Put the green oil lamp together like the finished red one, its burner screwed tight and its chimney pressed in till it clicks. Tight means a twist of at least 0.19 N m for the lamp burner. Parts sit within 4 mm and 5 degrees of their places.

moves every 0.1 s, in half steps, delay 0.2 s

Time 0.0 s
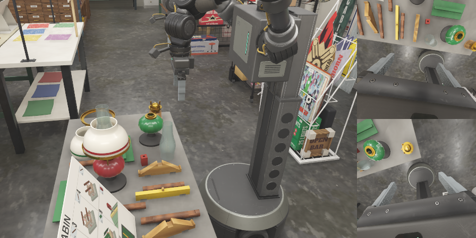C530 R491608583500600500486500599110e503527644 L501608476500600500486500599110e561518468

hold
B504500505
B515500519
B528501537
R492504493 L494506493 B540502552
B547503560
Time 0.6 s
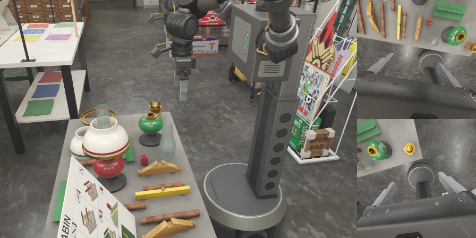C530 R489607579500600500482500598110e499527642 L502607472500600499482500598110e562518467

L498504493 B551503564
B548503561
B540502551
B530501538
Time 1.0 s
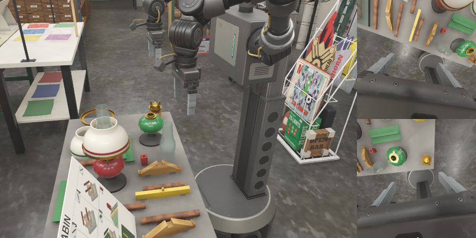C530 R474608556500600500467500594110e474527618 L505609452500600500467500594110e566518457

L504496506 B516501520
L500496506
R505496510
hold
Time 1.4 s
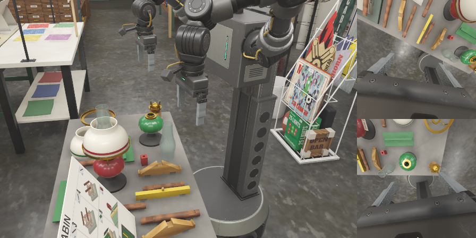C530 R467608538500600501456500590110e459527600 L509609438500600500456500590110e570518451

hold
hold
hold
R500500500
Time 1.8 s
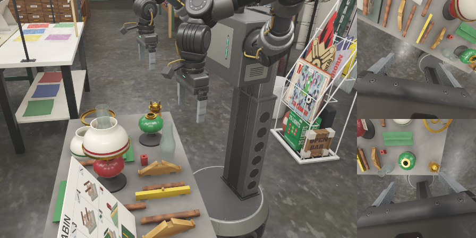C530 R468608540500600500456500590110e459527601 L509608440500600500456500590110e569518451

hold
hold
hold
R484514502500516500462e500498504
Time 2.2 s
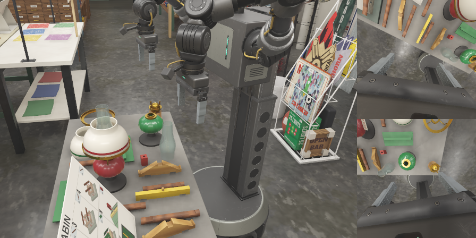C530 R467608539500600500456500590110e459527600 L509608440500600500456500590110e569518451

R466530506500530500500e499496508
R446548512500532500500e488508508
R434562516500530500500e473530509
R427572517500532500500
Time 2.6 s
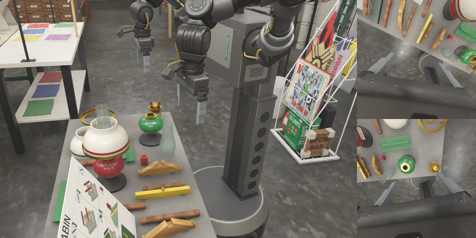C530 R463612540500600500469500595095e459527601 L509608439500600500456500590110e569518451

R423574516500534500500
R423576516500540500500
R425578518499546502500
R425578518499548502500
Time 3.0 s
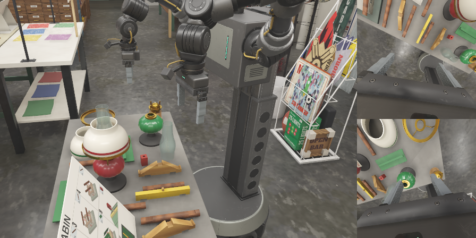C530 R447628543501600501493499600072e452535602 L509608440500600500456500590110e570518451

R425578516499548502500
R425578516499548502500
R425578516499548502500
R425576516499546502500
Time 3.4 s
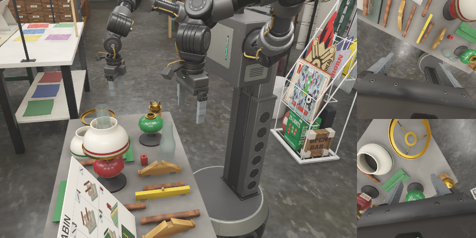C530 R431644547501600501528499596072e445549603 L509608440500600500456500590110e569518451

R427576517499544502500
R435566514497538501500
R444556511500534500500
R459542508500528500500
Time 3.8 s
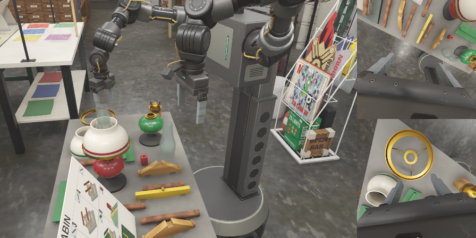C530 R415661550500600500558499581072e441564602 L509608440500600500456500590110e569518451

R474530505499522502500
R485522505499512502500
R489518506
R493514506
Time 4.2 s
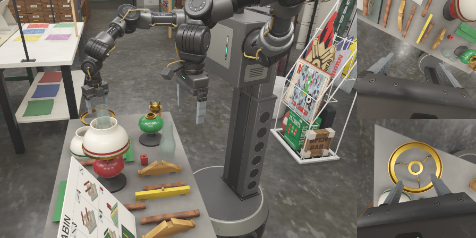C530 R407669552501600500573500569072e440574599 L509608439500600500456500590110e569518451

R497510503
hold
hold
hold
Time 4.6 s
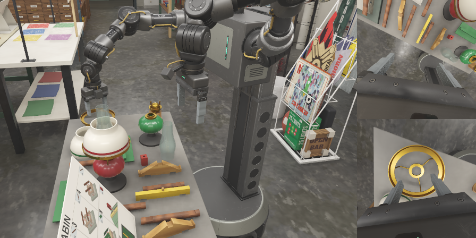C530 R406672553500600500573500568072e440577599 L509608440500600500456500590110e569518451

hold
R500528500
R499558502
R499572502
R498564499
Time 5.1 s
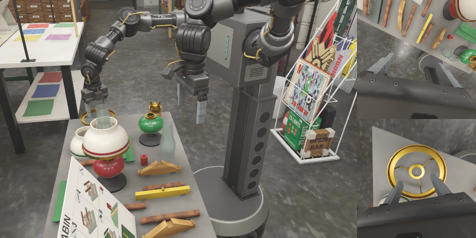C530 R406676553500600500573500568072e440578599 L509608440500600500456500590110e569518451

R501548498
R502530501
hold
R500504500
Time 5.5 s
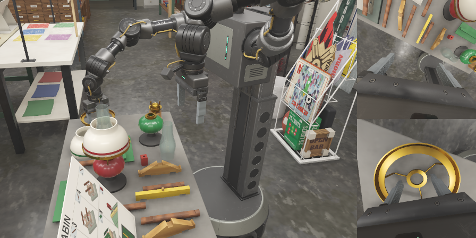C530 R406688553501600500573500568072e442589596 L509608440500600500456500590110e569518451

R498500499
R500500500500498500467
hold
hold
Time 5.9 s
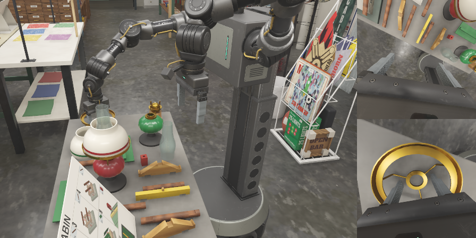C530 R406689553500600500573500568072e442590595 L509608440500600500456500590110e569518451

hold
hold
hold
R500476500
R503450499
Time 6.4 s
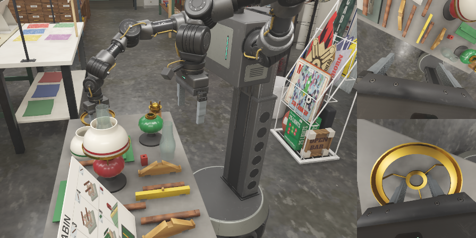C530 R406689553500600500572500569053e442590595 L509608440500600500456500590110e569518451

R510422495
R527408491
R548404480
R567414470
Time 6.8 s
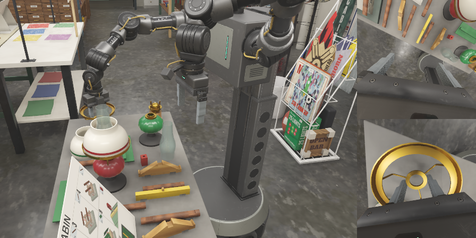C530 R407680553500600500572500569053e441582598 L509608440500600500456500590110e569518451

R583426463e506452502
R590436460e508462495
R596446457e513466482
R598454456e518468475
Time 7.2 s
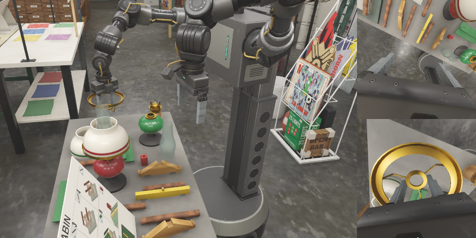C530 R422660546500600500572500569053e441569601 L509608440500600500456500590110e569518451

R601460455e523468468
R603464454e530462460
R603468454e535464453
R603474456e536476452
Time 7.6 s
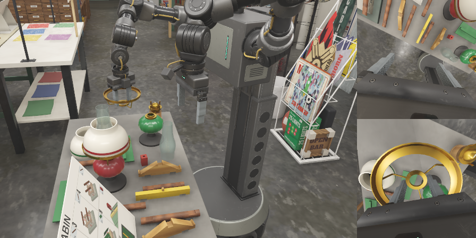C530 R440651538500600500572500569053e444561596 L509608440500600500456500590110e569518451

R595484459e533490453
R583492463e532494456
R561498474
R540504485
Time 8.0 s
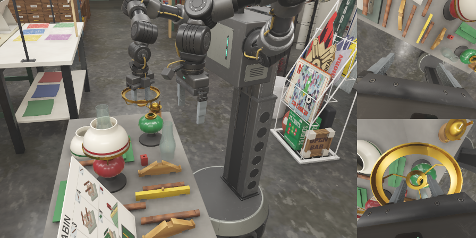C530 R464646527500600500572500569053e452556585 L509608440500600500456500590110e569518451

R522510493
R509512499
R504512501
R499508502
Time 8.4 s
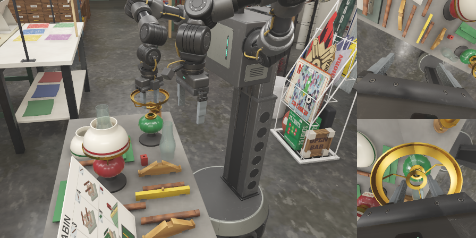C530 R471647524500600500572500569053e456556580 L509608440500600500456500590110e569518451

R499504502
hold
hold
hold
R499518502
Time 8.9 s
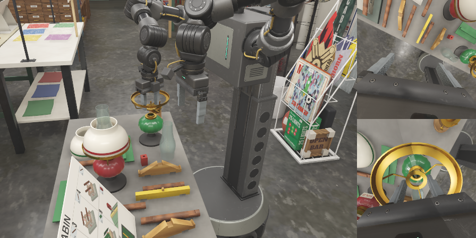C530 R472649525500600500572500569053e455558580 L509608440500600500456500590110e569518451

R499536504
R501538503
R500528500
R500518500
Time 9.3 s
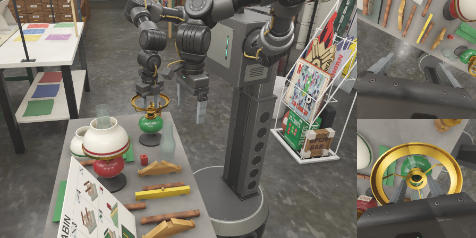C530 R471654525500600500572500569053e455560579 L509608440500600500456500590110e569518451

R500512500
R500510500
R500510500
R499506502
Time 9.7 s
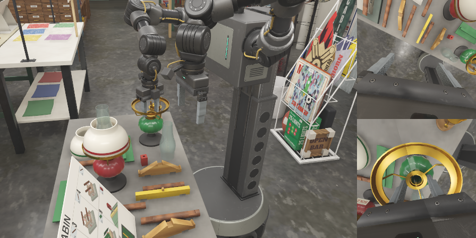C530 R472657525500600500572500569053e454564579 L509608440500600500456500590110e569518451

R499504502
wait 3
R500504500500500500519
hold
hold
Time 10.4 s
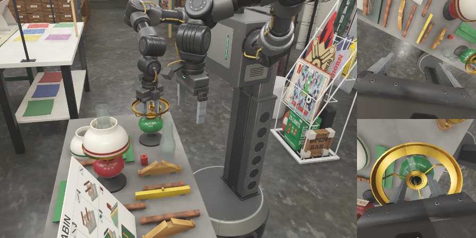C530 R471658525500600500572500569053e454564579 L509608440500600500456500590110e569518451

hold
hold
hold
R501488503
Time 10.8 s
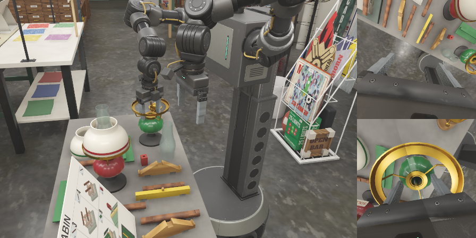C530 R471659525500600500572500569072e454565578 L509608439500600500456500590110e569518451

R499466502
R499442502500504500500
R501422503500510500500
R502420522500518500516e501434530
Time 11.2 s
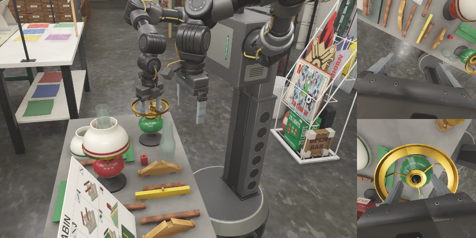C530 R471654525500600500573500569072e454563579 L509608440500600500456500590110e569518451

R502428552500526500500e493426553
R501446582500534500500e479440571
R500468601500540500500e466466583
R499494609501542498500e461490586
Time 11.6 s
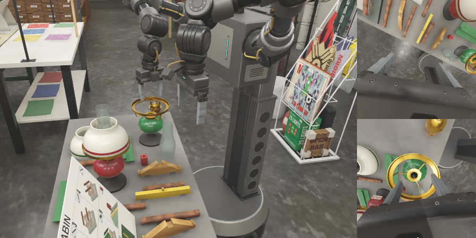C530 R472638532500600500582500557080e454550586 L509608439500600500456500590110e569518451

R499520609501544498500e458510582
R502544601501544498500
R503566587501542498500
R501576571503540499500
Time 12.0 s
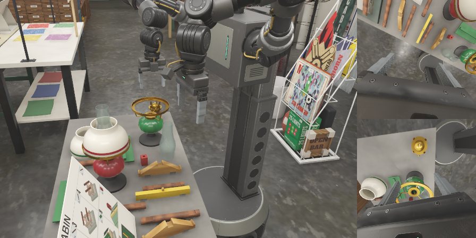C530 R471638552500600499595500532088e446546604 L509608440500600500456500590110e569518451

R501578554502538501500
R502566535500532500500
R502550522500526500500
R501534513500518500500
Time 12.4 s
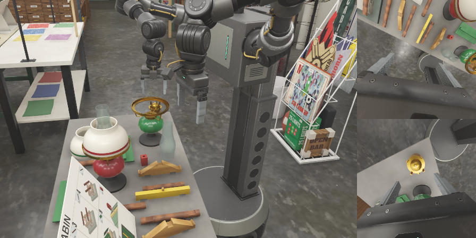C530 R472655569500600500600500500088e439558612 L509608440500600500456500590110e569518451

R503526510
R502518507
R502514505
R501508503
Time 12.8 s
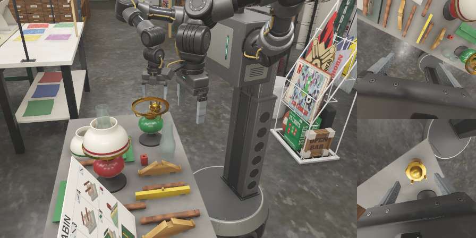C530 R472662571500600500599500489088e437565613 L509608440500600500456500590110e569518451

hold
hold
hold
R499530502500502500500e498518495
R499556504500504500500
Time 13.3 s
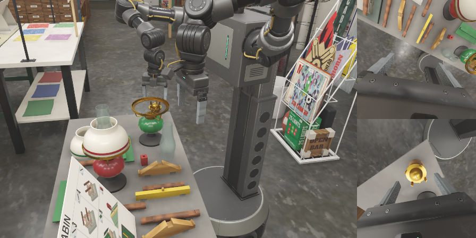C530 R472663572500600500599500489088e437567613 L509608440500600500456500590110e569518451

R499558504
R499544502
R500526500
hold
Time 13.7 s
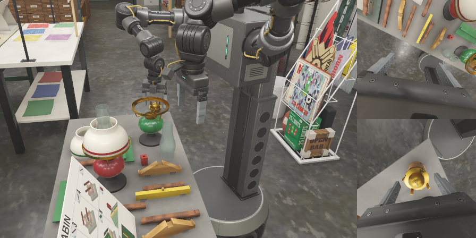C530 R472673572500600500599500488088e436574612 L509608440500600500456500590110e569518451

hold
R500498500500500500462
hold
hold
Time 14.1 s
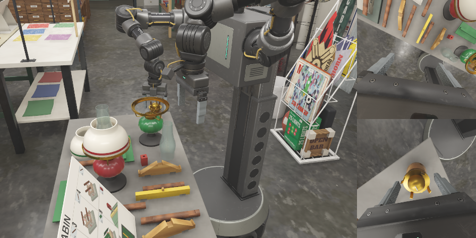C530 R472675572500600500599500488088e436577612 L509608440500600500456500590110e569518451

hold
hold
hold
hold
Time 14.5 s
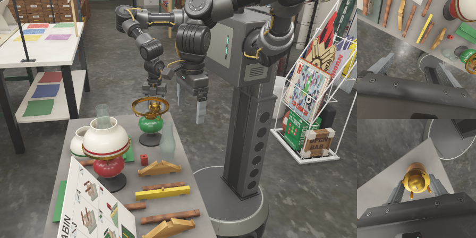C530 R472675572500600500599500488064e436577612 L509608440500600500456500590110e569518451

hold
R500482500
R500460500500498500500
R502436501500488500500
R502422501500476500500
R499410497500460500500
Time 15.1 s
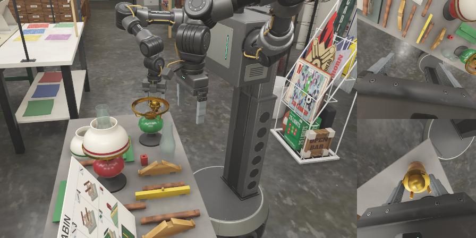C530 R472670572500600500599500489064e436574612 L509608440500600500456500590110e569518451

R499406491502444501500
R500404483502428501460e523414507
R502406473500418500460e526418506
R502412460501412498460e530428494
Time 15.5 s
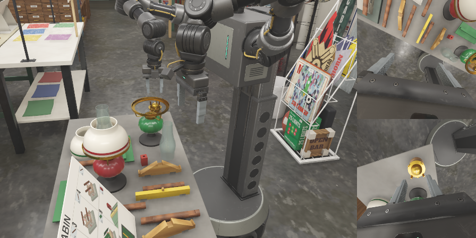C530 R472651571500600500597500523050e438558615 L509608440500600500456500590110e569518451

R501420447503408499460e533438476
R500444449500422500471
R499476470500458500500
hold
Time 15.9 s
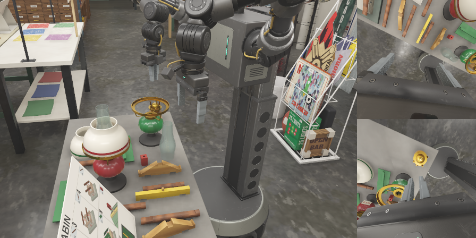C530 R472632562500600500564500577008e444542613 L509608440500600500456500590110e569518451

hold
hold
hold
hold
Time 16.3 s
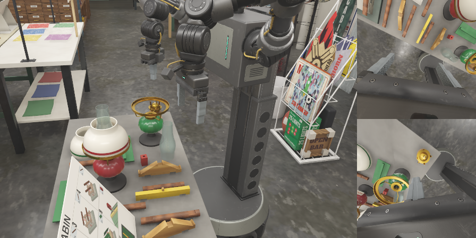C530 R472631559500600500555500584000e446540611 L509608440500600500456500590110e569518451

R500522506500524500540 B500500500
R498548516500550500540
R497574529500572500540
R499588536500586500540
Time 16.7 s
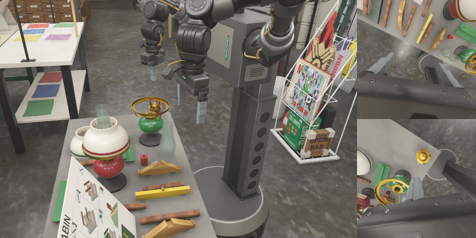C530 R472634560500600500564500577000e445542611 L510608439500600500456500590110e569518451

R498590538500592500540
R500580534500590500540e477562510
R501560526500576500540e487544506
R501542520500560500532
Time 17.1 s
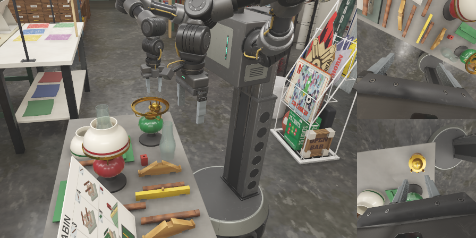C530 R472652568501600500597499524049e439556612 L509608440500600500456500590110e569518451

R501530513499536502500
R501524509
R502516507
R502510505
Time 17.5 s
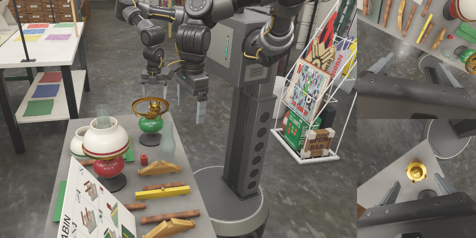C530 R472661571500600500599500488089e437564613 L509608440500600500456500590110e569518451

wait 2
R500500500
hold
R500504500
R501518498500496500500
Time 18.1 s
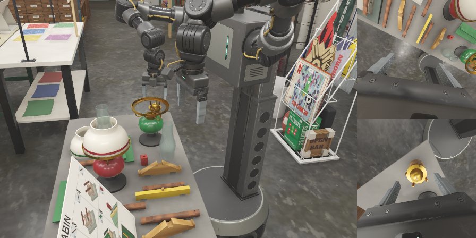C530 R472663572500600500599500488089e437567613 L509608440500600500456500590110e569518451

R501534498500490500500
R500544500
R500546500500496500500
R500538500
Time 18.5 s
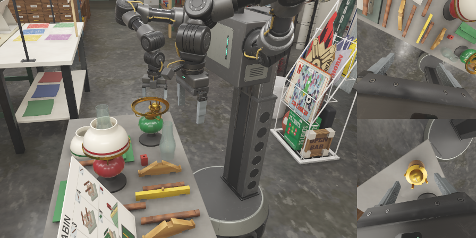C530 R472666572500600500599500490089e436570612 L509608440500600500456500590110e569518451

R500526500
R500512500
hold
hold
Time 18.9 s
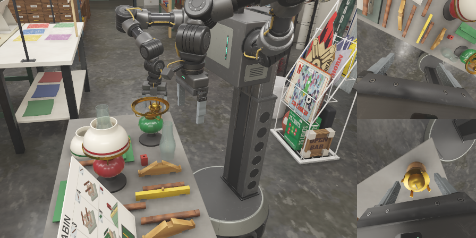C530 R472675572500600500600500493089e436577611 L509608440500600500456500590110e569518451

R499500502500500500462
hold
hold
hold
hold
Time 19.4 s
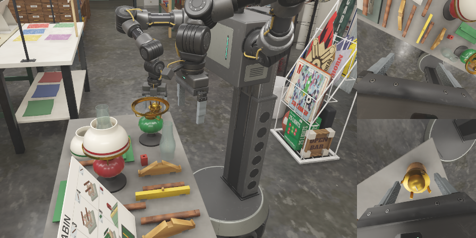C530 R472676572500600500600500493083e436578611 L509608440500600500456500590110e569518451

hold
hold
hold
R500478500
R500454500500498500500
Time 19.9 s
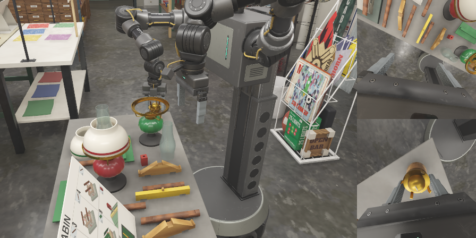C530 R472676572500600500600500493064e436578611 L509608440500600500456500590110e569518451

R503428499500484500500
R503410499500468500500e508416514
R500398494500450500500e517404513
R501396487501432498500
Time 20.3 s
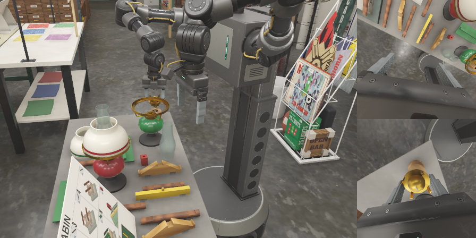C530 R472664572500600500600500501064e436571613 L509608440500600500456500590110e569518451

R501396475501416498500
R500400461500408500500
R501410442502400501500
R502424428502396501500e540440457
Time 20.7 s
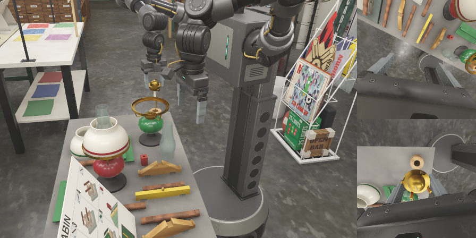C530 R472642568500600499586500552064e440551616 L509608440500600500456500590110e569518451

R500446410500394500500e542456439
R500470399500394500500e543474427
R499496395500396500500e541494415
R501516397498400499500e542506413
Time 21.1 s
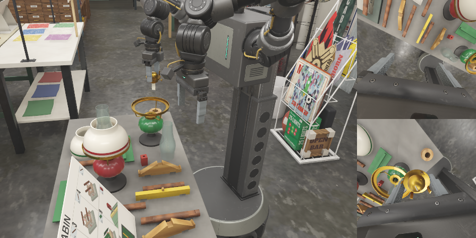C530 R472629554500600501535499594064e448539607 L509608440500600500456500590110e569518451

R499530412497408501500
R500536432497420501500e544498435
R502534456497436501500e576450446
R499526474497452501500e605422450
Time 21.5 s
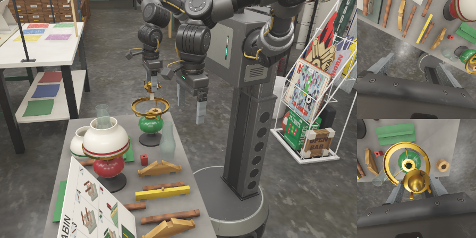C530 R472632531500600501457499590064e457539589 L509608439500600500456500590110e569518451

R496518488500472500500e582446465
R494516493500488500500e536486478
R493516495e505504491
R492514499e500506496
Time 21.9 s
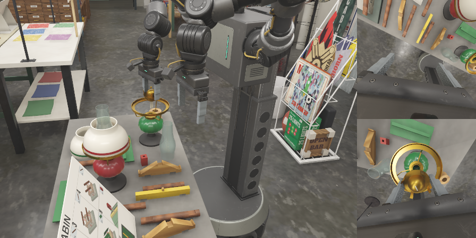C530 R473637525500600501432499573064e475528579 L510608440500600500456500590110e569518451

hold
hold
hold
hold
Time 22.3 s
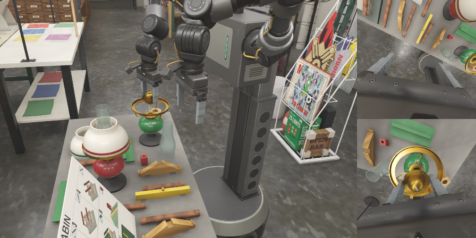C530 R471639525500600500432500573064e475530577 L509608440500600500456500590110e569518451

R500522500
R500542500
R500552500
R500552500
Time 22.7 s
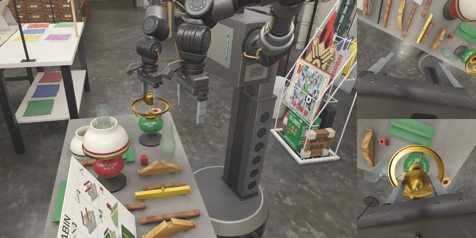C530 R472642525500600501432499573064e475531576 L509608440500600500456500590110e569518451

R500542500
R500526500
R499516502
R499512502500508500500
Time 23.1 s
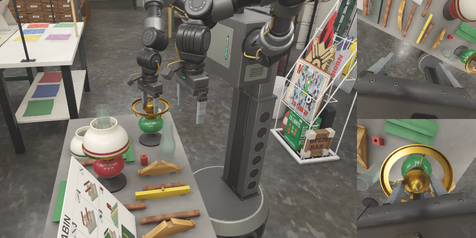C530 R471652525500600501432499573064e473538573 L509608439500600500456500590110e569518451

R500506500500544500500e463530514
R500506500500584500500e447544521
R500506500500604500500e450550519
R500506500500608500500
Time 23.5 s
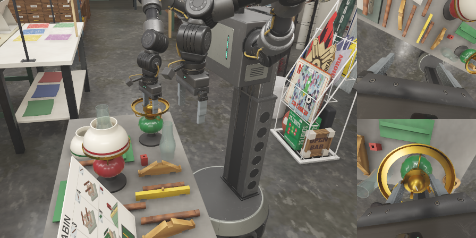C530 R471654525500600500449500586064e469541573 L510608440500600500456500590110e569518451

R500506500500608500500
R500506500498608499500
R500506500498610499500
R500506500498608499500
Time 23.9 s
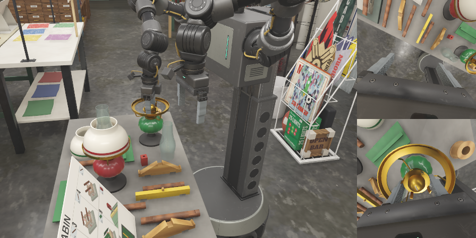C530 R471654525500600500525500597064e461549577 L509608440500600500456500590110e569518451

R500506500498608499500
R500506500498610499500
R500506500498608499500
R500506500500608500500e490522503
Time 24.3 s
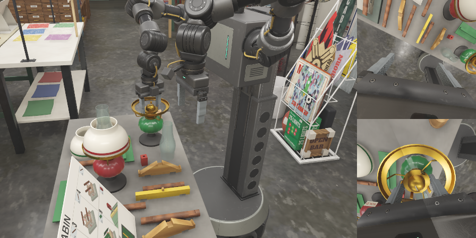C530 R471654525500600500586500550064e457555578 L509608440500600500456500590110e569518451

R500506500500608500500
R500506500500610500500
R500506500500608500500
R500506500500608500500e497508501
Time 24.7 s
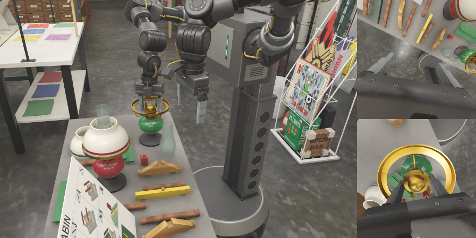C530 R471654525500600500596500474064e455560579 L509608440500600500456500590110e569518451

R500506500500608500500
R500506500500608500500e500500500
R498504499500608500500e500500500
R498504499500608500500e501502498
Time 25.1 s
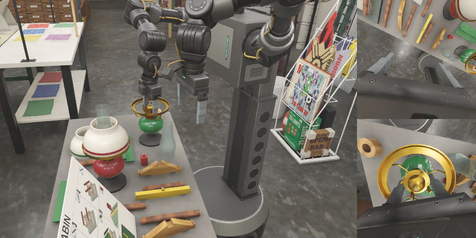C530 R471654525500600500549500413064e454563580 L509608440500600500456500590110e569518451

R498504499500610500500e501502498
R498504499500608500500e500498500
R500504500500608500500e500500500
R500504500500608500500e500500500
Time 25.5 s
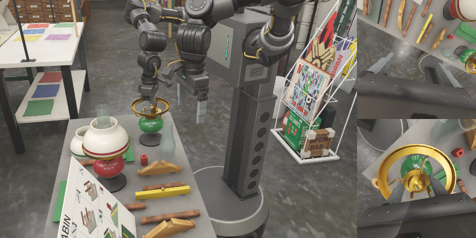C530 R471654525500600500482500402064e454562580 L509608440500600500456500590110e569518451

R499504502500608500500
R499504502500610500500e500502500
R499504502500608500500e500500500
R499504502500608500500e503496497
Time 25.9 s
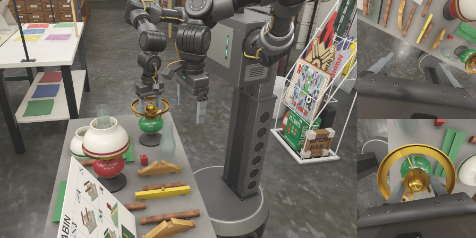C530 R471654525500600500412500452064e454563580 L509608440500600500456500590110e569518451

R499504502500610500500e501502498
R499504502500608500500
R499504502500608500500e492520503
R500504500500602500500
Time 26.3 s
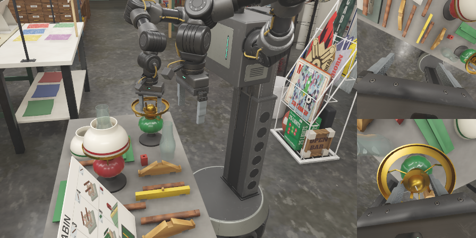C530 R471654525500600500402500519064e454562579 L509608440500600500456500590110e569518451

R500504500500566500500e494530500
hold
hold
hold
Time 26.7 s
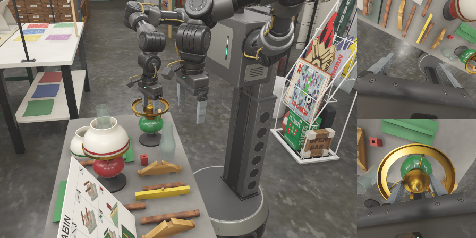C530 R471654525500600500434500575064e453567580 L509608440500600500456500590110e569518451

R499504502500502500525
hold
hold
hold
R500498500500492500500
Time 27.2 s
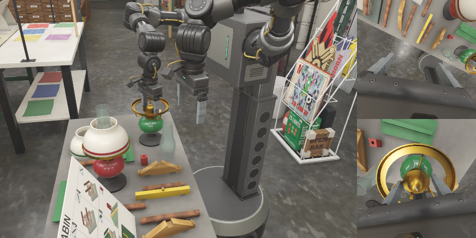C530 R471654525500600500436500577075e452568580 L509608440500600500456500590110e569518451

R500498500500456500500e507472498
R500500500500416500500
R500500500500398500500e512464496
R502500501500394500500
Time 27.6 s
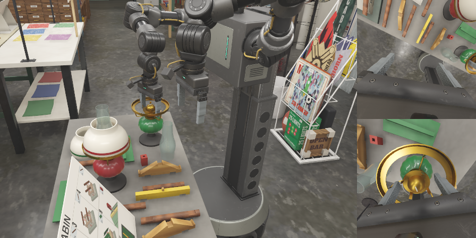C530 R471654525500600500426500568089e453566580 L509608440500600500456500590110e569518451

R500498500500392500500
R500500500500392500500
R500498500500392500500
R500500500500392500500
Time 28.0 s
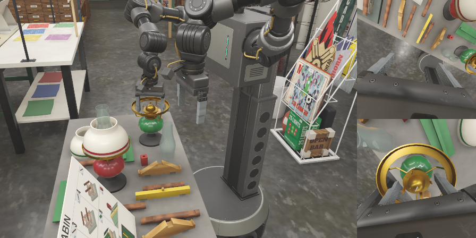C530 R471654525500600500400500497089e455560579 L509608440500600500456500590110e569518451

R500500500500394500500
R500500500500394500500
R499498502500392500500
R502498501500392500500e517472496
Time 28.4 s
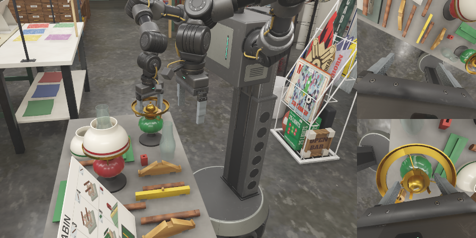C530 R471654525500600500432500427089e457555578 L509608440500600500456500590110e569518451

R500498500500394500500
R500500500500394500500
R500500500500394500500e499496502
R499500502500394500500
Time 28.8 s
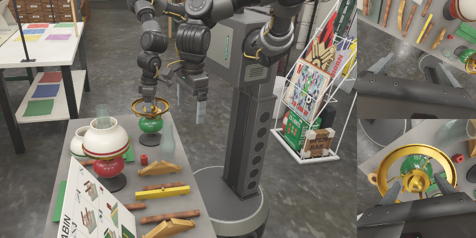C530 R471654525500600500495500400089e461550577 L509608440500600500456500590110e569518451

R500500500500394500500e497502503
R500500500500394500500
R500498500500394500500e497502503
R500498500500392500500
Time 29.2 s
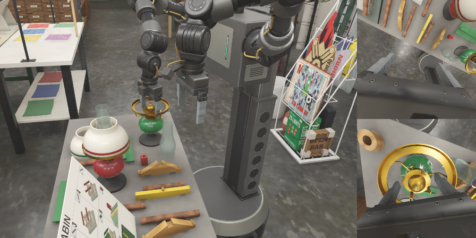C530 R471654525500600500574500433089e461549577 L509608440500600500456500590110e569518451

R500500500500392500500e497502501
R500500500500394500500
R500500500500394500500e497502501
R500500500500394500500e495506502
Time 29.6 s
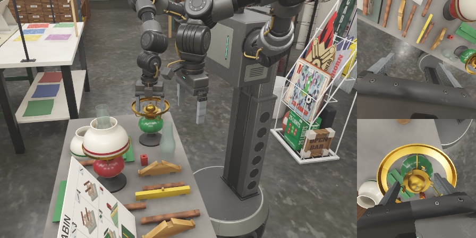C530 R471654525500600500600500496089e462549577 L509608440500600500456500590110e569518451

R499500502500392500500e497502503
R499500502500392500500e497504501
R502500501500392500500
R500500500500394500500e501500498
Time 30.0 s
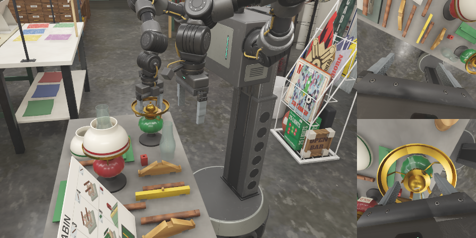C530 R471654525500600500566500575089e461549577 L509608440500600500456500590110e569518451

R500498500500394500500
R500498500500398500500
R500500500502414501500
R500500500502434501500
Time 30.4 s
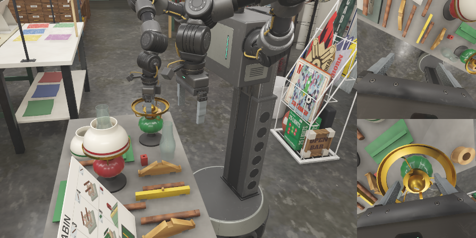C530 R471654525500600500494500600089e462549577 L509608440500600500456500590110e569518451

R500500500500444500500e523478491
R500498500498450499500e553454479
R501498503500470500500e550460481
hold
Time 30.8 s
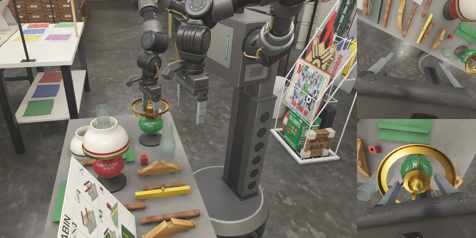C530 R471654525500600500442500582089e466545575 L509608440500600500456500590110e569518451

hold
R497500501500500500462
hold
R500500500
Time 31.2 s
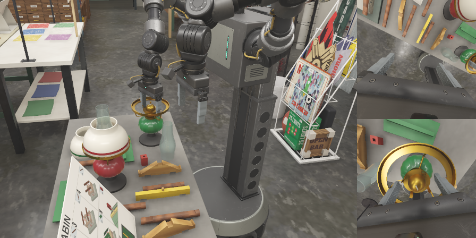C530 R472654525500600500432499573089e472539572 L510608439500600500456500590110e569518451

hold
hold
hold
R500500500500508500500
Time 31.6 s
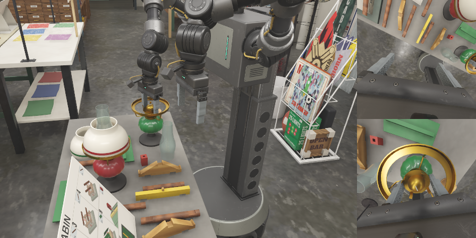C530 R471654525499600500432499573064e472539572 L509608440500600500456500590110e569518451

R500500500500544500500e465526514
R500500500500584500500e446540522
R500502500498604499500e449546521
R500502500498608499500e459544518
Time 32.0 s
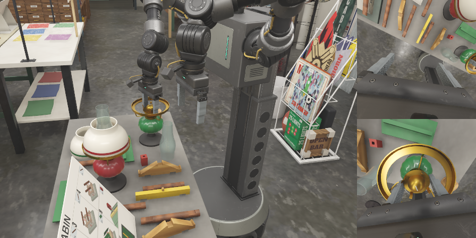C530 R471654525499600500436499577064e470541573 L509608440500600500456500590110e569518451

R500502500498608499500
R500502500498608499500
R500502500498608499500
R500502500498608499500
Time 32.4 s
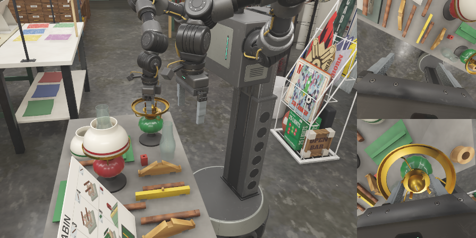C530 R471654525500600501505499600064e461550577 L509608440500600500456500590110e569518451

R500504500498606499500
R500504500498608499500
R500504500497608501500
R500504500499608502500e490518505
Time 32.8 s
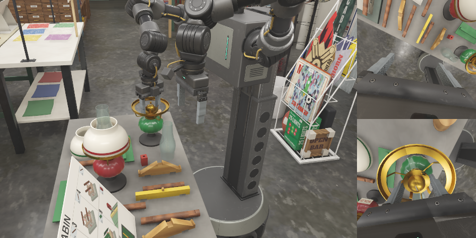C530 R471654525500600501581499559064e457556578 L509608440500600500456500590110e569518451

R498504499499608502500
R498504499499608502500
R498506499499606502500e493522502
R498506499499608502500e501504498
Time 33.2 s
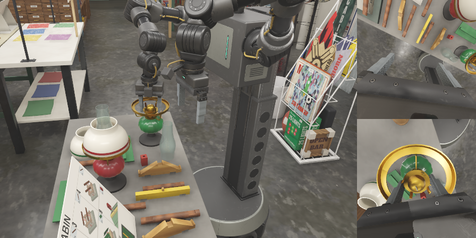C530 R471654525501600500598499483064e455560579 L509608440500600500456500590110e569518451

R498506499500608500500
R498506499500608500500e501502498
R498506499500606500500e504498495
R498506499500606500500e501502498
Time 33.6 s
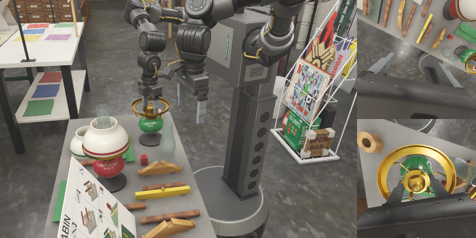C530 R471654525500600499557499418064e453563580 L509608440500600500456500590110e569518451

R498506499500608500500e498510499
R498504499500608500500e500500500
R497504501500608500500e500500500
R497504501500606500500e503498497
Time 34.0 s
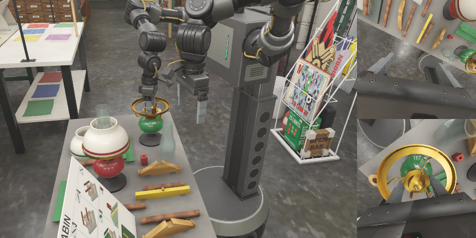C530 R472654525500600499492499400064e454563580 L509608440500600500456500590110e569518451

R497504501500608500500
R497504501500608500500e501502498
R497504501500608500500e501500498
R499504502500608500500e503494497
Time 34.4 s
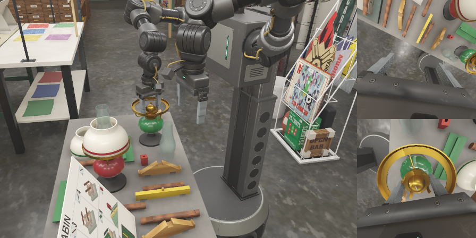C530 R471654525500600500417500444064e454563580 L510608440500600500456500590110e569518451

R499504502500608500500e501502498
R499504502500606500500
R499504502500608500500e496518500
R500504500500600500500e493526502
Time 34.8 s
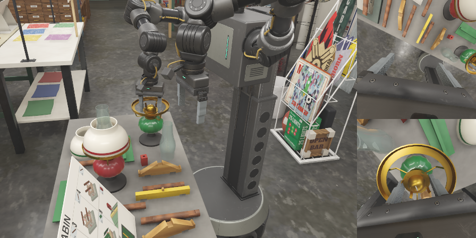C530 R471654525500600500400500510064e454563579 L509608440500600500456500590110e569518451

R500504500500564500500
R499504502500524500500
hold
hold
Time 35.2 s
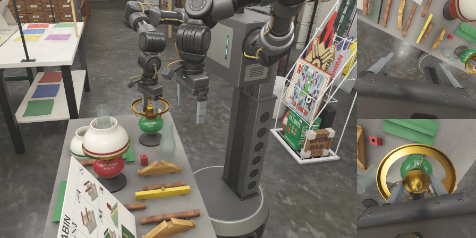C530 R471654525500600501435499576064e453567579 L509608440500600500456500590110e569518451

R500504500500500500525
hold
hold
hold
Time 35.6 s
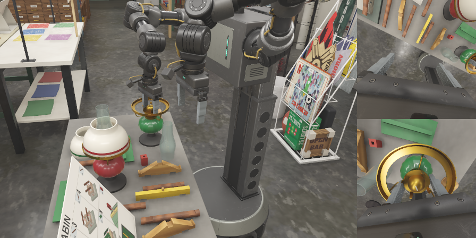C530 R471654525500600500436499577064e453567580 L509608440500600500456500590110e569518451

R500498500500492500500
R500498500500456500500e507474498
R499500502500416500500
R499500502500396500500
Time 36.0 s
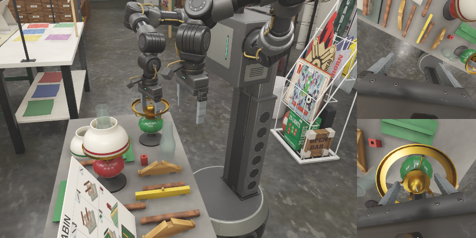C530 R471655525500600501435499576089e453567579 L509608440500600500456500590110e569518451

R502500501500394500500e510474497
R500498500500394500500
R500498500500392500500
R500500500500392500500
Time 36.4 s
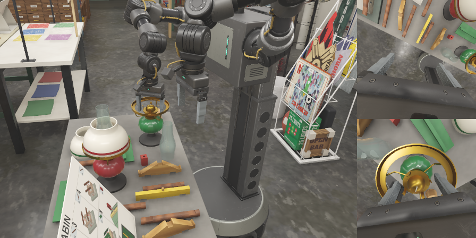C530 R471655525499600500401499517089e455561579 L509608440500600500456500590110e569518451

R500500500500392500500
R500498500500394500500
R500498500500394500500
R500500500500394500500
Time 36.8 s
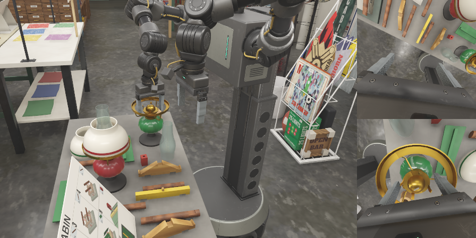C530 R471655525500600500419500441089e457556578 L509608440500600500456500590110e569518451

R499500502500392500500e517472494
R499500502500394500500
R500498500500394500500
R502498501500394500500e500500500
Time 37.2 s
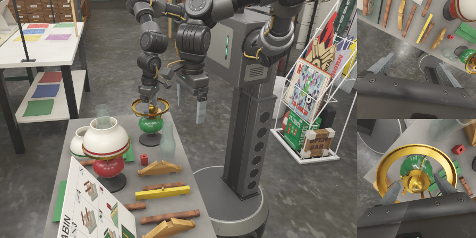C530 R471655525500600500485500401089e460552577 L509608440500600500456500590110e569518451

R500500500500394500500
R500500500500394500500e497502503
R500500500500392500500
R500500500500394500500e497502501
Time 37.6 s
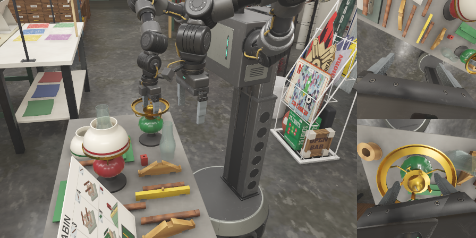C530 R471655525500600500559500420089e461549577 L509608440500600500456500590110e569518451

R500500500500392500500e494506504
R500500500500394500500e497502503
R499500502500394500500e500500500
R500498500500394500500e500498500
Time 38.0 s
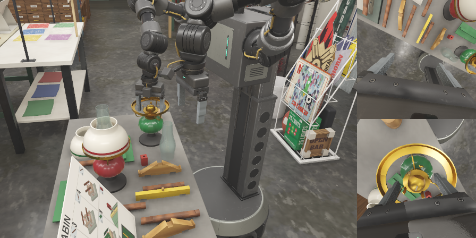C530 R471654525500600500597500476089e461550577 L509608440500600500456500590110e569518451

R502500501500394500500e497504501
R500500500500394500500
R499500502500392500500e500500500
R500498500500392500500e500500500
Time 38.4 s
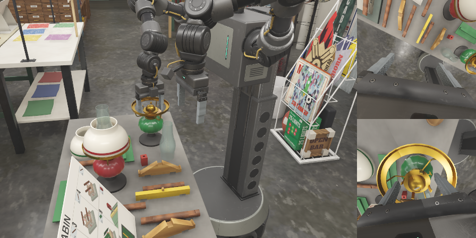C530 R471654525500600500580500560089e461550577 L509608440500600500456500590110e569518451

R500500500500394500500e497504501
R500500500500394500500
R500500500500396500500
R500498500500414500500
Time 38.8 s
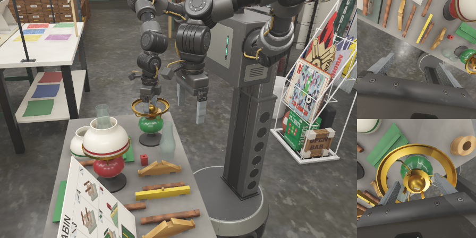C530 R471654525500600500513500599089e461550577 L509608440500600500456500590110e569518451

R499498502500436500500
R502500501500444500500e526476488
R500500500500450500500e557452475
R500498500500470500500e552458477
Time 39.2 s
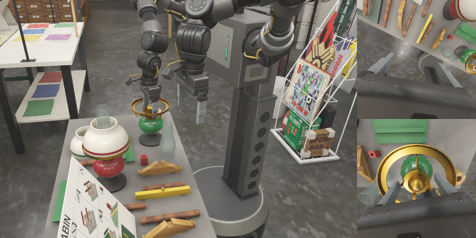C530 R471654525500600500456500590089e464546576 L509608440500600500456500590110e569518451

hold
hold
R497502501500500500462
hold
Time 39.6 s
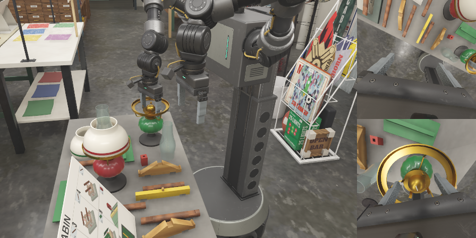C530 R471654525500600500432500573089e472539572 L509608439500600500456500590110e569518451

hold
R502498501
hold
hold
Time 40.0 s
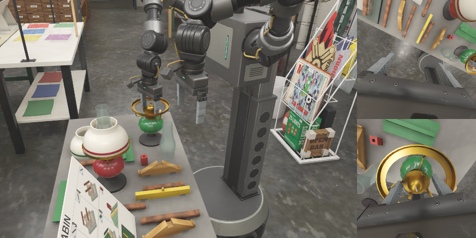C530 R471654525500600500432500573069e472540572 L509608440500600500456500590110e569518451

R501500503500508500500
R502500501500546500500e465528514
R502500501500586500500e446544522
R500502500499606497500e446550524
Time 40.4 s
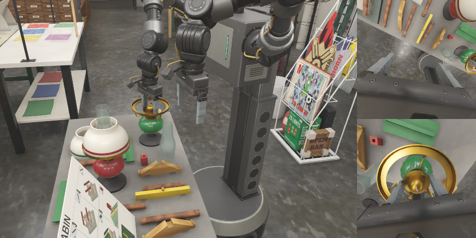C530 R471654525500600500433500574064e472540572 L509608440500600500456500590110e569518451

R500502500499612497500e457548518
R500504500500610500500
R501504498500610500500
R501504498500610500500
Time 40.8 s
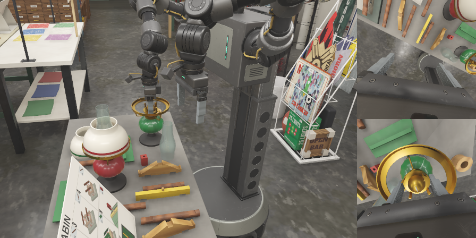C530 R471654525500600501498499600064e462549576 L509608440500600500456500590110e569518451

R501506498498612499500
R499506497498610499500
R499506497500610500500
R499508497500612500500
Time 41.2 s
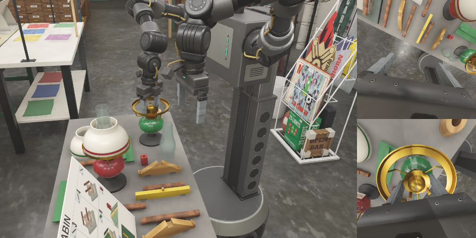C530 R471655526500600500571499571064e458555578 L509608440500600500456500590110e569518451

R499508497500612500500e494520500
R497508497499612502500e493518502
R497510497499610502500e490526503
R497510497499610502500e493524502
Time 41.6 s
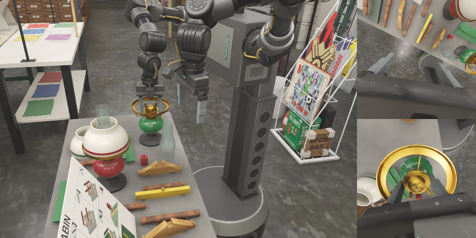C530 R472655526501600500600499497064e455560579 L509608440500600500456500590110e569518451

R497510497499612502500e498510499
R497510497499612502500e499512497
R495510496500610500500e501502498
R494510498500612500500e501506496
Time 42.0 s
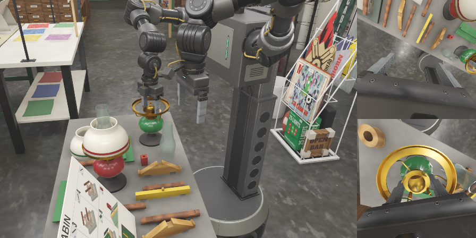C530 R472655525500600500566500425064e454563580 L510608440500600500456500590110e569518451

R494510498500610500500e498510499
R494510498500610500500e501502498
R496510499500612500500e501504496
R496510499500612500500e501506496
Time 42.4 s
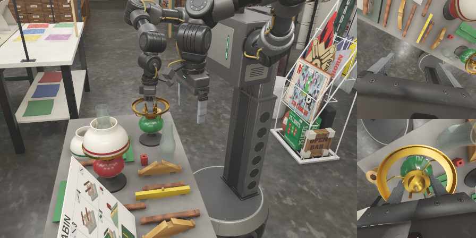C530 R472655525500600500492500400064e454564580 L510608440500600500456500590110e569518451

R496510500500610500500e501506498
R496510500500610500500e501502498
R496510500500612500500e501504496
R496510500500610500500e499512497
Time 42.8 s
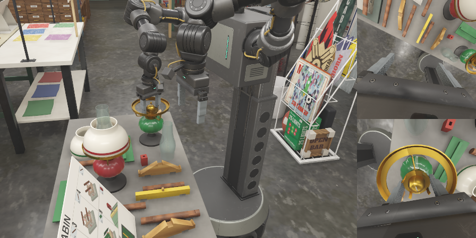C530 R472655525500600500422500437064e454563579 L510608440500600500456500590110e569518451

R497510501500610500500e501508496
R497510501500612500500e498512499
R497510501500608500500e493524502
R497510501500594500500e496516500
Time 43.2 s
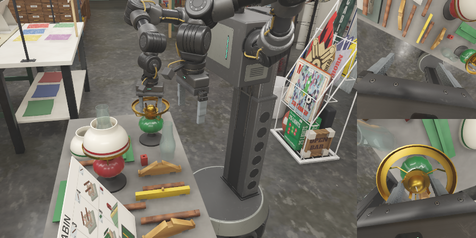C530 R472655525500600500401500513064e454563579 L510608440500600500456500590110e569518451

R499510502500572500500e493526502
R500510500500542500500e493528502
Re496520500
hold
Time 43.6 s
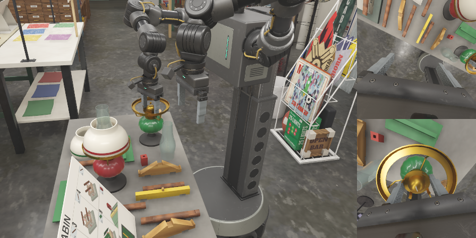C530 R471655525500600500427500568064e453566580 L509608440500600500456500590110e569518451

hold
R500506500
R500504500500504500525
hold
hold
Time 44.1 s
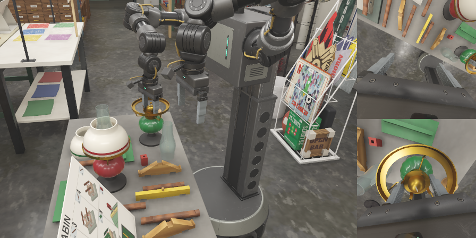C530 R471655525500600500434500575064e453568580 L509608440500600500456500590110e569518451

hold
R499496502
R499480502
R500460500
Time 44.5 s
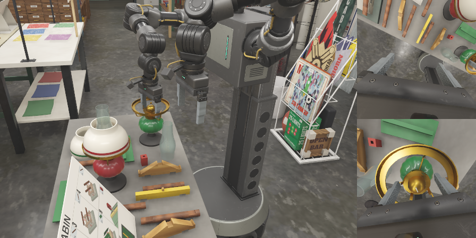C530 R471655525500600500435500576089e452569580 L509608440500600500456500590110e569518451

R500438500
R500428500
R500434500
R500450500
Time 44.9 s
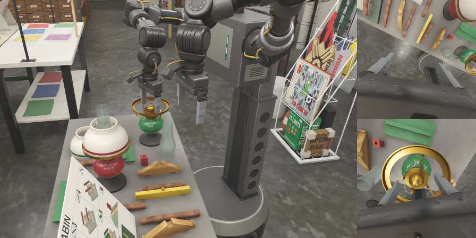C530 R471648525500600500436500577089e453564581 L509608440500600500456500590110e569518451

R500472500
R500490500
hold
hold
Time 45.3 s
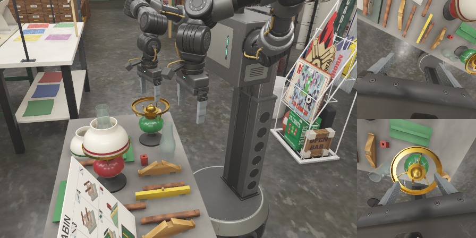C530 R471637525499600500436500577089e454556582 L509608440500600500456500590110e569518451

B500500503
B500500513
B500500529
L503500497 B500500544
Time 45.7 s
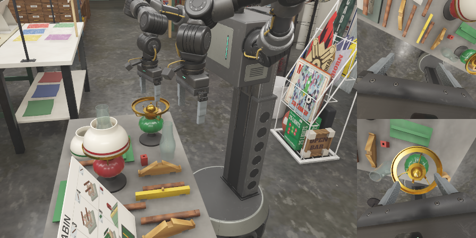C530 R472637525500600500435500576089e454556582 L510608439500600500456500590110e570518451

R506500496 B500500554
L507500498 B500500564
B500500571
B500500573
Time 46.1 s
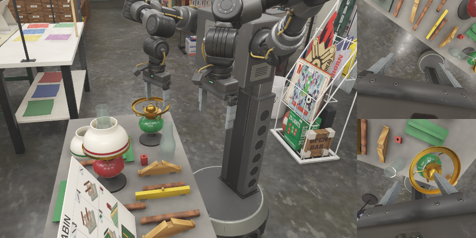C530 R481637511500600500425500567089e455556568 L531608432500600500444500583110e585518452

B500500573
L500500500 B500500570
B500500563
B500500553
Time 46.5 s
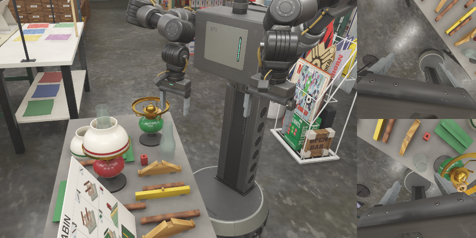C530 R497637495500600500414499551089e462556543 L561608427500600500429500571110e614518458

B500500542
L495498502 B500500528
R496500500 B500500513
R495500502 L493500502
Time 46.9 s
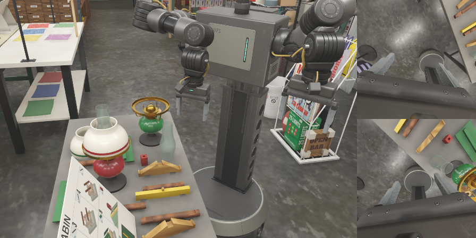C530 R514637484499600500406499535089e470556526 L589608428500600500418500557110e635518467

hold
hold
hold
hold
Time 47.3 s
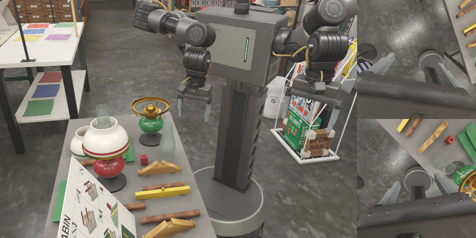C530 R515637483500600500406500534089e472556523 L590608428500600500417500556110e637518468

R483504511500488500480e485486511
R459508523500476500500e465474525
R433506534500476500500e448464540
R421508545500478500500e435474546
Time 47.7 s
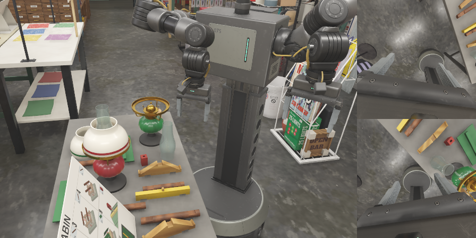C530 R513637484499600500404499529089e470555524 L591609428500600500417500556110e637518468

R423512545500476500500e433490545
R434518537500474500500e443502538
R455522523500478500500
R472522513502482501500
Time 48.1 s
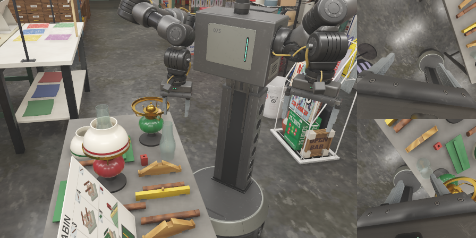C530 R497640493499600499401499511069e458550533 L590608428500600500417500556110e637518468

R485522505
R492518499
R494514498500500500500
R497510497
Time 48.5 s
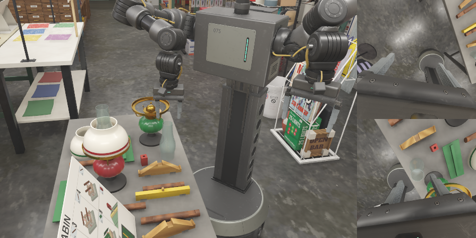C530 R491645495499600500400499500069e452553537 L590608428500600500417500556110e637518468

hold
hold
hold
hold
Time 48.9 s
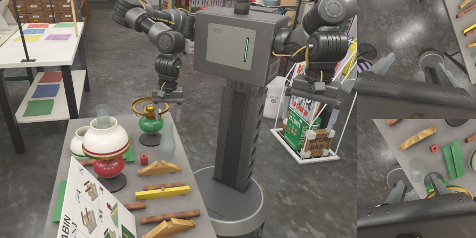C530 R491646495499600500400499500069e451555536 L590608428500600500417500556110e637518468

R500518500
R500538500
R500548500
R498546499
R498538499
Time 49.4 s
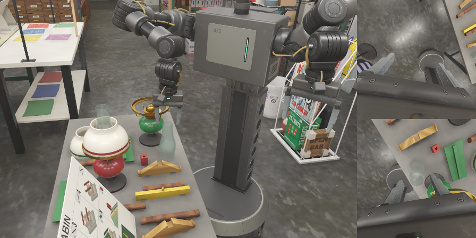C530 R491651495499600500400499500069e451557535 L590608428500600500417500556110e637518468

R500526500
hold
hold
R500500500
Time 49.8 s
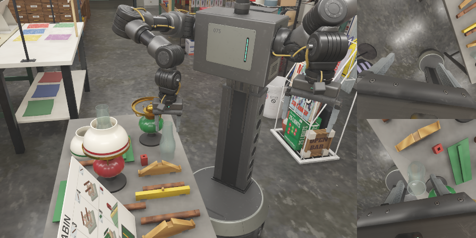C530 R491658495499600500400499500069e451564533 L590608428500600500417500556110e637518468

R500502500500500500460
R499502502500500500460
R499500502500500500460
R500498500500500500462
hold
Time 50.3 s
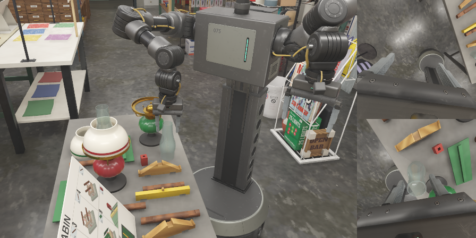C530 R491659495499600500400499500065e451564533 L590608428500600500417500556110e637518468

hold
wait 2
R499478502
R500452500e500460511
R498424499500498500500e502440518
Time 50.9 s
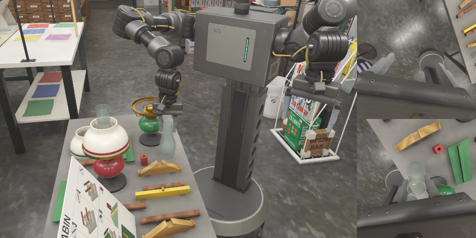C530 R491659495499600500400499500042e451564533 L590608428500600500417500556110e637518468

R494406498e502434522
R483398494500498500500e501428530
R470396489e510414536
R456402485500496500500e512418537
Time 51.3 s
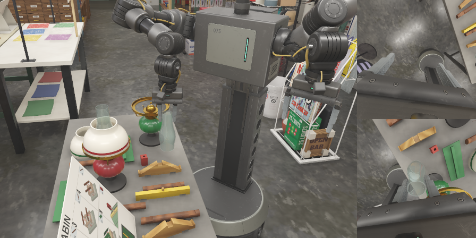C530 R490647495499600500400499499042e451553537 L590609428500600500417500556110e637518468

R446406479e508434535
R436414478500496500500e514442531
R426420476500496500500e522442528
R419428476499494502500e523454519
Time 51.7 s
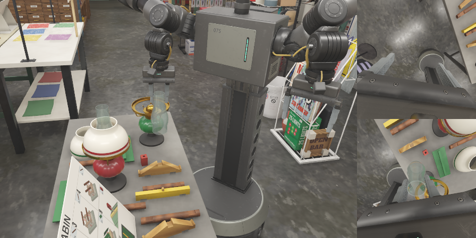C530 R483626492500600500400500497042e453537544 L590608428500600500417500556110e637518468

R415434476499494502500e520470510
R412442484e518478505
R411446492500496500500e516482504
R427460511499494502500e503484514
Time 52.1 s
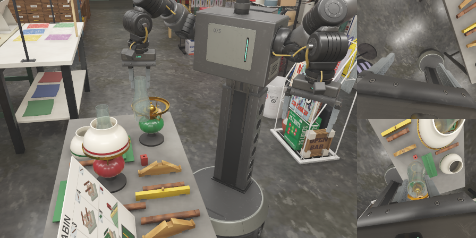C530 R465608486500600500400500493042e457528549 L590608428500600500417500556110e637518468

R452474531499494502500e486484531
R489488558e466480556
R519500578500496500500e453480572
R546510588500494500500
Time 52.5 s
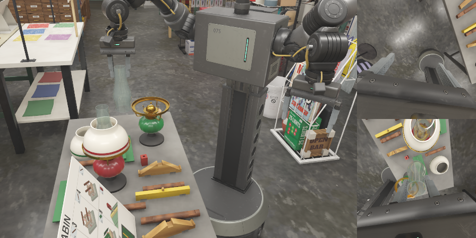C530 R450599488500600500401500489042e458524552 L590609428500600500417500556110e637518468

R558516589
R565520587503496499500
R567522583503496499500e472498551
R559524574501496498500e480498542
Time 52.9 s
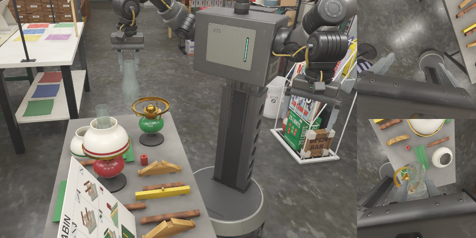C530 R457601505499600499401499486042e447521568 L590608428500600500417500556110e637518468

R548522565
R532520546501498498500
R518520531
R507520515
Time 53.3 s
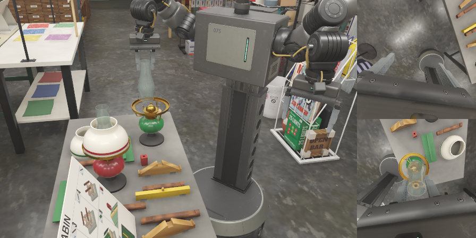C530 R469606521499600499401499484042e442521577 L590608428500600500417500556110e637518468

R502518507
R501514503
R500510500
hold
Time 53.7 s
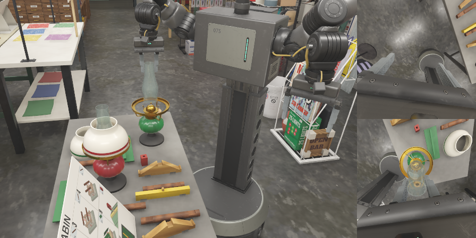C530 R471609525500600499401500483042e440523578 L590608428500600500417500556110e637518468

hold
hold
R502520501
R502538501
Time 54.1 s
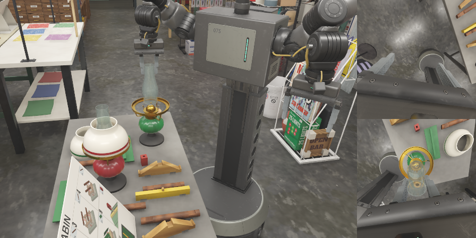C530 R471611525500600500401500483042e439524577 L590608428500600500417500556110e637518468

R500540500
R500532500
R502522501
R502514501
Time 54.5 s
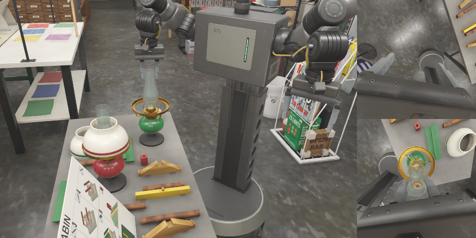C530 R471617525500600500401500483042e438528575 L590608428500600500417500556110e637518468

R502512501
R500514500
hold
hold
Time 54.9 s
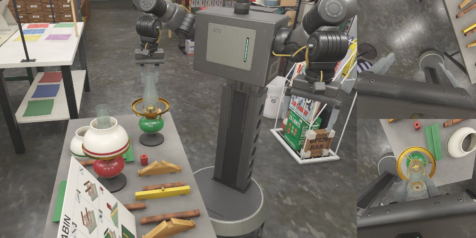C530 R471621525499600499401499483042e437530573 L590608428500600500417500556110e637518468

hold
R499508502
R499502502
R500500500
R500498500
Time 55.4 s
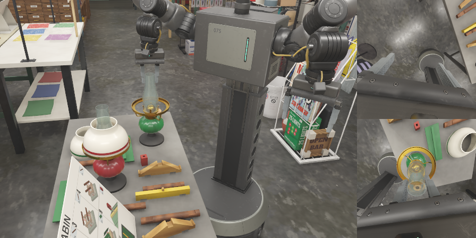C530 R471621525499600499401499483042e437530573 L590609428500600500417500556110e637518468

Re506492500
hold
hold
R500498500500498500527
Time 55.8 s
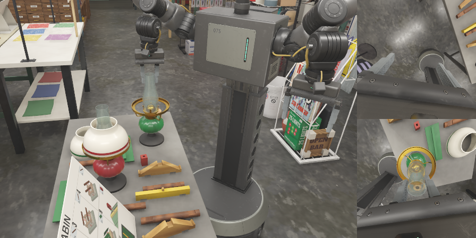C530 R471621525499600499401499483042e437529573 L590608428500600500417500556110e637518468

hold
hold
hold
hold
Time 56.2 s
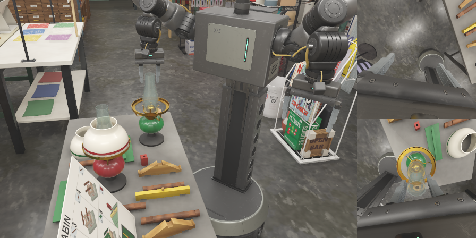C530 R471621525499600499402499482051e437529573 L590608428500600500417500556110e637518468

hold
R501498503
R501478503
R498454499
R491434496
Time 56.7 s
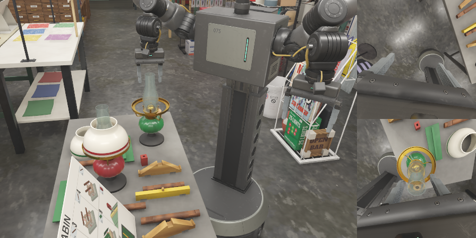C530 R471620526499600499402499482069e438529573 L590608428500600500417500556110e637518468

R479424494500500500538
R448436484
R417458477
R397488472e497504503
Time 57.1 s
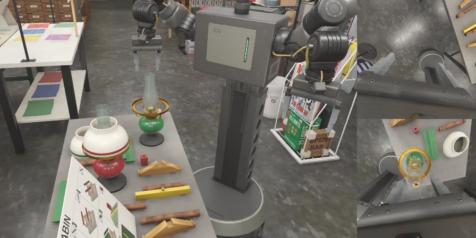C530 R469608525499600499402499482069e440523579 L590608428500600500417500556110e637518468

R393512468e493512491
R396534469
R402550471
R407564473
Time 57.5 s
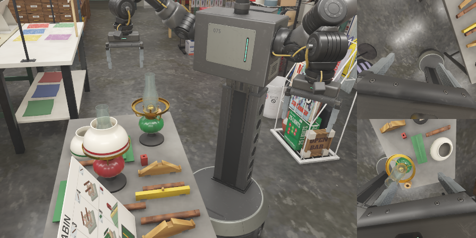C530 R450603519500600499402500482107e439523581 L590608428500600500417500556110e637518468

R413574475
R421584478
R429590479
R436596482
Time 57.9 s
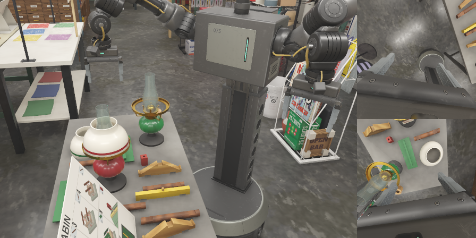C530 R430615513500600499402500482107e434532575 L590608428500600500417500556110e637518468

R442600484e474582467
R448604484e475590469
R456606487e480590473
R465598491e485582477
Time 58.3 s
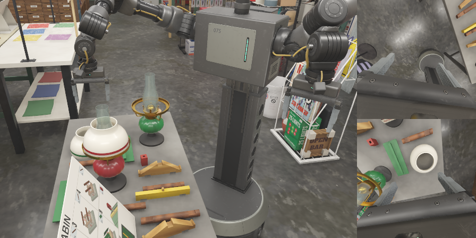C530 R416635509500600500402500482107e429547568 L590608428500600500417500556110e637518468

R472588494
R481566495
R490548494
R496532494e500534489
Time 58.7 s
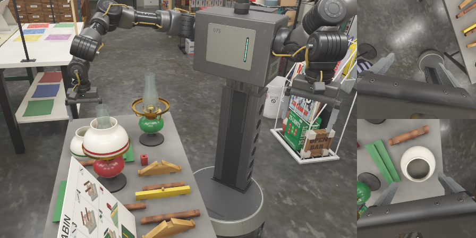C530 R408655507500600500402500482107e426564563 L590608428500600500417500556110e637518468

R498524495e498530493
R497518497
R497510497
R501504498
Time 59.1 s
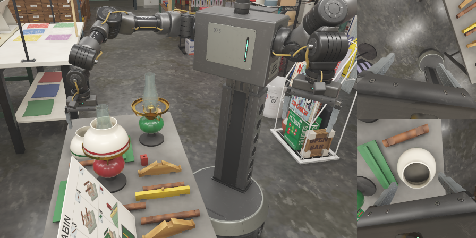C530 R407663505500600499402500482107e426571560 L590608428500600500417500556110e637518468

R503500499
hold
R500500500
R500504500
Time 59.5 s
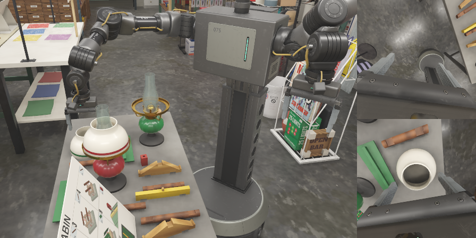C530 R407664505500600499402499482107e426572560 L590608428500600500417500556110e637518468

R500518500
R502530501
R502532501
R500526500
R500514500
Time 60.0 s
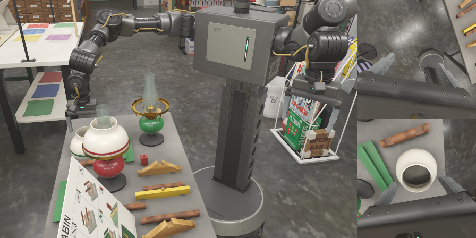C530 R407667505500600499402500482107e426574559 L590608428500600500417500556110e637518468

hold
hold
R502500501502500501464
hold
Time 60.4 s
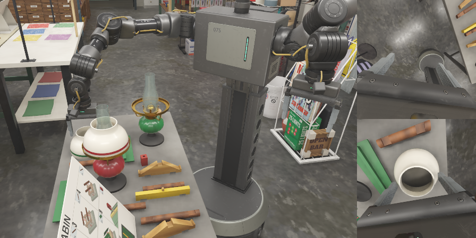C530 R407671505500600499402500482107e426577559 L590608428500600500417500556110e637518468

hold
hold
hold
hold
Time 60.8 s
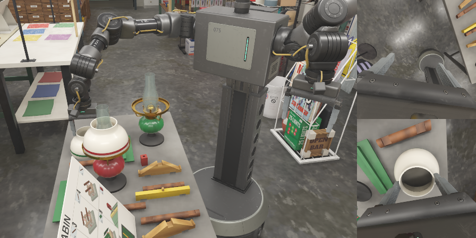C530 R407671505499600500402499482085e427577558 L590608428500600500417500556110e637518468

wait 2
R500476500
R500450500
R503420499
R506400502
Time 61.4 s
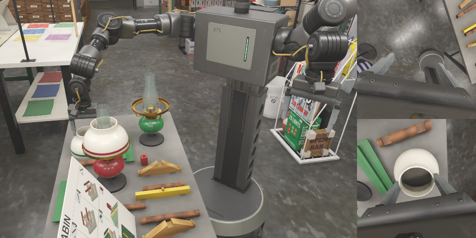C530 R407670505499600500402500482085e427576558 L590609428500600500417500556110e637518468

R511386504
R517386506e509424521
R523386507e515418523
R529386509e520416520
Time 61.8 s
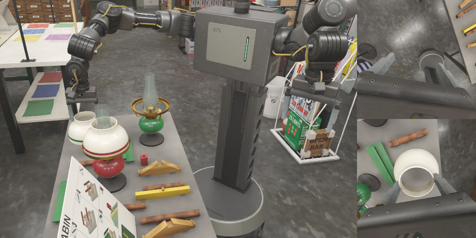C530 R408650505499600500402499482085e427564562 L590608428500600500417500556110e637518468

R536388512e524414522
R544394515e529414524
R550396515e535412526
R556398517e536418529
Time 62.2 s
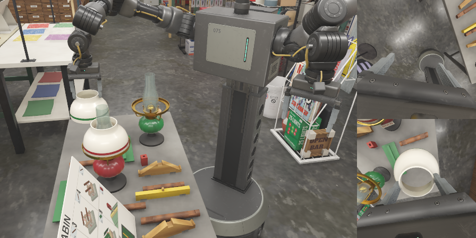C530 R414627507499600500402499482085e430546566 L590608428500600500417500556110e637518468

R561402519e542420531
R567408521e543426533
R572412523e547428535
R578418526e547434535
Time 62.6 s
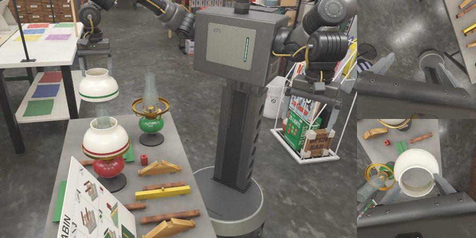C530 R424608510499600500402499482085e438529572 L590608428500600500417500556110e637518468

R586426528e541444537
R592436529e543446538
R600448530e539454538
R601464532e528468534
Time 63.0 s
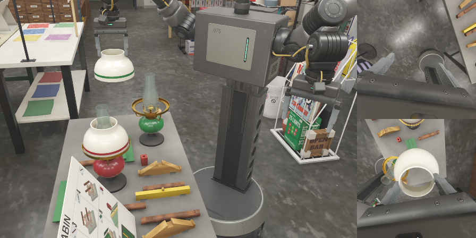C530 R441589516499600500402499483085e447515580 L590608428500600500417500556110e637518468

R596486530e512484526
R582506527e501496515
R557518518e493504506
R535522509499500497500e490508498
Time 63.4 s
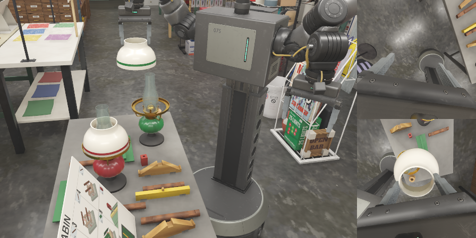C530 R462581523498600500402498482085e453508586 L591608428500600500417500556110e637518468

R520524503e489508496
R511520500
R506514500
R503508499
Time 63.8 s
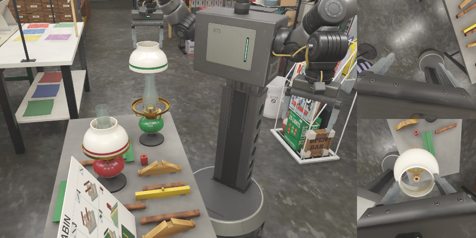C530 R471586525499600499402499483085e451509587 L590608428500600500417500556110e637518468

hold
R500500500
hold
hold
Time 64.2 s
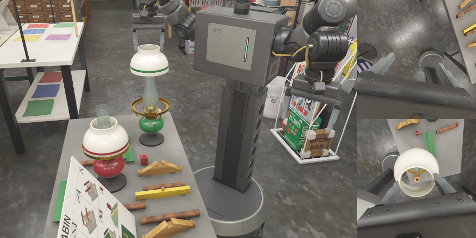C530 R471588525499600499402499483085e450510586 L590608428500600500417500556110e637518468

R501520503
R501548503
R499576502
R497592501e470542467
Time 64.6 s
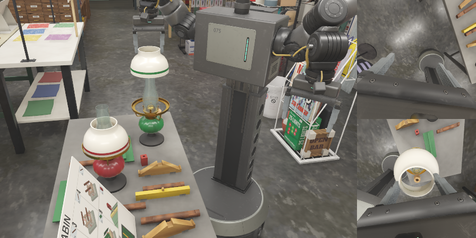C530 R472591525499600499402499483085e449511585 L590608428500600500417500556110e637518468

R499604502e470548461
R502604501e471552457
R502590501e477548459
R499570502e483540466
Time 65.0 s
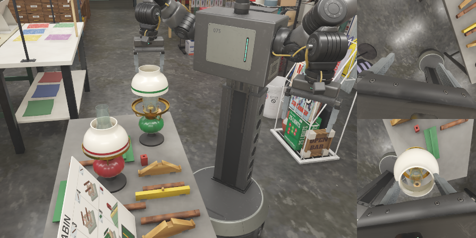C530 R471612525499600499402499483085e443520579 L590608428500600500417500556110e637518468

R501548503e490528477
R501530503e495518485
R499518502
R500512500
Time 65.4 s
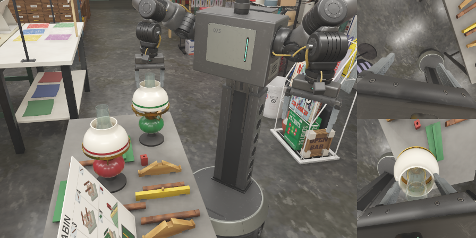C530 R471625525500600499402499483085e438529571 L590608428500600500417500556110e637518468

R500510500
R502508501
R502504501
hold
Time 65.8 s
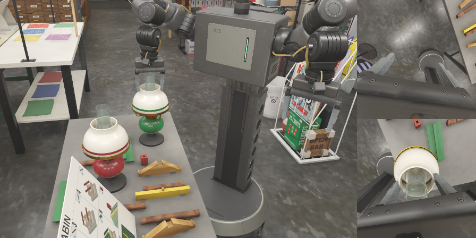C530 R471629525500600499402499483085e438531570 L590608428500600500417500556110e637518468

hold
R500502500500500500521
hold
hold
hold
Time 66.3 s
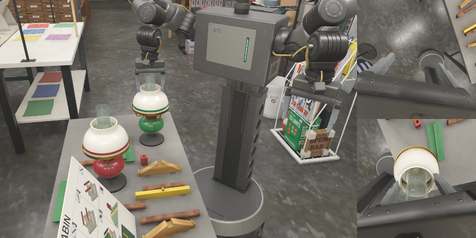C530 R472630525499600500402499482085e438531569 L590608428500600500417500556110e637518468

hold
hold
R500488500
R500464500
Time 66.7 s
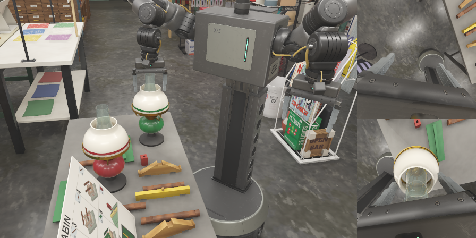C530 R471630525499600500402499482106e438531569 L590608428500600500417500556110e637518468

R499436502
R499414502e520450542
R494406517e518448558
R482410540e509456578
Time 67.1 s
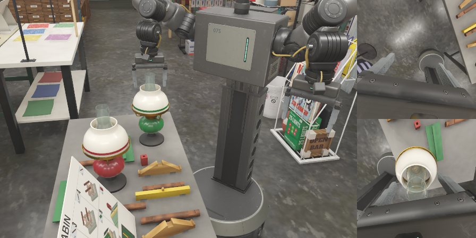C530 R471623525499600499402499483106e439527573 L590609428500600500417500556110e637518468

R471422560e499468592
R464436572e493480596
R466450566e493488585
R478462547e499492559
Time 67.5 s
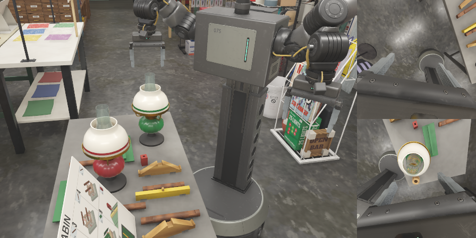C530 R468604532499600499402499482106e441518588 L591609428500600500417500556110e637518468

R488476525e502494533
hold
R500498500
hold
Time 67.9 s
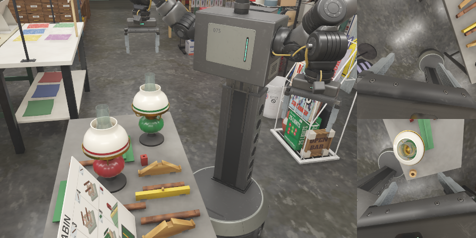C530 R463595543499600499402499482106e440516603 L590608428500600500417500556110e637518468

hold
R499500502
hold
hold
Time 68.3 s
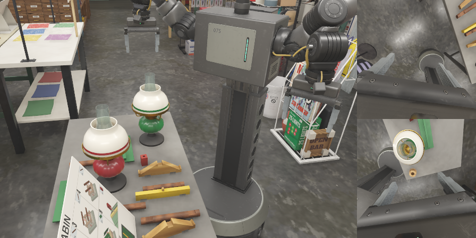C530 R463595543499600500402499482106e440516603 L590608428500600500417500556110e637518468

hold
hold
hold
hold
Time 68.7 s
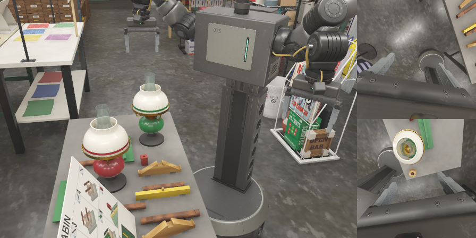C530 R463595543499600500402499483106e440516603 L590608428500600500417500556110e637518468

hold
hold
hold
hold
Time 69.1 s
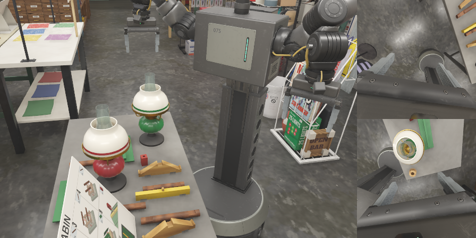C530 R463595543499600500402499483106e440516603 L590608428500600500417500556110e637518468

hold
hold
hold
hold
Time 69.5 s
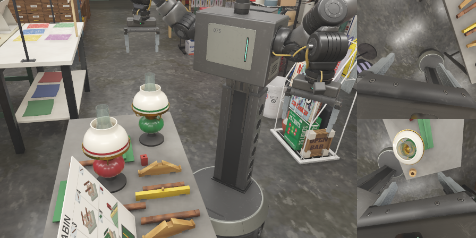C530 R463595543499600500402499482106e440516603 L590608428500600500417500556110e637518468

done
